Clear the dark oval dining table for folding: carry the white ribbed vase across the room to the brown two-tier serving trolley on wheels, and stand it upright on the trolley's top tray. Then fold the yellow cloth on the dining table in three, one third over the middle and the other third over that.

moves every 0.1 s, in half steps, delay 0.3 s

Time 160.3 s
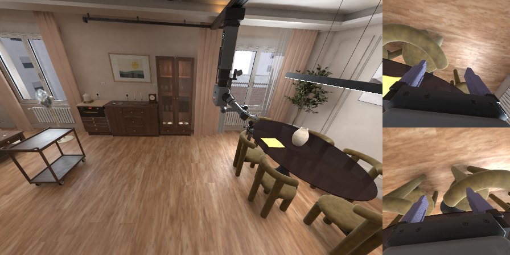C527 R721741667500600500494500600094e669645623 L733721774500600500494500600094e653693806

hold
B500499502
B499496508
B498492516
B498488524
B498483531
B497479539
B496476546
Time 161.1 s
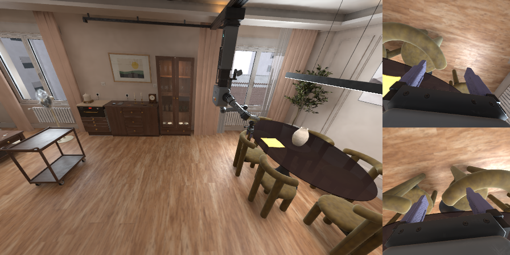C527 R722741667500600500492500600094e672645622 L733721775500600500491500600094e652693805

B496473552
B496470557
B495468563
B495465568
B495462572
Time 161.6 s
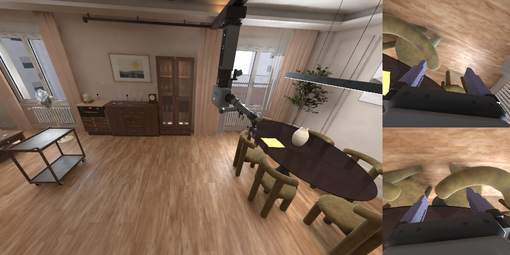C527 R734741673500600500476500597094e691645620 L727721781500600500476500597094e642693798

B495461575
B495459578
B495458580
B495458581
B495458582
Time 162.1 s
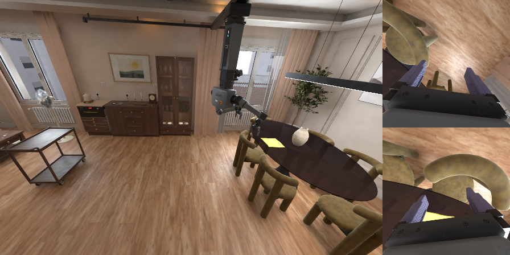C527 R753741687500600500449500586094e724645624 L715721789500600500448500586094e630693782

B495458581
B495458580
B495459578
B495460576
B496462573
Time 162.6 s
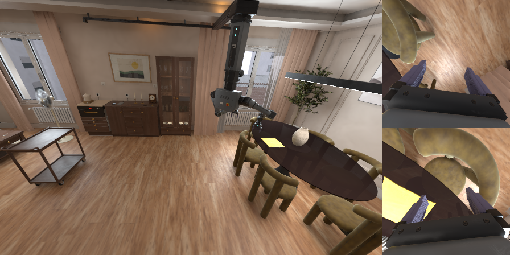C527 R767741709500600500425500566094e759645639 L700721793500600500424500566094e621693761

B496465568
B496467563
B495470558
B496473552
B496477546
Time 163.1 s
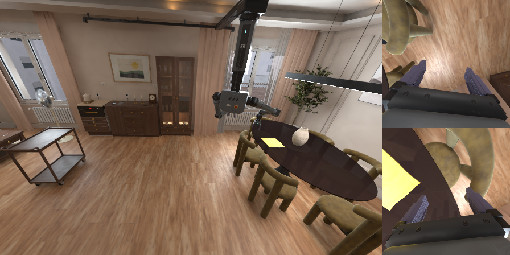C527 R774741730500600500410500543094e786645662 L686721793500600500409500542094e619693740

B497480539
B497484532
B498487524
B499491517
B499496509
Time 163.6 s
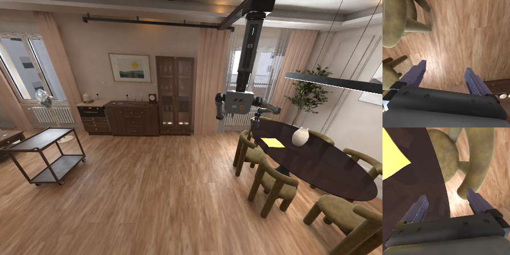C527 R775741745500600500403500526094e800645681 L677721791500600500403500525094e621693725

hold
hold
hold
hold
hold
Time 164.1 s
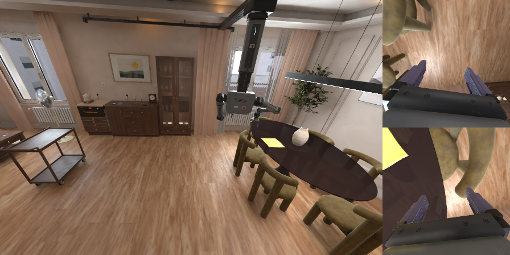C527 R775741748500600500402500522094e803645687 L675721790500600500402500521094e622693721

hold
R522476496504508496462 L496486508510500498460
R544450493508516494500 L494472518520500496460
R562432489512522492500 L492462526526500494460
R570424487514526490500 L490454532530500492460
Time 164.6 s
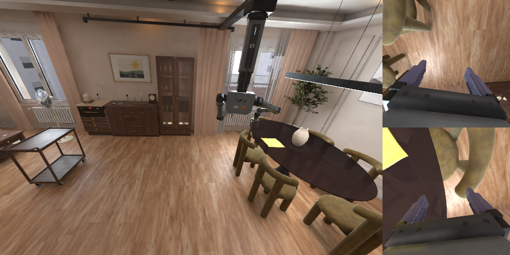C527 R775741748500600500403500522094e803645687 L675721790500600501402500521094e622693721

R576418485514528488500 L487448534534500493460
R576418481514526488500 L487448534534500493469
R574420479514526488500 L487448534534502493500
R574420475514526490500 L487448536534502493500
R574420473512526490500 L487446538534500493500
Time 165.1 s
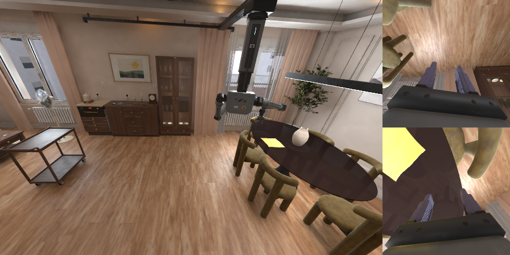C527 R794721745511599511411505544060e809630674 L672709798506596529402500521040e612694723

R576422471512526490500 L487446536534500493500
R576422469514526490500 L487450534530500492500
R575422465514524490500 L490456530526500494500
R575424461512524488500 L494468522520500496500
R575426459512524490500e477456444 L496480514514500496500
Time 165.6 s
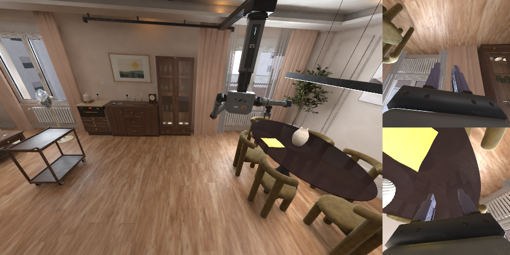C527 R815699738525595520425506566056e810612657 L669694808513581557402500522030e597692730

R575426457512524490500 L498492506
R575426455512526490500
R573426453512524490500 L500500500
R571426449512522490500
R569428445512522490500
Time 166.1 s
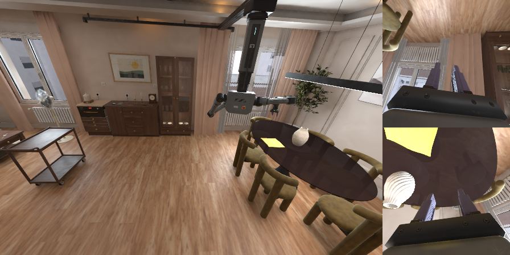C527 R835678726539589523443503582056e804597641 L667688812515572568402500521030e587687736

R569430443512524490500
R569430443512524490500
R567430441512522490500
R565432437512522490500
R561432433512522490500
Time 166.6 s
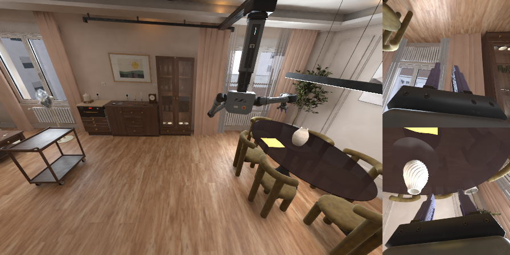C527 R854658712552582523463497593056e795589628 L667688812515572568402500521030e587687735

R559434431510522490500
R559434429510522490500
R555438433510520492500
R549444439510518492500
R537458455508514494500
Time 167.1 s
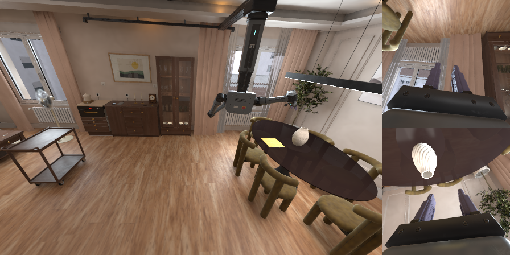C527 R872639693564575520483489598056e787585619 L667688812515572568402500521030e587687735

R522472470504508496500
R510488486502504498500
R504496496500502498500
hold
hold
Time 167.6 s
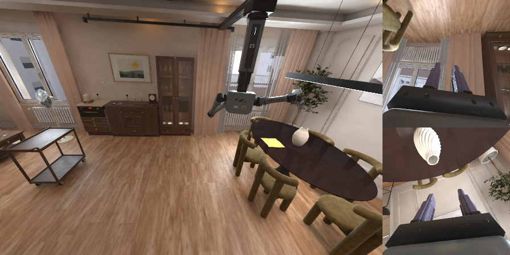C527 R882627680570570516494483598056e783583616 L667688812515572568402500521030e587687735

R500502500
R500506500e500508500 L500506500e500506500
R500514500e500518500 L500514500e500516500
R498522500e500526500 L500522500e500524500
R498530500e500532500 L500530500e500532500
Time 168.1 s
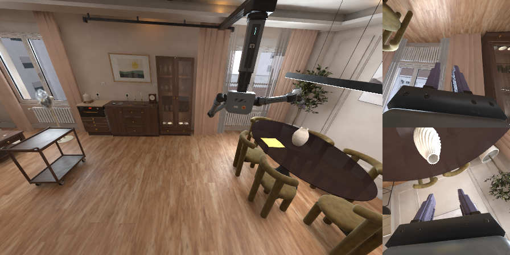C527 R882627680570569516495483598056e783583616 L667688812515572568402500521030e587687735

R500540500e500538500 L500540500e498538500
R500548500e500542500 L500548500e494540500
R500550500e500542500 L500548500e494540500
R500546500e500542500 L500546500e496540498
R500542500e500542500 L500542500e498540498
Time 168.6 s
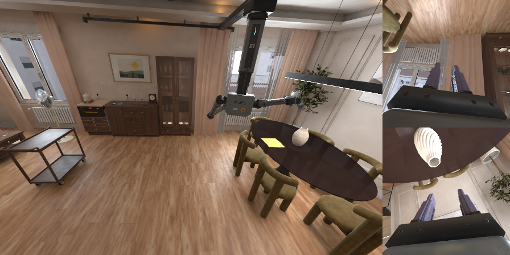C527 R882634680570570516495483598056e783591615 L667695812515572568402500521030e587694735

R500540500e500540500 L500540500e500540500
R500538500e500540500 L502538500e502540500
R500538500e500540500 L502538500e500540500
R500538500e500538500 L500538500e500540500
R500540500e500540500 L500540500e498540500
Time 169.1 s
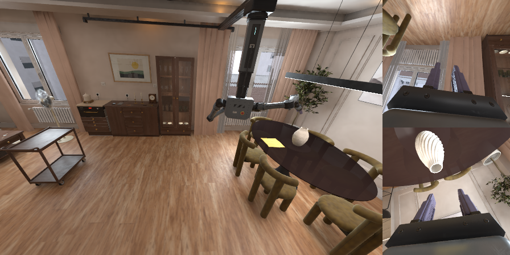C527 R882648680570570516495483598056e783602615 L667709812515572568402500521030e586705735

R500540500e500540500 L500540500e500540500
R500538500e500538500 L500538500e500540500
R500540500e500538500 L500540500e500540500
R500538500e500540500 L500538500e500540500
R500540500e500540500 L500540500e500540500
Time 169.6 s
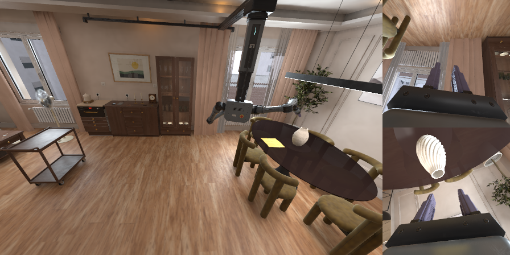C527 R882659680570570516495483598056e783613615 L667720812515572568402500521030e586716735

R500538500e500540500 L500538500e500540500
R500538500e500540500 L500538500e500540500
R500538500e500540500 L500538500e500540500
R500540500e500540500 L500540500e500540500
R500542500e500540500 L500540500e498540500
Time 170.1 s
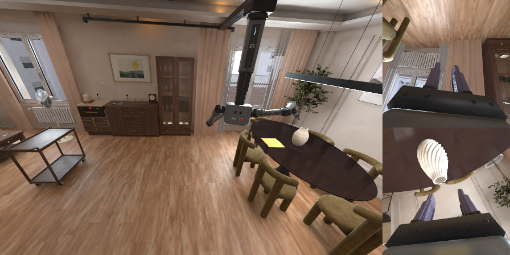C527 R882669680570570516495483598056e783624615 L667729812515572568402500521030e586727735

R500540500e500538500 L500540500e500540500
R500540500e500540500 L500540500e500540498
R500538500e500538500 L500538500e500540498
R500534500e500536502 L500534500e502540500
R500526500e500536502 L500528500e506542502
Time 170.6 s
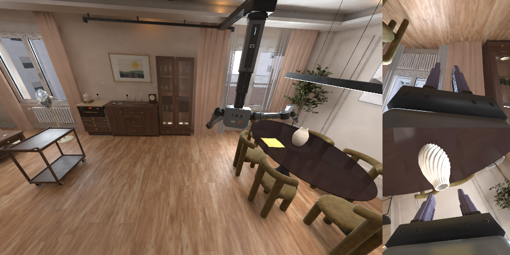C527 R882680680570570516495483598056e783635615 L667740812515572568402500521030e586738735

R500518500e500526502 L500518500e504530502
R500508500 L500508500e502512500
Le498500500
hold
hold
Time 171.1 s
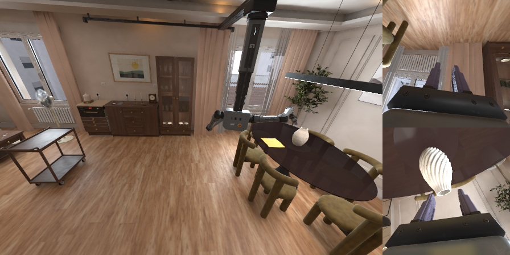C527 R882688680570570516495483598056e783645616 L667749812515572568402500522030e587749735

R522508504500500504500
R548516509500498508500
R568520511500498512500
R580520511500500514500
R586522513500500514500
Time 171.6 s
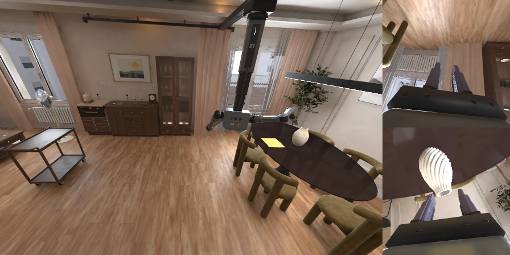C527 R885689681568571516495483598056e784645617 L667749812515572568402500521030e587749736

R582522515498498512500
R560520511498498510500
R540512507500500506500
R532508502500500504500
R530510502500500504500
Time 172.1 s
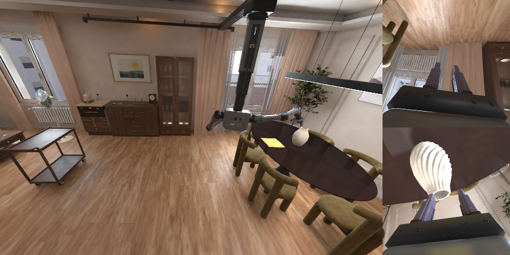C527 R906695684558579517495483598056e799648637 L667749812515572568402500521030e587749736

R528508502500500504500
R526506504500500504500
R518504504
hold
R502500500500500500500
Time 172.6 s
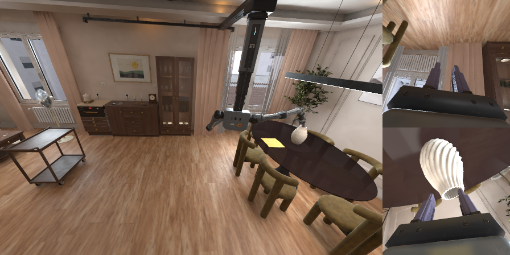C527 R915698685554582517496482598056e805650654 L667749812515572568402500521030e587749736

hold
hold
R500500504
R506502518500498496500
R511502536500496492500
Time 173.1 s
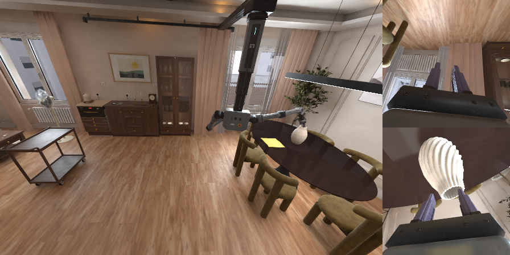C527 R917698686554583517496482598056e806649660 L667749812515572568402500521030e587749736

R515504546500496488500
R515504548500496488500
R511504538500496492500
R508502524502496494500
R504500512
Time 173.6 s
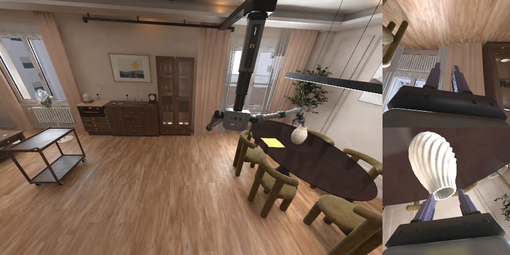C527 R919698694559579519492482598056e807650661 L667749812515572568402500521030e587749736

hold
hold
hold
R514512504
R524526510498500502500
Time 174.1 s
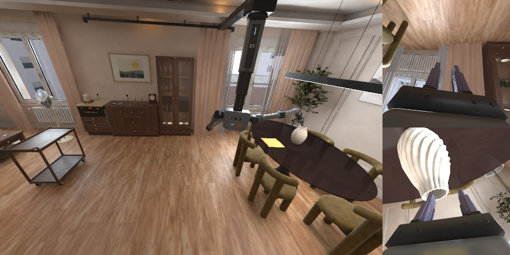C527 R920699698561577520490482598056e807651662 L667749812515572568402500521030e587749736

R526532512
R526530512500500502500
R526532508
R524532508
R520526506
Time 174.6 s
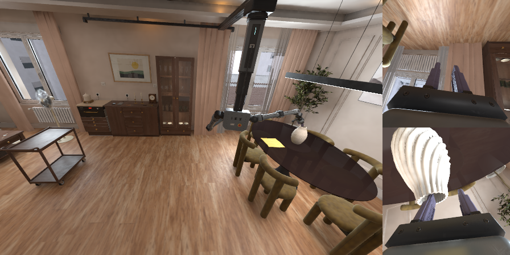C527 R925704701560578520490483598056e808653671 L667749812515572568402500521030e587749736

R516520504
R510512502
hold
hold
R500500500500498500460
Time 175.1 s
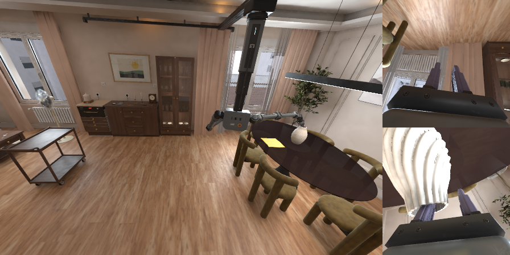C527 R930711702559578520490483598056e809663681 L667749812515572568402500521030e587749736

R500500500500498500460
R500500500500500500460
R500500500500500500460
R500500500500500500462
hold
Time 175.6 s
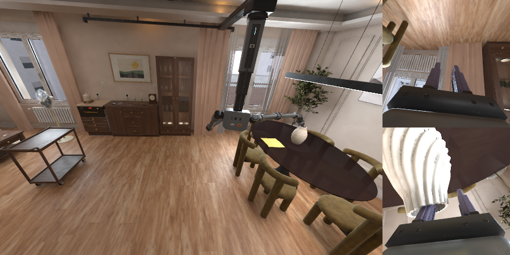C527 R931711702559578520489482598045e809664681 L667749812515572568402500521030e587749736

hold
hold
hold
hold
R502490488506500500500
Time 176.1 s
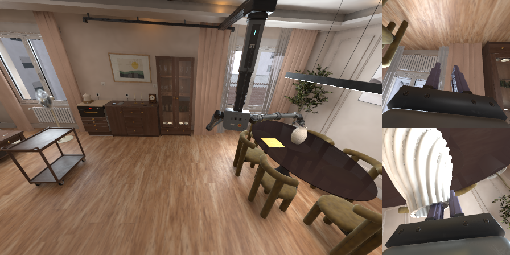C527 R931711702559578520490482598018e809664681 L667749812515572568402500521030e587749735

R502480472512500500500
R502466468514500500500
R502456474512500500500
R498440484
R488438492
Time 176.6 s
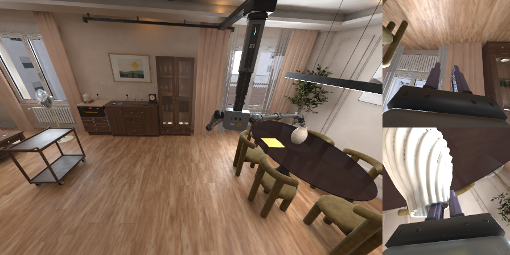C527 R930710698558577525490476597018e810664678 L666749812515572568402500521030e587749736

R476448496498502500500
R466464495
R460470495500500502500
R462474497500496504500
R468478500
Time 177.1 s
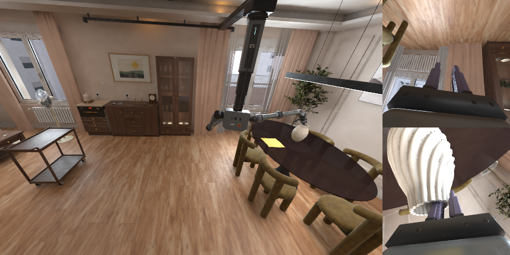C527 R926698695558576528491472595017e809657674 L667749812515572568402500521030e587749735

R474480500498498500500
R474480500500498500500
R474480498500498502500
R474480500
R476480500
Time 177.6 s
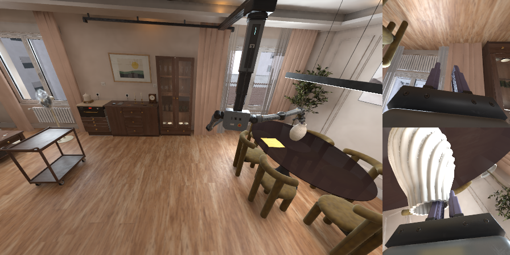C527 R916694693556578528490473596017e808655660 L667749812515572568402500521030e587749735

R478480502502500500500
R478482500
R478482498500498500500
R478482498500498500500
R476482498
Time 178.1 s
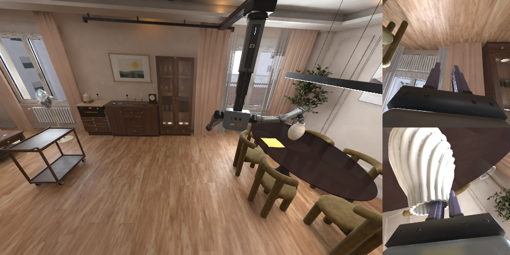C527 R909691693554579528490472596016e808662652 L667749812515572568402500521030e587749735

R476484498500500502500e488490474
R484488498e492490484
Re496494492
hold
hold
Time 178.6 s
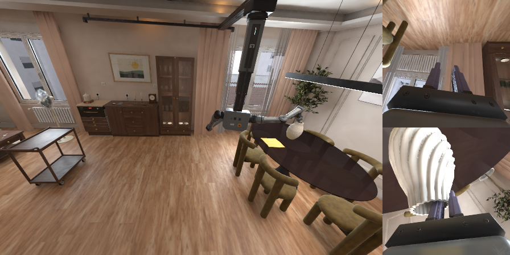C527 R902689692552580529491472596016e806662645 L667749812515572568402500521030e587749736

R500492500
hold
hold
hold
hold
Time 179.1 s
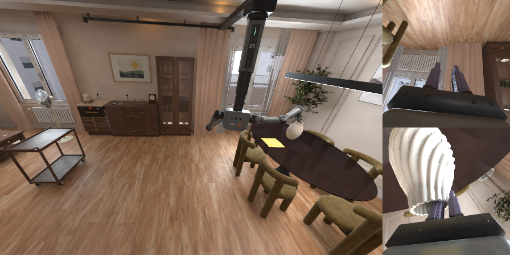C527 R902689692553580529490472596016e805661645 L667749812515572568402500521030e587749736

R502492498
hold
R502492498
hold
hold
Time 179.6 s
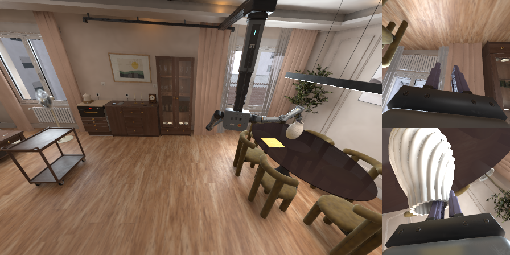C527 R902689692553580529490472596016e805661645 L667749812515572568402500521030e587749735

hold
B498502497
B495507492
B491513486
B487518479
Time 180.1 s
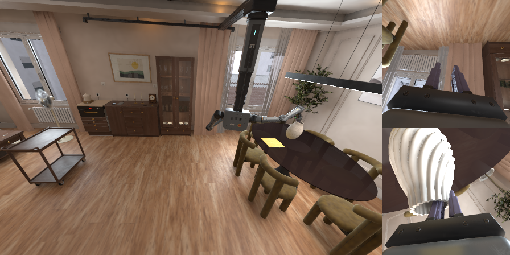C527 R902688692553580529490472596016e805661645 L667749812515572568402500522030e587749735

B482523473
B479528467
B476534462
R498494498 B472538457
B469542452
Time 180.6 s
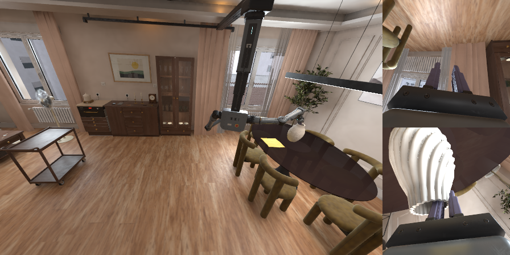C527 R892688670555580525498472596016e794661632 L667749807520572566404500529030e582748736

B468546447
B466550444
B463552441
B462555438
B461557436
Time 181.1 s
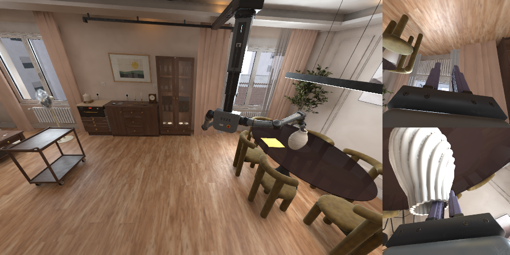C527 R861688618558580514515472595016e760661601 L664749794532572562411500546030e569748740

B460558435
B460558434
B460559433
B460558434
B461557436
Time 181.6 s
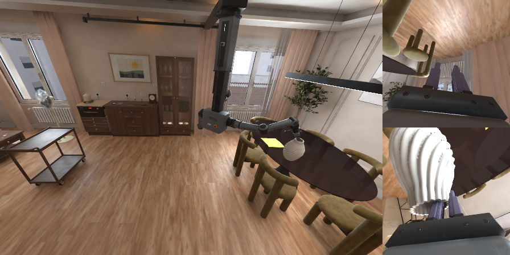C527 R812688566560580501535472589016e705661568 L658749780544572553423500564030e552748749

B462555438
B463553440
B465550443
B467547447
B469543451
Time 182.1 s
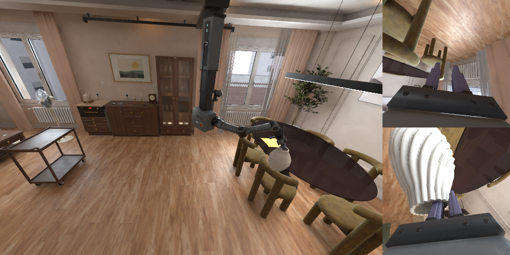C527 R737688517558580485558472577016e640661549 L647749765557572539443500582030e538748762

B472539455
B475534460
B479529466
B482525472
B486520478
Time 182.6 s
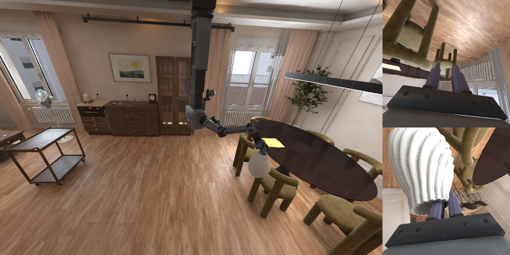C527 R682689497554580475571472565016e587661546 L637749757563572529459500591030e529748775

B489514484
B493508490
B497502495
B496499496
B491498491
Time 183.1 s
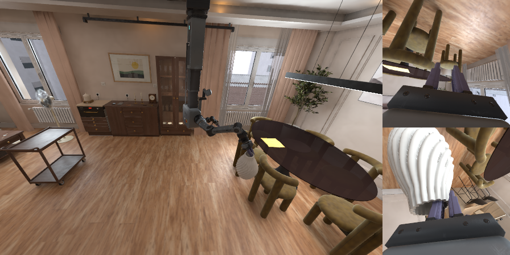C527 R650689490552580470577472558016e560661548 L631749754565572522468500595030e525748782

B483497484
B475496477
B468495471
B463495465
B458494460
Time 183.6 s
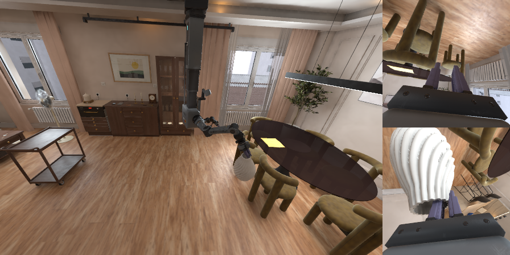C527 R637688482551580468579471554016e551661545 L629749747567572519472500596030e524749780

B452493455
B447492451
B443492447
B439492443
B436492440
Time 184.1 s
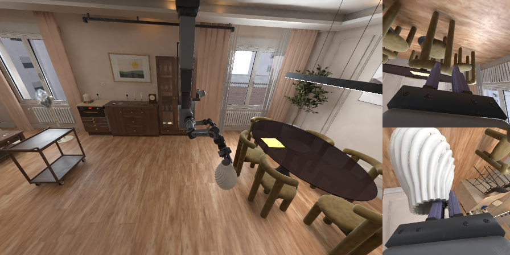C527 R583688456545580460586472542016e511661532 L616749718569572509487500599030e517748768

B433491437
B431491435
B430491435
B430491434
B430491434
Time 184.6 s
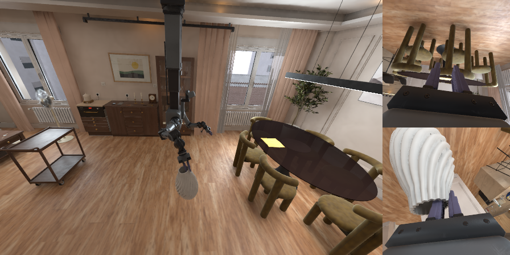C527 R496688432535580451594472521016e445661523 L587749680569572493510500600030e504748752

B430491435
B431491436
B434492438
B437492440
B440492444
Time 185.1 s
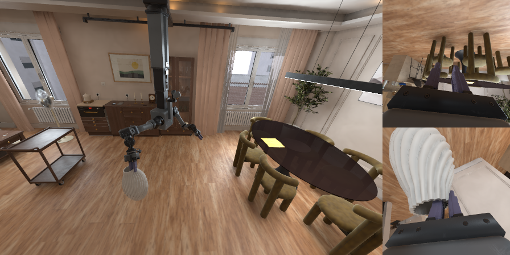C527 R396688429521580444596472497016e370661530 L547749647565572476534500594030e484748737

B444492447
B449493452
B454493456
B459494462
B465494467
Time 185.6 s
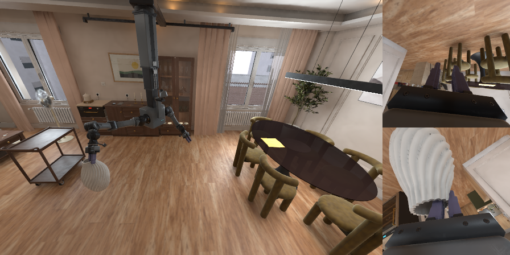C527 R312688448508580441593472476016e306661553 L506749627558572463554500584030e464748729

B471495473
B478496479
B484497485
B491498491
hold
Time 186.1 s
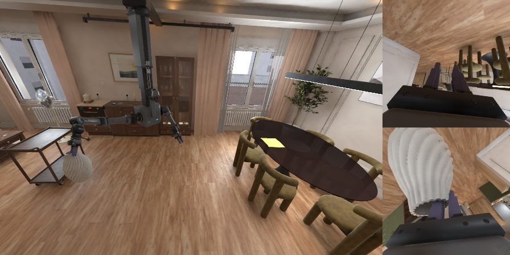C527 R264688468501580440589472464016e270661573 L480749620553572455564500576030e451748726

B498496496
B496489489
R494490498498500502500 B493482482
B490476475
B487470469
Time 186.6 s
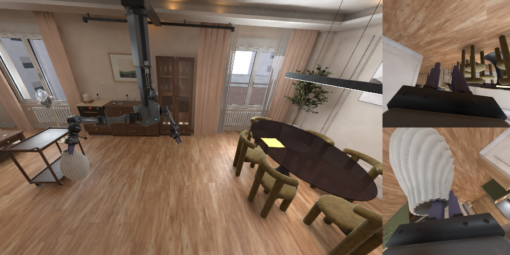C527 R255689472500580440588471461016e262661579 L476749617552572454567500574030e447748725

B484464464
B482459459
B480454453
B478450449
B475447445
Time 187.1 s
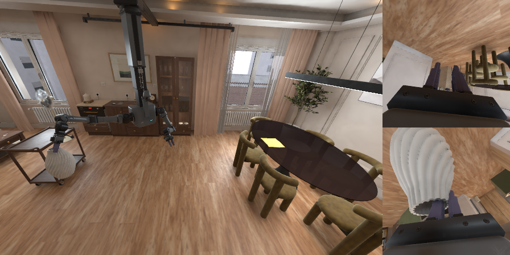C527 R215689477492580440583472452015e237661583 L451749597546572448575500566030e437749709

B474444441
B473441438
B472438436
B470437435
B470436434
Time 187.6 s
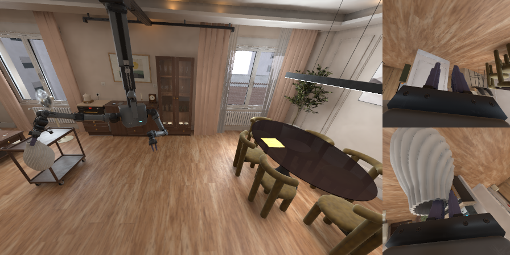C527 R144688500480580443571472436015e189661598 L399749569534572440587500549030e411748682

B470436433
B470436433
R500494502 B471437434
B471438436
B472440438
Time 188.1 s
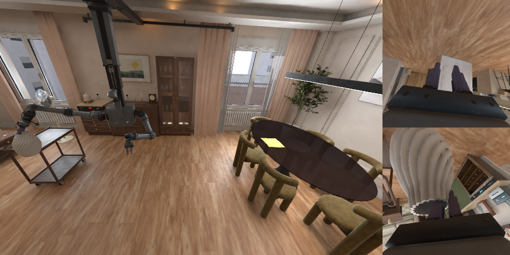C527 R067688547466580450553472420015e136661630 L331749549518572433597500526030e371748655

B474443441
B476446445
B478450449
B480454453
B482459457
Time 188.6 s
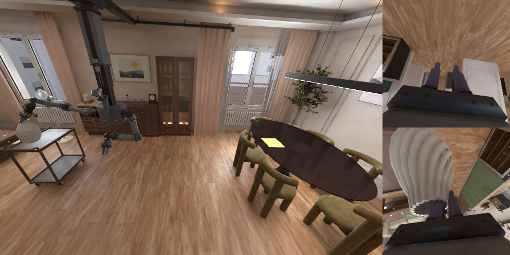C527 R007688608455580460532472409015e093661673 L264749547502572431600500502030e328748641

B484464463
B487470469
B490476475
B492482481
B495488487
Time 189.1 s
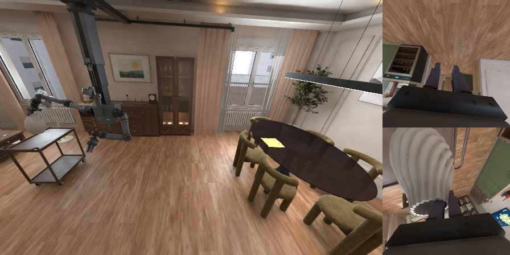C527 R000688658449580468517473405015e070661709 L218749555490572432599500486030e295748637

B498494494
hold
hold
hold
hold
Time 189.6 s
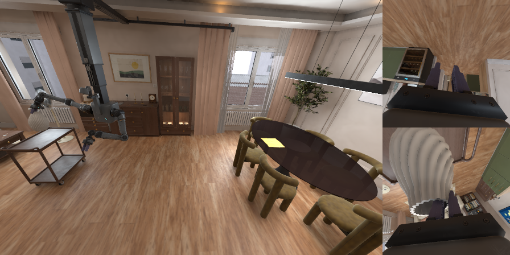C527 R000688675447580471512473405015e063661724 L205749559486572432598500480030e283748637

hold
hold
hold
hold
hold
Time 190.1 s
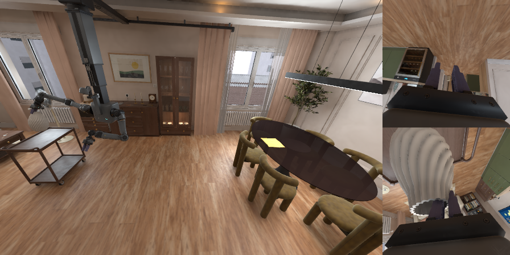C527 R000688674448580470512472405015e063661723 L205749559486572432598500480030e283749637

R494502508502510502500
R492514516504520504500e506492518
R490524522504526504500e510486524
R490530526504528504500e508486518
R486538520506524502500e504494504
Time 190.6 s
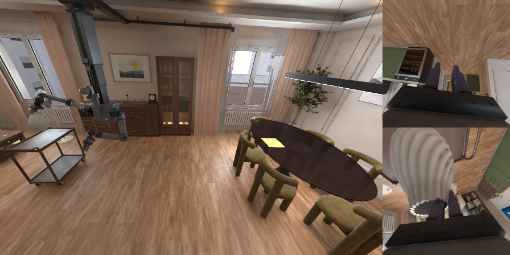C527 R000690675445580474506473404015e063661724 L205749559486572432598500480030e283749637

R484546512504518502500
R482554502502510502500
R482562494502504500500
R484564492
R484558492
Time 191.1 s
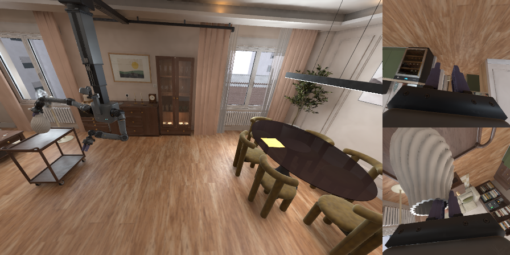C527 R000702679439578488486475404015e065660727 L205749559486572432598500480030e283749637

R488542496
R494530496
R496522494506500500500
R498516488508500500500
R496508480510500500500
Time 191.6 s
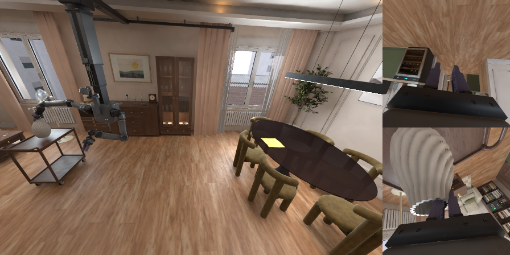C527 R000719677439579489485475404015e063664725 L205749559486572432598500480030e283749637

R494506474510500500500
R494508476510500500500
R496510480510500500500
hold
hold
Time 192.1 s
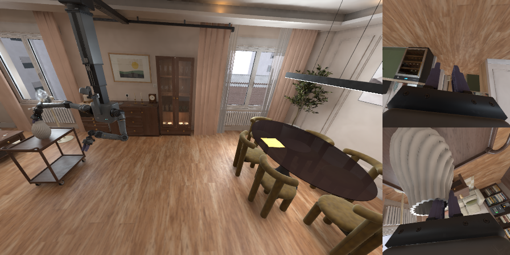C527 R000724673440580495485482403015e061667718 L205749558486572432598500480030e283749637

hold
R500508500
hold
R500512498502498502540
R500512500500498502540
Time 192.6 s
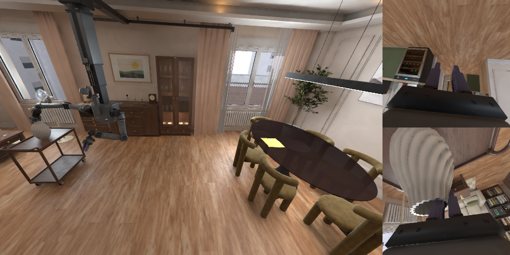C527 R000724671441581498485486402015e060670714 L204749559486572432598500480030e283749637

R502512502500500502540
R502512502502500502540
R502512500502500502540
hold
hold
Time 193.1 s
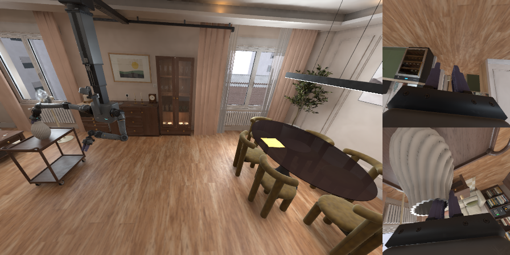C527 R000725671441581498485486402023e060670714 L204749559486572432598500480030e283749637

hold
R504498500
R518480500
R532460500
R540448501
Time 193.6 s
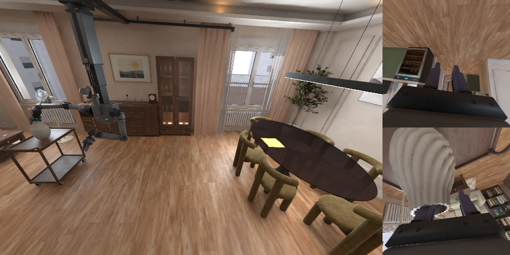C527 R000725671441581498485487402056e060670713 L205749559486572432598500480030e283749637

R544448497
R548458481500496500500
R551470461500492500500
R555484435500486500500
R557496417500482502474
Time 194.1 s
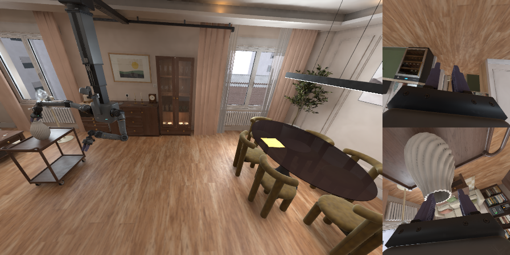C527 R000714670440580498486486402056e062665720 L205749559486572432598500480030e283749637

R559502409500482502500
R561504407500482502500
R561504407500482502500
R561504409500482502500
R563506411500482502500
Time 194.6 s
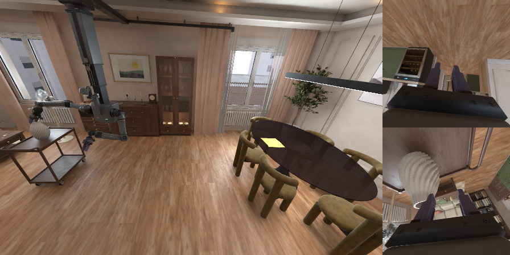C527 R000711650440579489500486401056e062666720 L205749559486572432598500480030e283749637

R565506415500482502500
R561506433502484502500
R553506449500486502500
R549506457500488502500
R541506465500490502500e498502486
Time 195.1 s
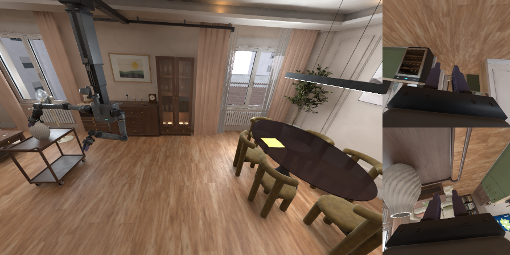C527 R001712626441578479517487402030e059672710 L205749558486572432598500480030e283749637

R530504472500492500500e500492490 Le504494502
R524504480500494500500e500494490
R522500480500494500500e500496492 Le498506500
R522502482500494500500
R522502480500494500500
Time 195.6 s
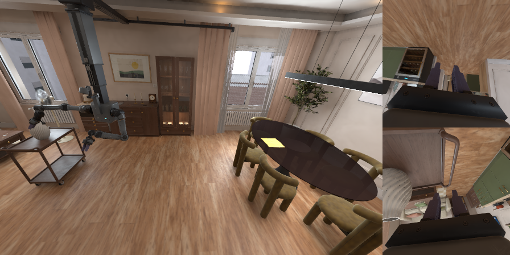C527 R011714616442577474527487404030e059673705 L205749558486572432598500480030e283748637

R524504480502494500500
R532504474500494502500
R555506455500488502500e500494474 Le500500498
R575510437500482502500e501490460
R587510431500480502500
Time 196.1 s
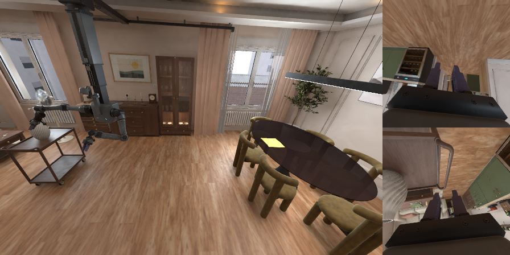C527 R018714610443577471532488406030e058673702 L205749559486572432598500480030e283748637

R591516437502480502500
R593516445500478504500
R595518449500478504500
R597520451500478502500
R599518451500478502500e509494448
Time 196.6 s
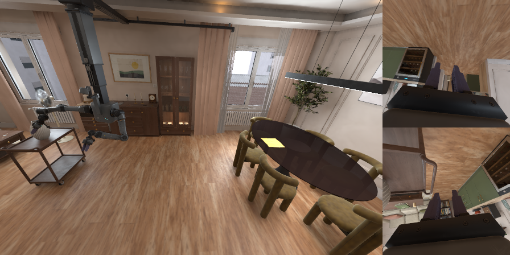C527 R040717594447575462548489413030e059672691 L205749558486572432598500480030e283748636

R599520453500478502500e511480444
R599520455500478502500e515478444
R601522461502478502500e519476444
R602524468502478502500e521486442
R604526472500478502500e523496442
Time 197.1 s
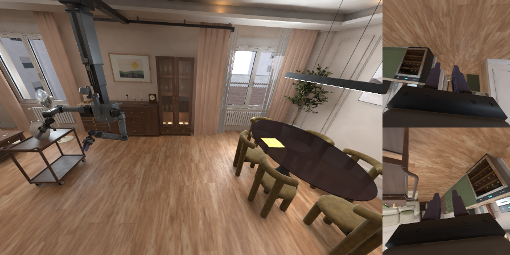C527 R067723581454574451565491425030e061670678 L205749558486572432598500480030e283748636

R604530476500476504500e523522442
R604528478500476504500e525544442
R604530480500478502500e529550442
R604530480500478502500e535538443
R604532484500476502500e535528447
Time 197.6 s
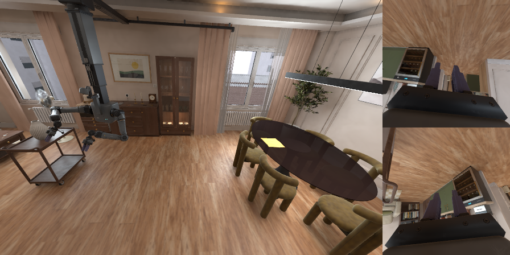C527 R095730573462573443580494441030e067669662 L205749558486572432598500480030e283748636

R602534492500476504500e539526451 Le498502502
R602534500500476504500e541528453
R606536504502476502500e545530455
R604540506502478502500e551528453
R598534505500480502500
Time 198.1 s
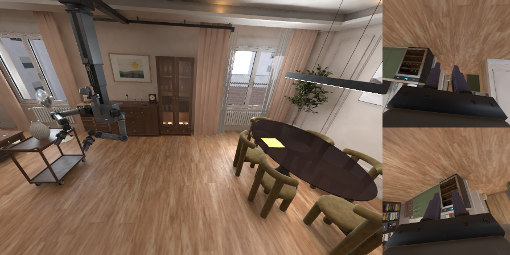C527 R124738569474572436591497459030e077679646 L204749559486572432598500480030e283749636

R584528505500482504500e547510459
R560520503500486502500e534498473
R536512501500492500500
R514506500500496500500
hold
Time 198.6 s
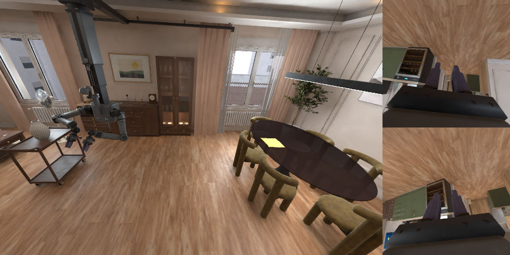C527 R148747570484572432597500476030e090685634 L205749559486572432598500480030e283748637

R500500502
hold
hold
hold
hold
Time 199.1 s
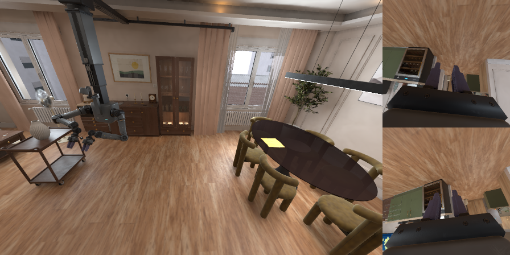C527 R153749570486572432598500480030e092685632 L205749559486572432598500480030e283749637

R500502498
hold
hold
hold
B500502501
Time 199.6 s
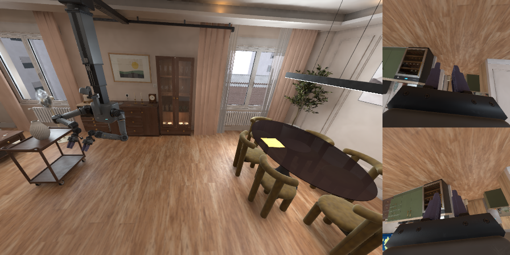C527 R153749570486572432598500480030e092685632 L205749559486572432598500480030e283749637

B501505503
B503510506
R504500498 B505515508
B506520511
B506525513
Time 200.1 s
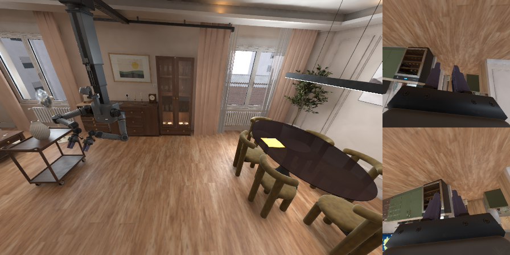C527 R155749569487572432598500481030e093686631 L207749558487572432598500481030e284749637

B507529516
B509534518
B510538521
B511542523
B511545525
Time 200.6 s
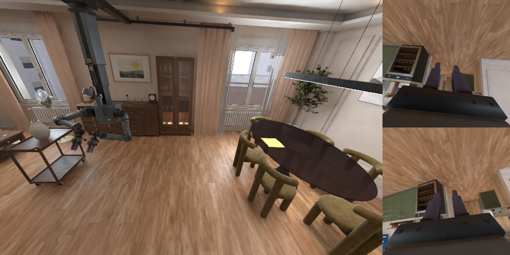C527 R174749561490572431599500486030e108686620 L226749553490572432599500486030e298749635

B512549527
B513553529
B514556531
B515559532
B515561533
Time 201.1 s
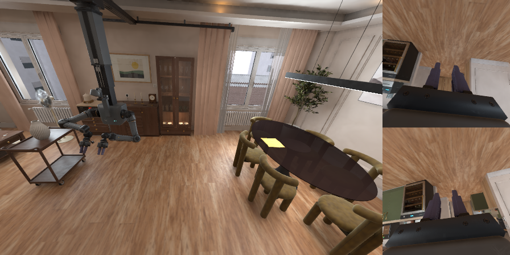C527 R206749549496572431600500494030e137686602 L258749545496572431600500494030e325749633

B515564535
B516566536
B516568537
B517569538
B517570539
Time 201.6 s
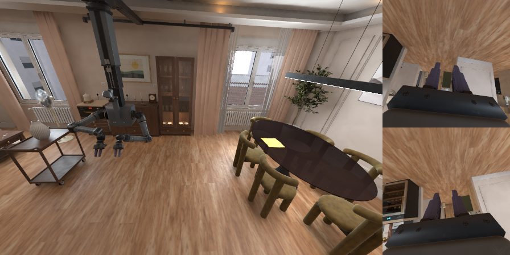C527 R261749536506572431600500508030e181686580 L314749539506572431600500508030e363749635

B517571539
B517572539
B517572539
B517571539
B517571539
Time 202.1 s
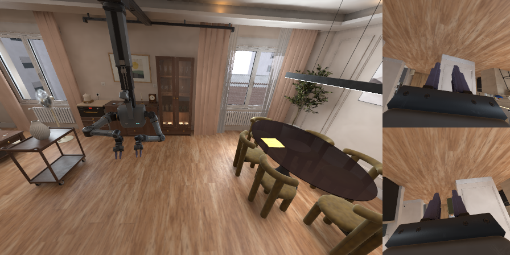C527 R322749530516572432597500523030e235686562 L373749541516572433597500523030e407749644

B517570538
B516569537
B516567537
B516565536
B516563534
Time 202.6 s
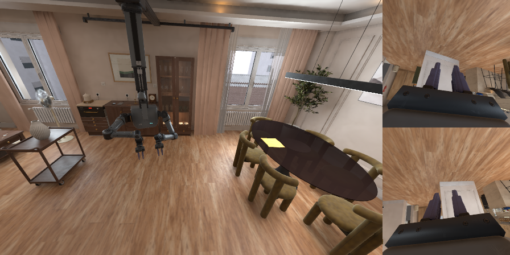C527 R383749534526572435593500537030e292686553 L432749552526572436593500537030e450749659

B515561533
B514558532
B513555530
B513551528
B512548526
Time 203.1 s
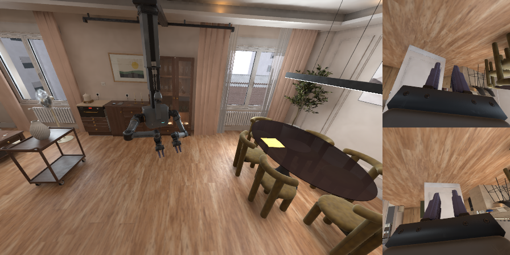C527 R436749545534572439587500549030e344686551 L482749570534572440587500549030e487749678

B511544524
B510540522
B509536520
B508532518
B508528515
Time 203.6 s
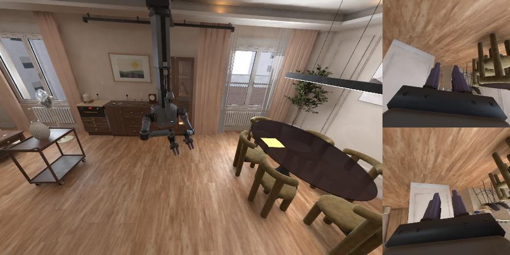C527 R476749558540572443582500558030e385686556 L519749588540572443582500558030e513749697

B507523513
B505518510
B503513507
B502509505
hold
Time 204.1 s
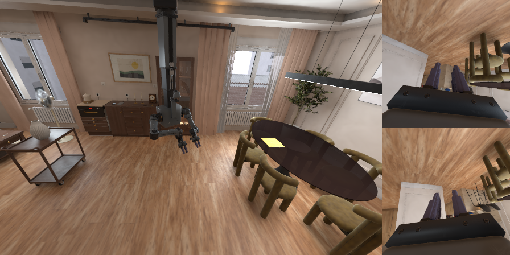C527 R498749568544572446578500563030e410686560 L540749600543572446578500563030e529749709

B502501501
B506502503
B510504506
B515506509
B520508512
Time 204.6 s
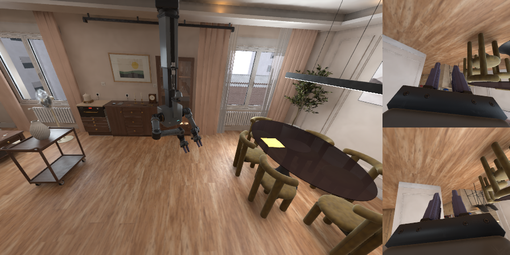C527 R503749570544572446577500564030e416686561 L544749602544572447577500564030e532749712

B525510514
B529512516
B532513519
B536515522
B540516524
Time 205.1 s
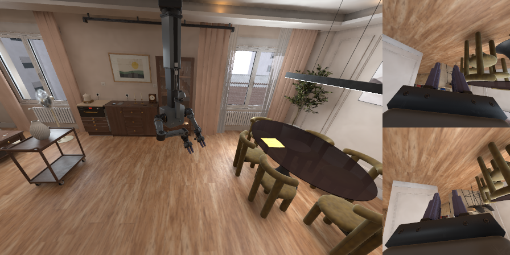C527 R515749567546572448575500566030e429686556 L555749602546572448575500567030e540749711

B544518526
B547519528
B551521529
B554522531
B556524533
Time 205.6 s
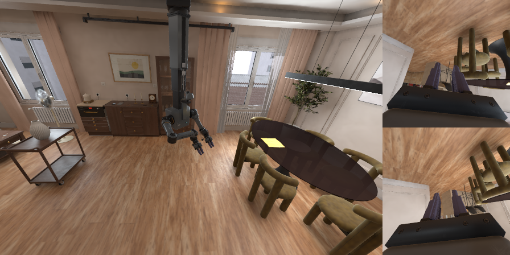C527 R549749564551572453568500573030e461686545 L586749602551572453568500573030e558749710

B558525535
B560525536
B563526537
B565527538
B566528539
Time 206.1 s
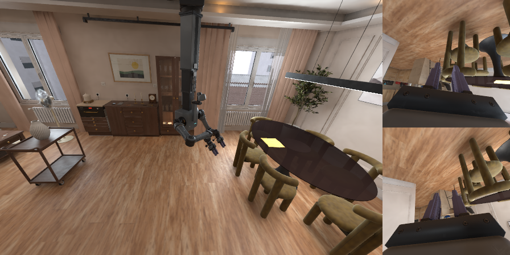C527 R595749565557572460558500581030e508686535 L626749607556572460558500581030e584749710

B566529539
B567529540
B568529540
B567531540
B565532540
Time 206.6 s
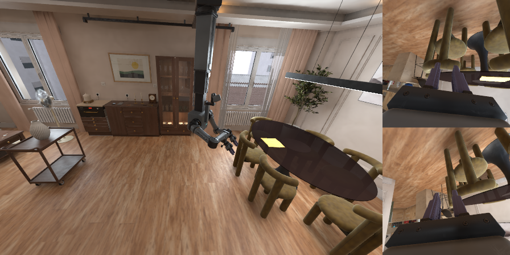C527 R647749572562572468546500589030e565686530 L672749619562572468545500589030e614749715

B565532540
B565530539
B565528538
B564526538
B562526537
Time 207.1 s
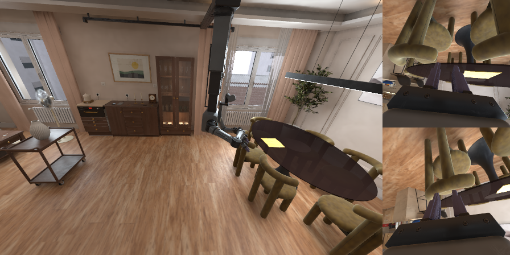C527 R699749591566572478531500595030e625686536 L716749640566572478531500595030e645749726

B560525535
B557524534
B555523532
B552522531
B549520529
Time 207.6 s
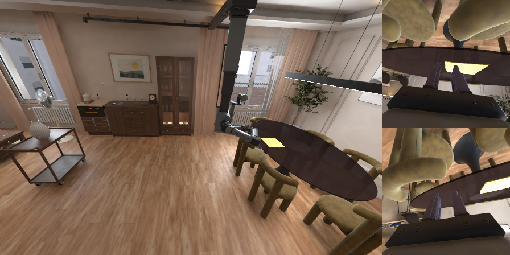C527 R741749610568572487519500598030e679686548 L751749661568572487519500598030e672749739

B546519527
B542517525
B538515523
B535514520
B531513518
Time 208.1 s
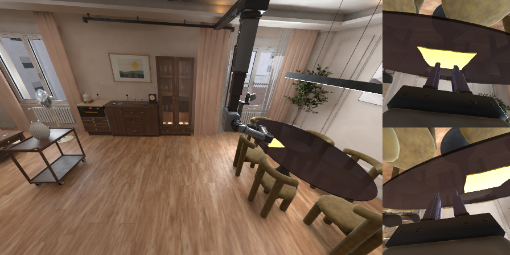C527 R778749634569572496506500600030e722686564 L783749687569572496506500600030e693749752

B526511515
B516508513
B506506510
B500504508
B498503505
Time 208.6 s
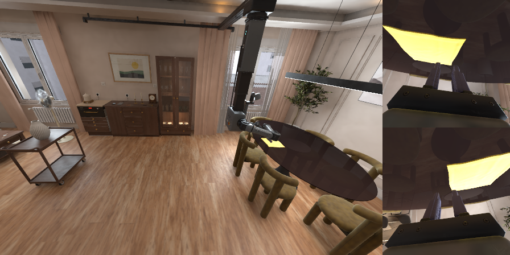C527 R798749650570572501499500600030e748686577 L799749703569572501499500600030e705749762

hold
hold
hold
hold
hold
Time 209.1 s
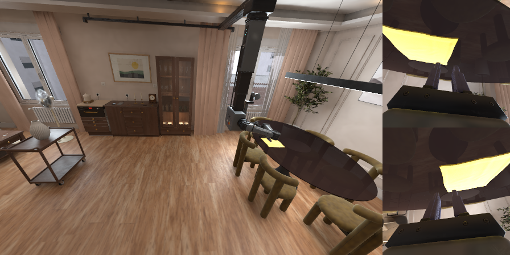C527 R798749655570572502497500600030e752686581 L797749707569572502497500600030e704749766

hold
hold
hold
hold
R508522506500500506500e502498506 L508522502500500506500
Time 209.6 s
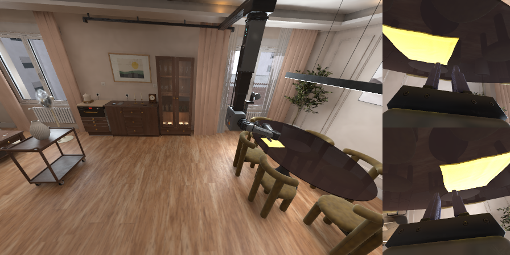C527 R798749654570572502497500600030e752686581 L798749707569572502497500600030e704749765

R518546510500500512500e502506510 L516546502500500512500
R526558512500500514500e502518514 L520560502500502514500
R524560512500500516500 L520560502500502514500
R518548510500500512500 L514548504500500512500
R512530508500500508500 L510530502500500508500
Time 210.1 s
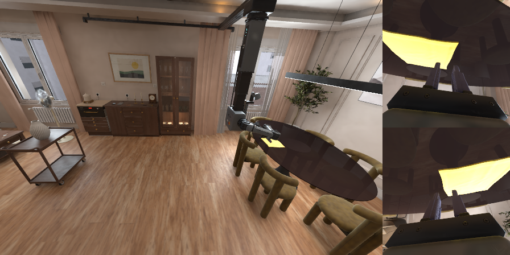C527 R801756656565576502497500600030e752686582 L800756707565576502497500600030e702751761

R504514504 L504514502
L502504500
R500500498
hold
hold
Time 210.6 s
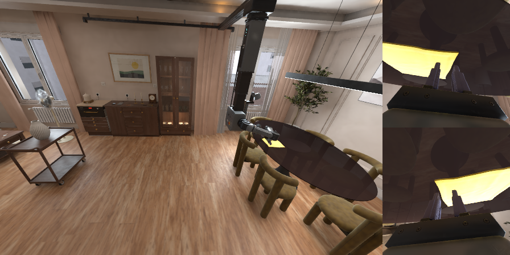C527 R805765658559581501498500600030e753691586 L803765708559581501498500600030e700753753

hold
R500510500500500492500 L500510500500500492500
R502520500500500484500 L500520500500500482500
R498526502500500480500 L500524502500500480500
R500526502500500480500 L500526502500500482500
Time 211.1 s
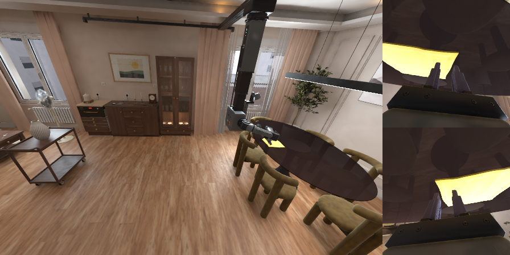C527 R805765658560580501498500600030e753691585 L803765708559580501498500600030e700753754

R502524498500500488500 L500526500500500488500
R500520498500500494494 L500522500500500494494
R500514500 L500512496
R500506504502500500490 L500506494500500502490
R498504506 L498506494500500502490
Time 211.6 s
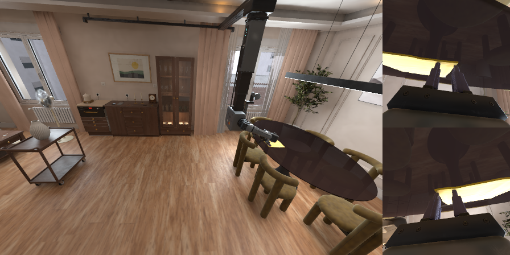C527 R805772658570571501498500600030e751695584 L803772708571571502498500600030e702748770

R496504504500500502490 L496506496500500502490
R496504506e506496508 L496506496500502502490
R498504504500500502494 L498506496500500502494
R498504504498500502494 L496506494500500502495
R498504502 L496506494
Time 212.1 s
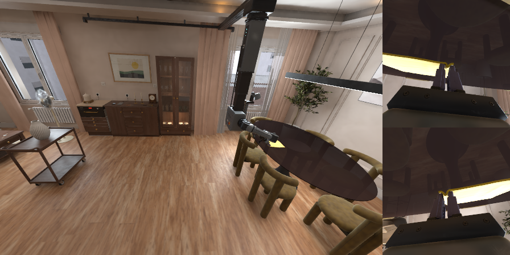C527 R805772659571570502498500600012e751696584 L804772707571570501498500600011e703747771

R498504502500500500500
hold
hold
hold
hold
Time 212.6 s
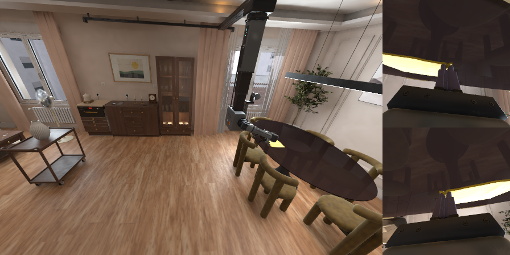C527 R805772660571570501498500600005e752696586 L804772706571570501498500600004e703747770

R496482500500500506500 L496482498502500504500
R496458500500500510500 L496458498502500510500
R508446500500500518500 L510446498500500518500
R524450498500500526500e514464514 L524450500500500524500
R538464499498500530500 L536466501500500528500
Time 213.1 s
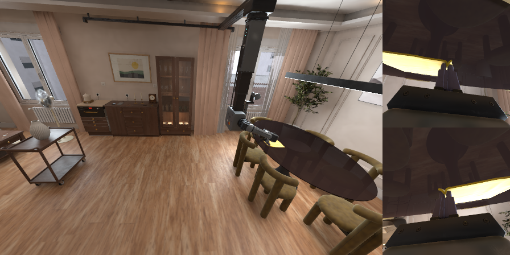C527 R805770660569572501498500600004e752696586 L803769706570572502498499600004e703747769

R546482501498500530500 L546484503500498532500
R548502503500500532500 L548502503499498534500
R550514503500500532500 L548514503500500532500
R550526503500500532500 L550524501500500530500
R548532503500500530500 L550530503500500530500
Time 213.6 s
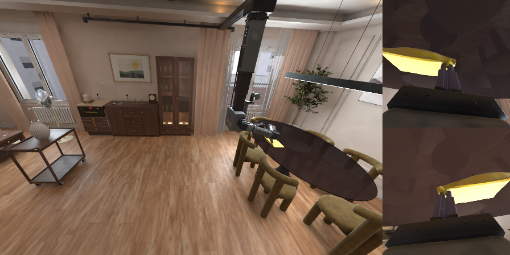C527 R813761660549587501498500600004e755689590 L812761706549587501498500600004e709751743

R544530501500500528500 L544528503500500528500
R540526501500500524500e509486594 L540524501500500522500
R534520499500500518500e505482598 L534520501500500518500
R528510498500500512500e499490592 L526512502500500514500
R522508498498502510500e486498604 L522506502500500508500
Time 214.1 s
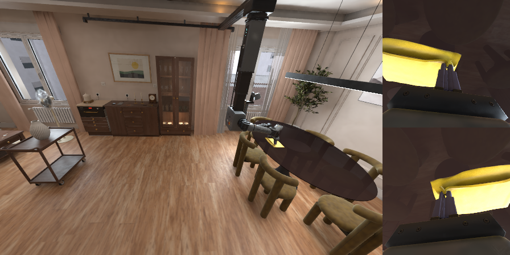C527 R826768661522598501498500600004e759688609 L825768706522598500498500600004e726739729

R516502498498502506526e483502592 L514504500500500506526
R512492502500500500500e489498548 L506498500
R506496498e494498514
R502500496e498500504 L502500498
R502500498 L502500500
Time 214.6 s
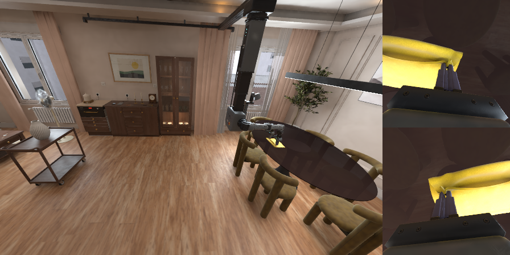C527 R832770661512599500498500600004e757685635 L831770706512599500498500600004e736729726

R504498500
R504496500500500496500 L506490502500500496500
R508482500500500490500 L510478500500500488500
R516466496500500484500 L514470496500500484500
R518464498500500480500 L514468498500500482500
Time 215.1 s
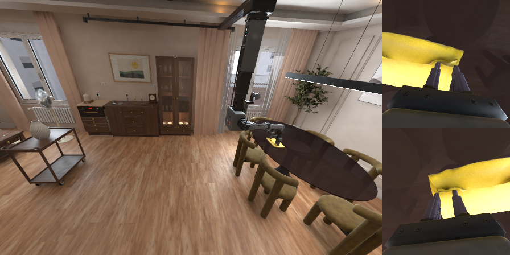C527 R833770661512599500498500600030e756685639 L831770706512599500498500600030e737727726

R520468500502500478500 L520468504500500478500
R524474498502500474500 L526474506500500474500
R532476494500500470500 L534478505500500470500
R534476493500500470500 L536478505500500468500
R532478492502500470500 L534478507502500470500
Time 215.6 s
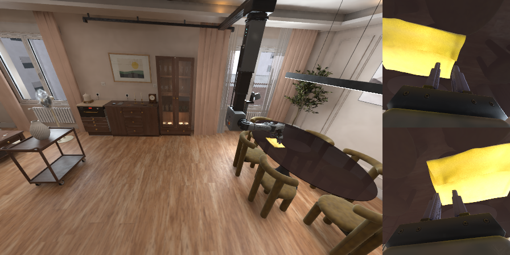C527 R837762660527596500498500600030e760681619 L835762706527596500498500600030e735731728

R530480494502500472500 L532480506500500472500
R524484494500500478500 L526484504500500478500
R516490496500500486500 L516488502500500486500
R508494498500500492500 L510494502500500492500
R504498500500500496500 L504498500500500496500
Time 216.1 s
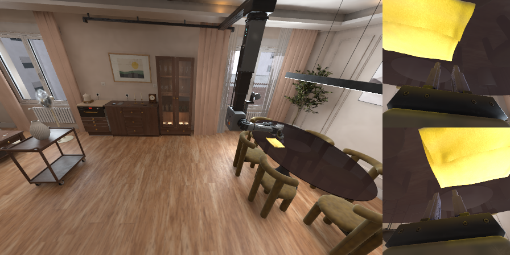C527 R846755659554584501498500600030e759680606 L845756708554584501498500600030e732734733

hold
hold
hold
R512516500 L514516500
R526530500 L528530500
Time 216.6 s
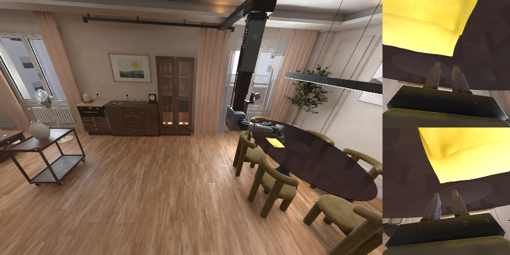C527 R848754658559581501498500600030e759680603 L847754708559581501498500600030e732735735

R536538501 L536536501
R538540501500500502500 L538538501500500502500
R538542503 L538542501
R536540503 L538540501
R532538500500500500500 L534538501
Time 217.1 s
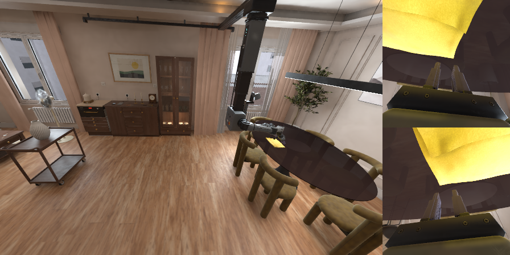C527 R853760658559581501498500600030e759684609 L852760708559581501498500600030e735732734

R528534500 L528534500
R516528502 L516528500
R506520502500500500494 L504520500500500500494
R500512500 L500512498
R500504502500500500490 L500506496500500500490
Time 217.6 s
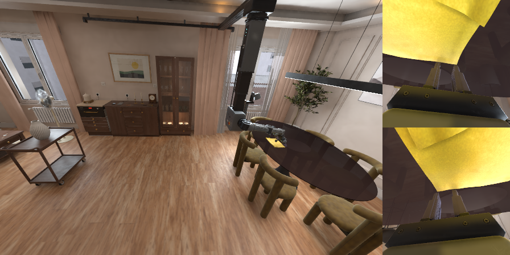C527 R862771658557582501498500600030e757692628 L862771708558582501498500600030e742722730

R498504504500500500490 L498506494500500502490
R496504506500500500490 L496506496500500502490
R496504504 L496506498500500500490
R496504504500500500494e494506524 L496506496500500500490
R498502506500500500494e492504524 L496506496500500502490
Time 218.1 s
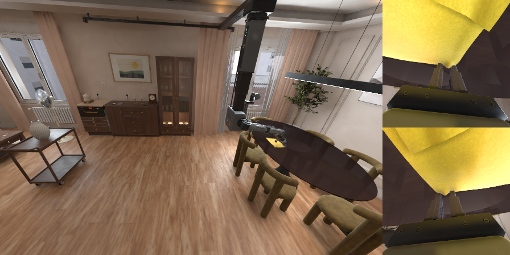C527 R863773659558582502498500600014e755694635 L863773707558582501498500600020e743719728

Re498502506 L496506498500500502493
R496502502 L498504498500500502495
R496502500
L496506500
hold
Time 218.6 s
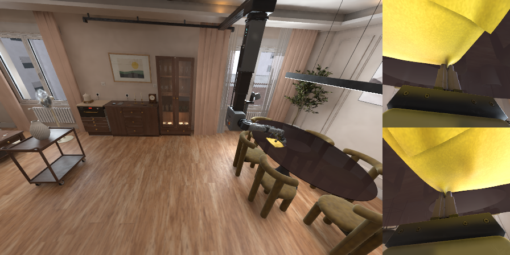C527 R863773661558582502498500600004e754695639 L863773706558582501498500600005e743719728

hold
R500492500500500498500 L496494500500500496500
R494480500500500494500 L492482500500500494500
R490472496500500492500 L490474498500500494500
R488470496500500490500 L492468498500500490500
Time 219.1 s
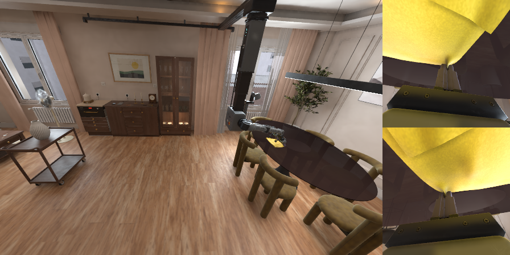C527 R863773661558582502498500600004e755695637 L863772706558582501498500600004e743719728

R482464502500500484500 L484464502502500482500
R474458502500500476500 L472460504502500476500
R462462497500500472500 L462466499500500472500
R454472497500500470500 L454472497500500468500
R448484499502500468500 L448482497500500468500
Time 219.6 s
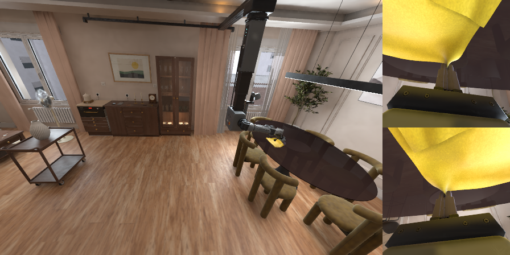C527 R860764661567574501498500600004e759690615 L859764706567574502498500600004e737729732

R444494503502500468500 L444494499500500468500
R440508501500500472500 L442508499500500470500
R440518499500500476500 L440516499500500474500
R440522499500498480500 L440520499500500480500
R442520499500498484500 L440520499500500484500
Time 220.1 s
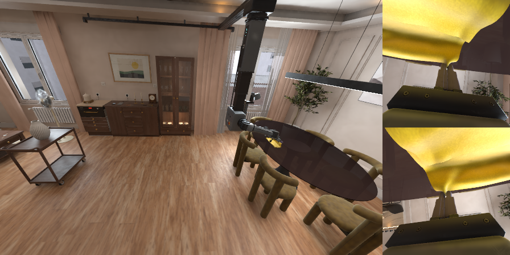C527 R846758660586552502498500600004e756689594 L846759706586552502498500600004e721744744

R452514499500500488500e504488506 L450514499500500488500
R464510499e504488506 L464510499
R482504500 L482504500
R496502500500500498500
hold
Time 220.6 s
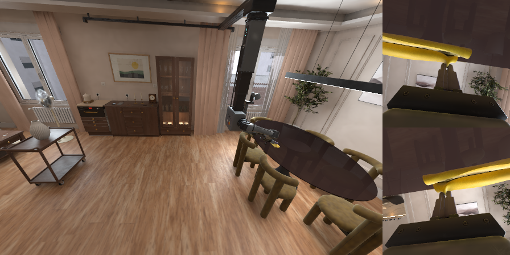C527 R831763660592538502498500600004e755688590 L830763705592538501498500600004e707751753

R500500500
hold
R500500500498500500526 L500502500500500498526
R500500500 L500500500
R498498500 L498498500
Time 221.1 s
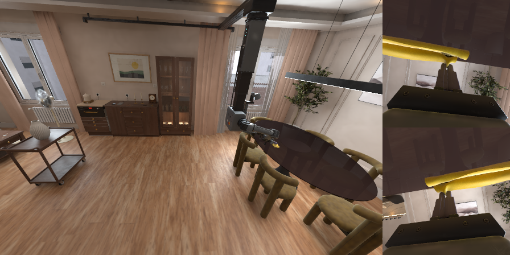C527 R829763660593537502498500600004e756687591 L829763705592538502498500600004e705751754

R496498500 L496496500
R496496500
L496498500
R498496500 L496496500
R490484500500500504500 L490484500500500504500e506496506
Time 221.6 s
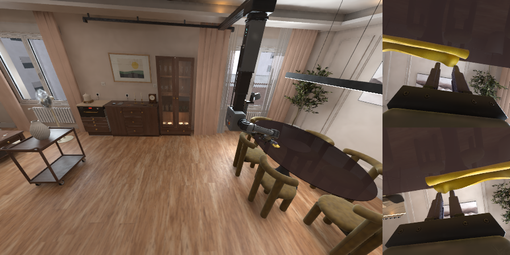C527 R829763660593537502498500600018e756687591 L828763705593537502498500600030e705752754

R482468502500500510500 L484468498500500510500
R476462502500500516500 L480458498500500516500
R474460500500500522500 L474458500500498522500
R472460500500500526500e470564468 L470460500500498526500
R470462500500500526500 L470464500500500528500
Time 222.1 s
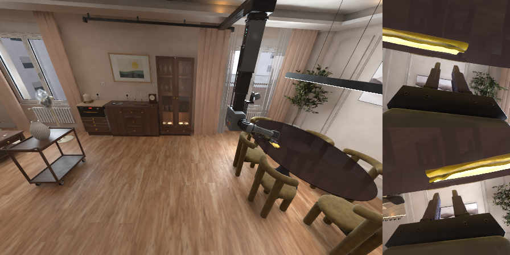C527 R826758660591542502498500600030e754687587 L825758705591542501498500600030e705751756

R472464500500500526500 L470466500500500528500
R472466500500502526500 L470466500500500526500
R476470502500502524500e515514548 L476470502500500522500
R482480504500500516500e528454526 L484478502500500516500
R490488498498502510500e530430508 L490488500500500510500
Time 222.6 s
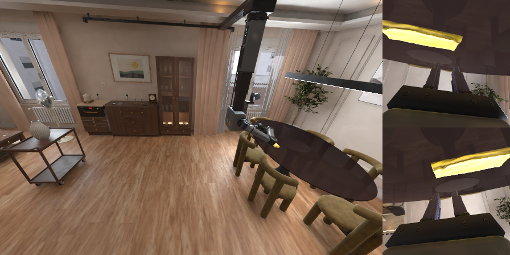C527 R818749660580560503497500600030e747704581 L818749705579561502498500600030e710749755

Re516458506
L498500498
hold
R500500502
hold
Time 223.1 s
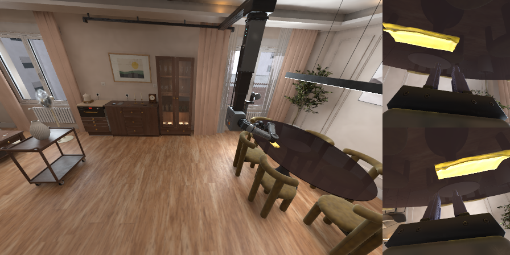C527 R814744659571571501498500600030e752697586 L813744705571570501498500600030e715746754

hold
B499502500
B494511500
B487523500
B480535500
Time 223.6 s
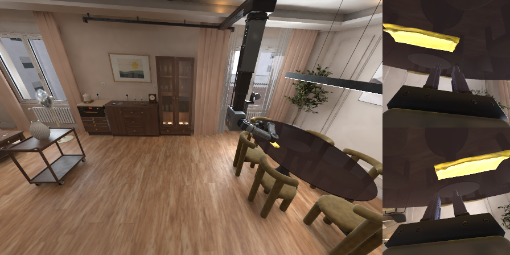C527 R814744660571571501498500600030e752697586 L813744705571570501498500600030e715746754

L494502512 B475544500
B472550500
B471552500
B473550500
B476544500
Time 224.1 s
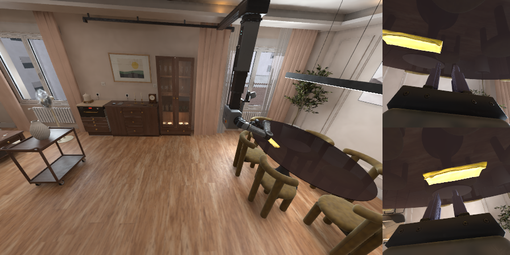C527 R804744676571571502498500600030e743697600 L803744722571570501498500600030e707746768

B480535500
B486524500
B494511500
hold
hold
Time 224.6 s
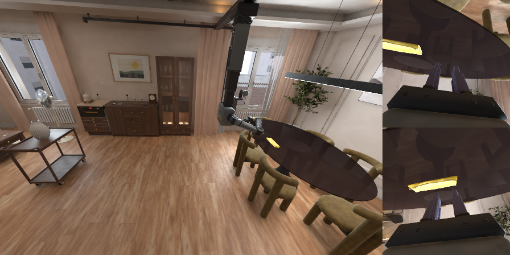C527 R789744701571571502498500600030e729697626 L789744746571570501498500600030e691746793

hold
hold
hold
R500500500
hold
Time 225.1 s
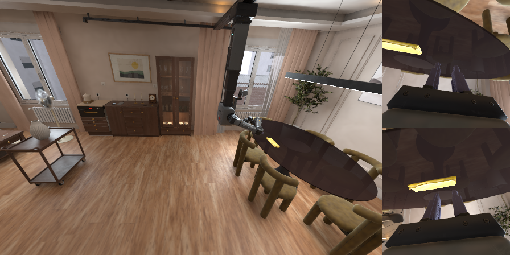C527 R789744701571571501498500600030e727697628 L789744746571570501498500600030e690746796

hold
hold
hold
hold
hold
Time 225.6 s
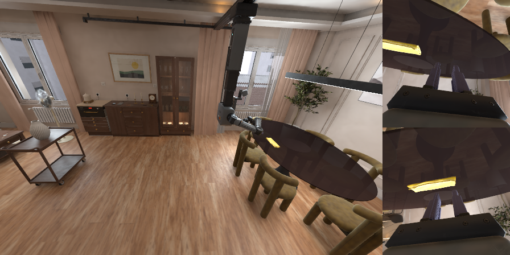C527 R789744701571571501498500600030e727697628 L788744747571570501498500600030e690746796

hold
hold
hold
hold
hold
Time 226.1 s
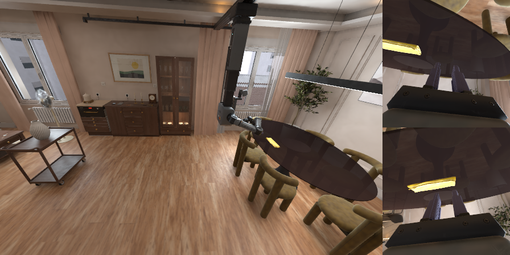C527 R789744701571571501498500600030e727697628 L788744747571570501498500600030e690746796

hold
hold
hold
hold
hold
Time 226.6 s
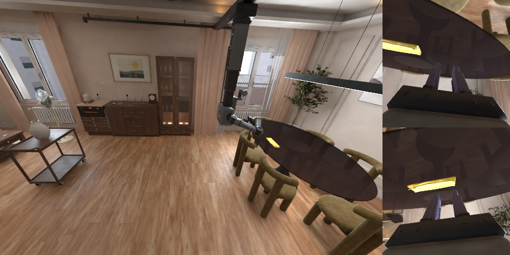C527 R789744701571571501498500600030e727697628 L788744747571570501498500600030e690746796

hold
hold
hold
hold
hold
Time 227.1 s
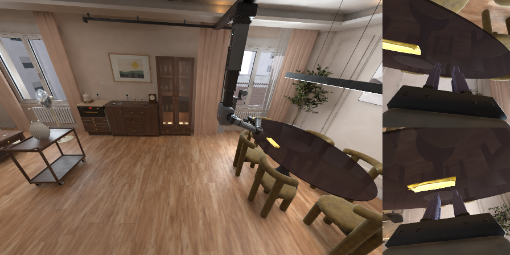C527 R789744701571571501498500600030e727697628 L788744747571570501498500600030e690746796

done
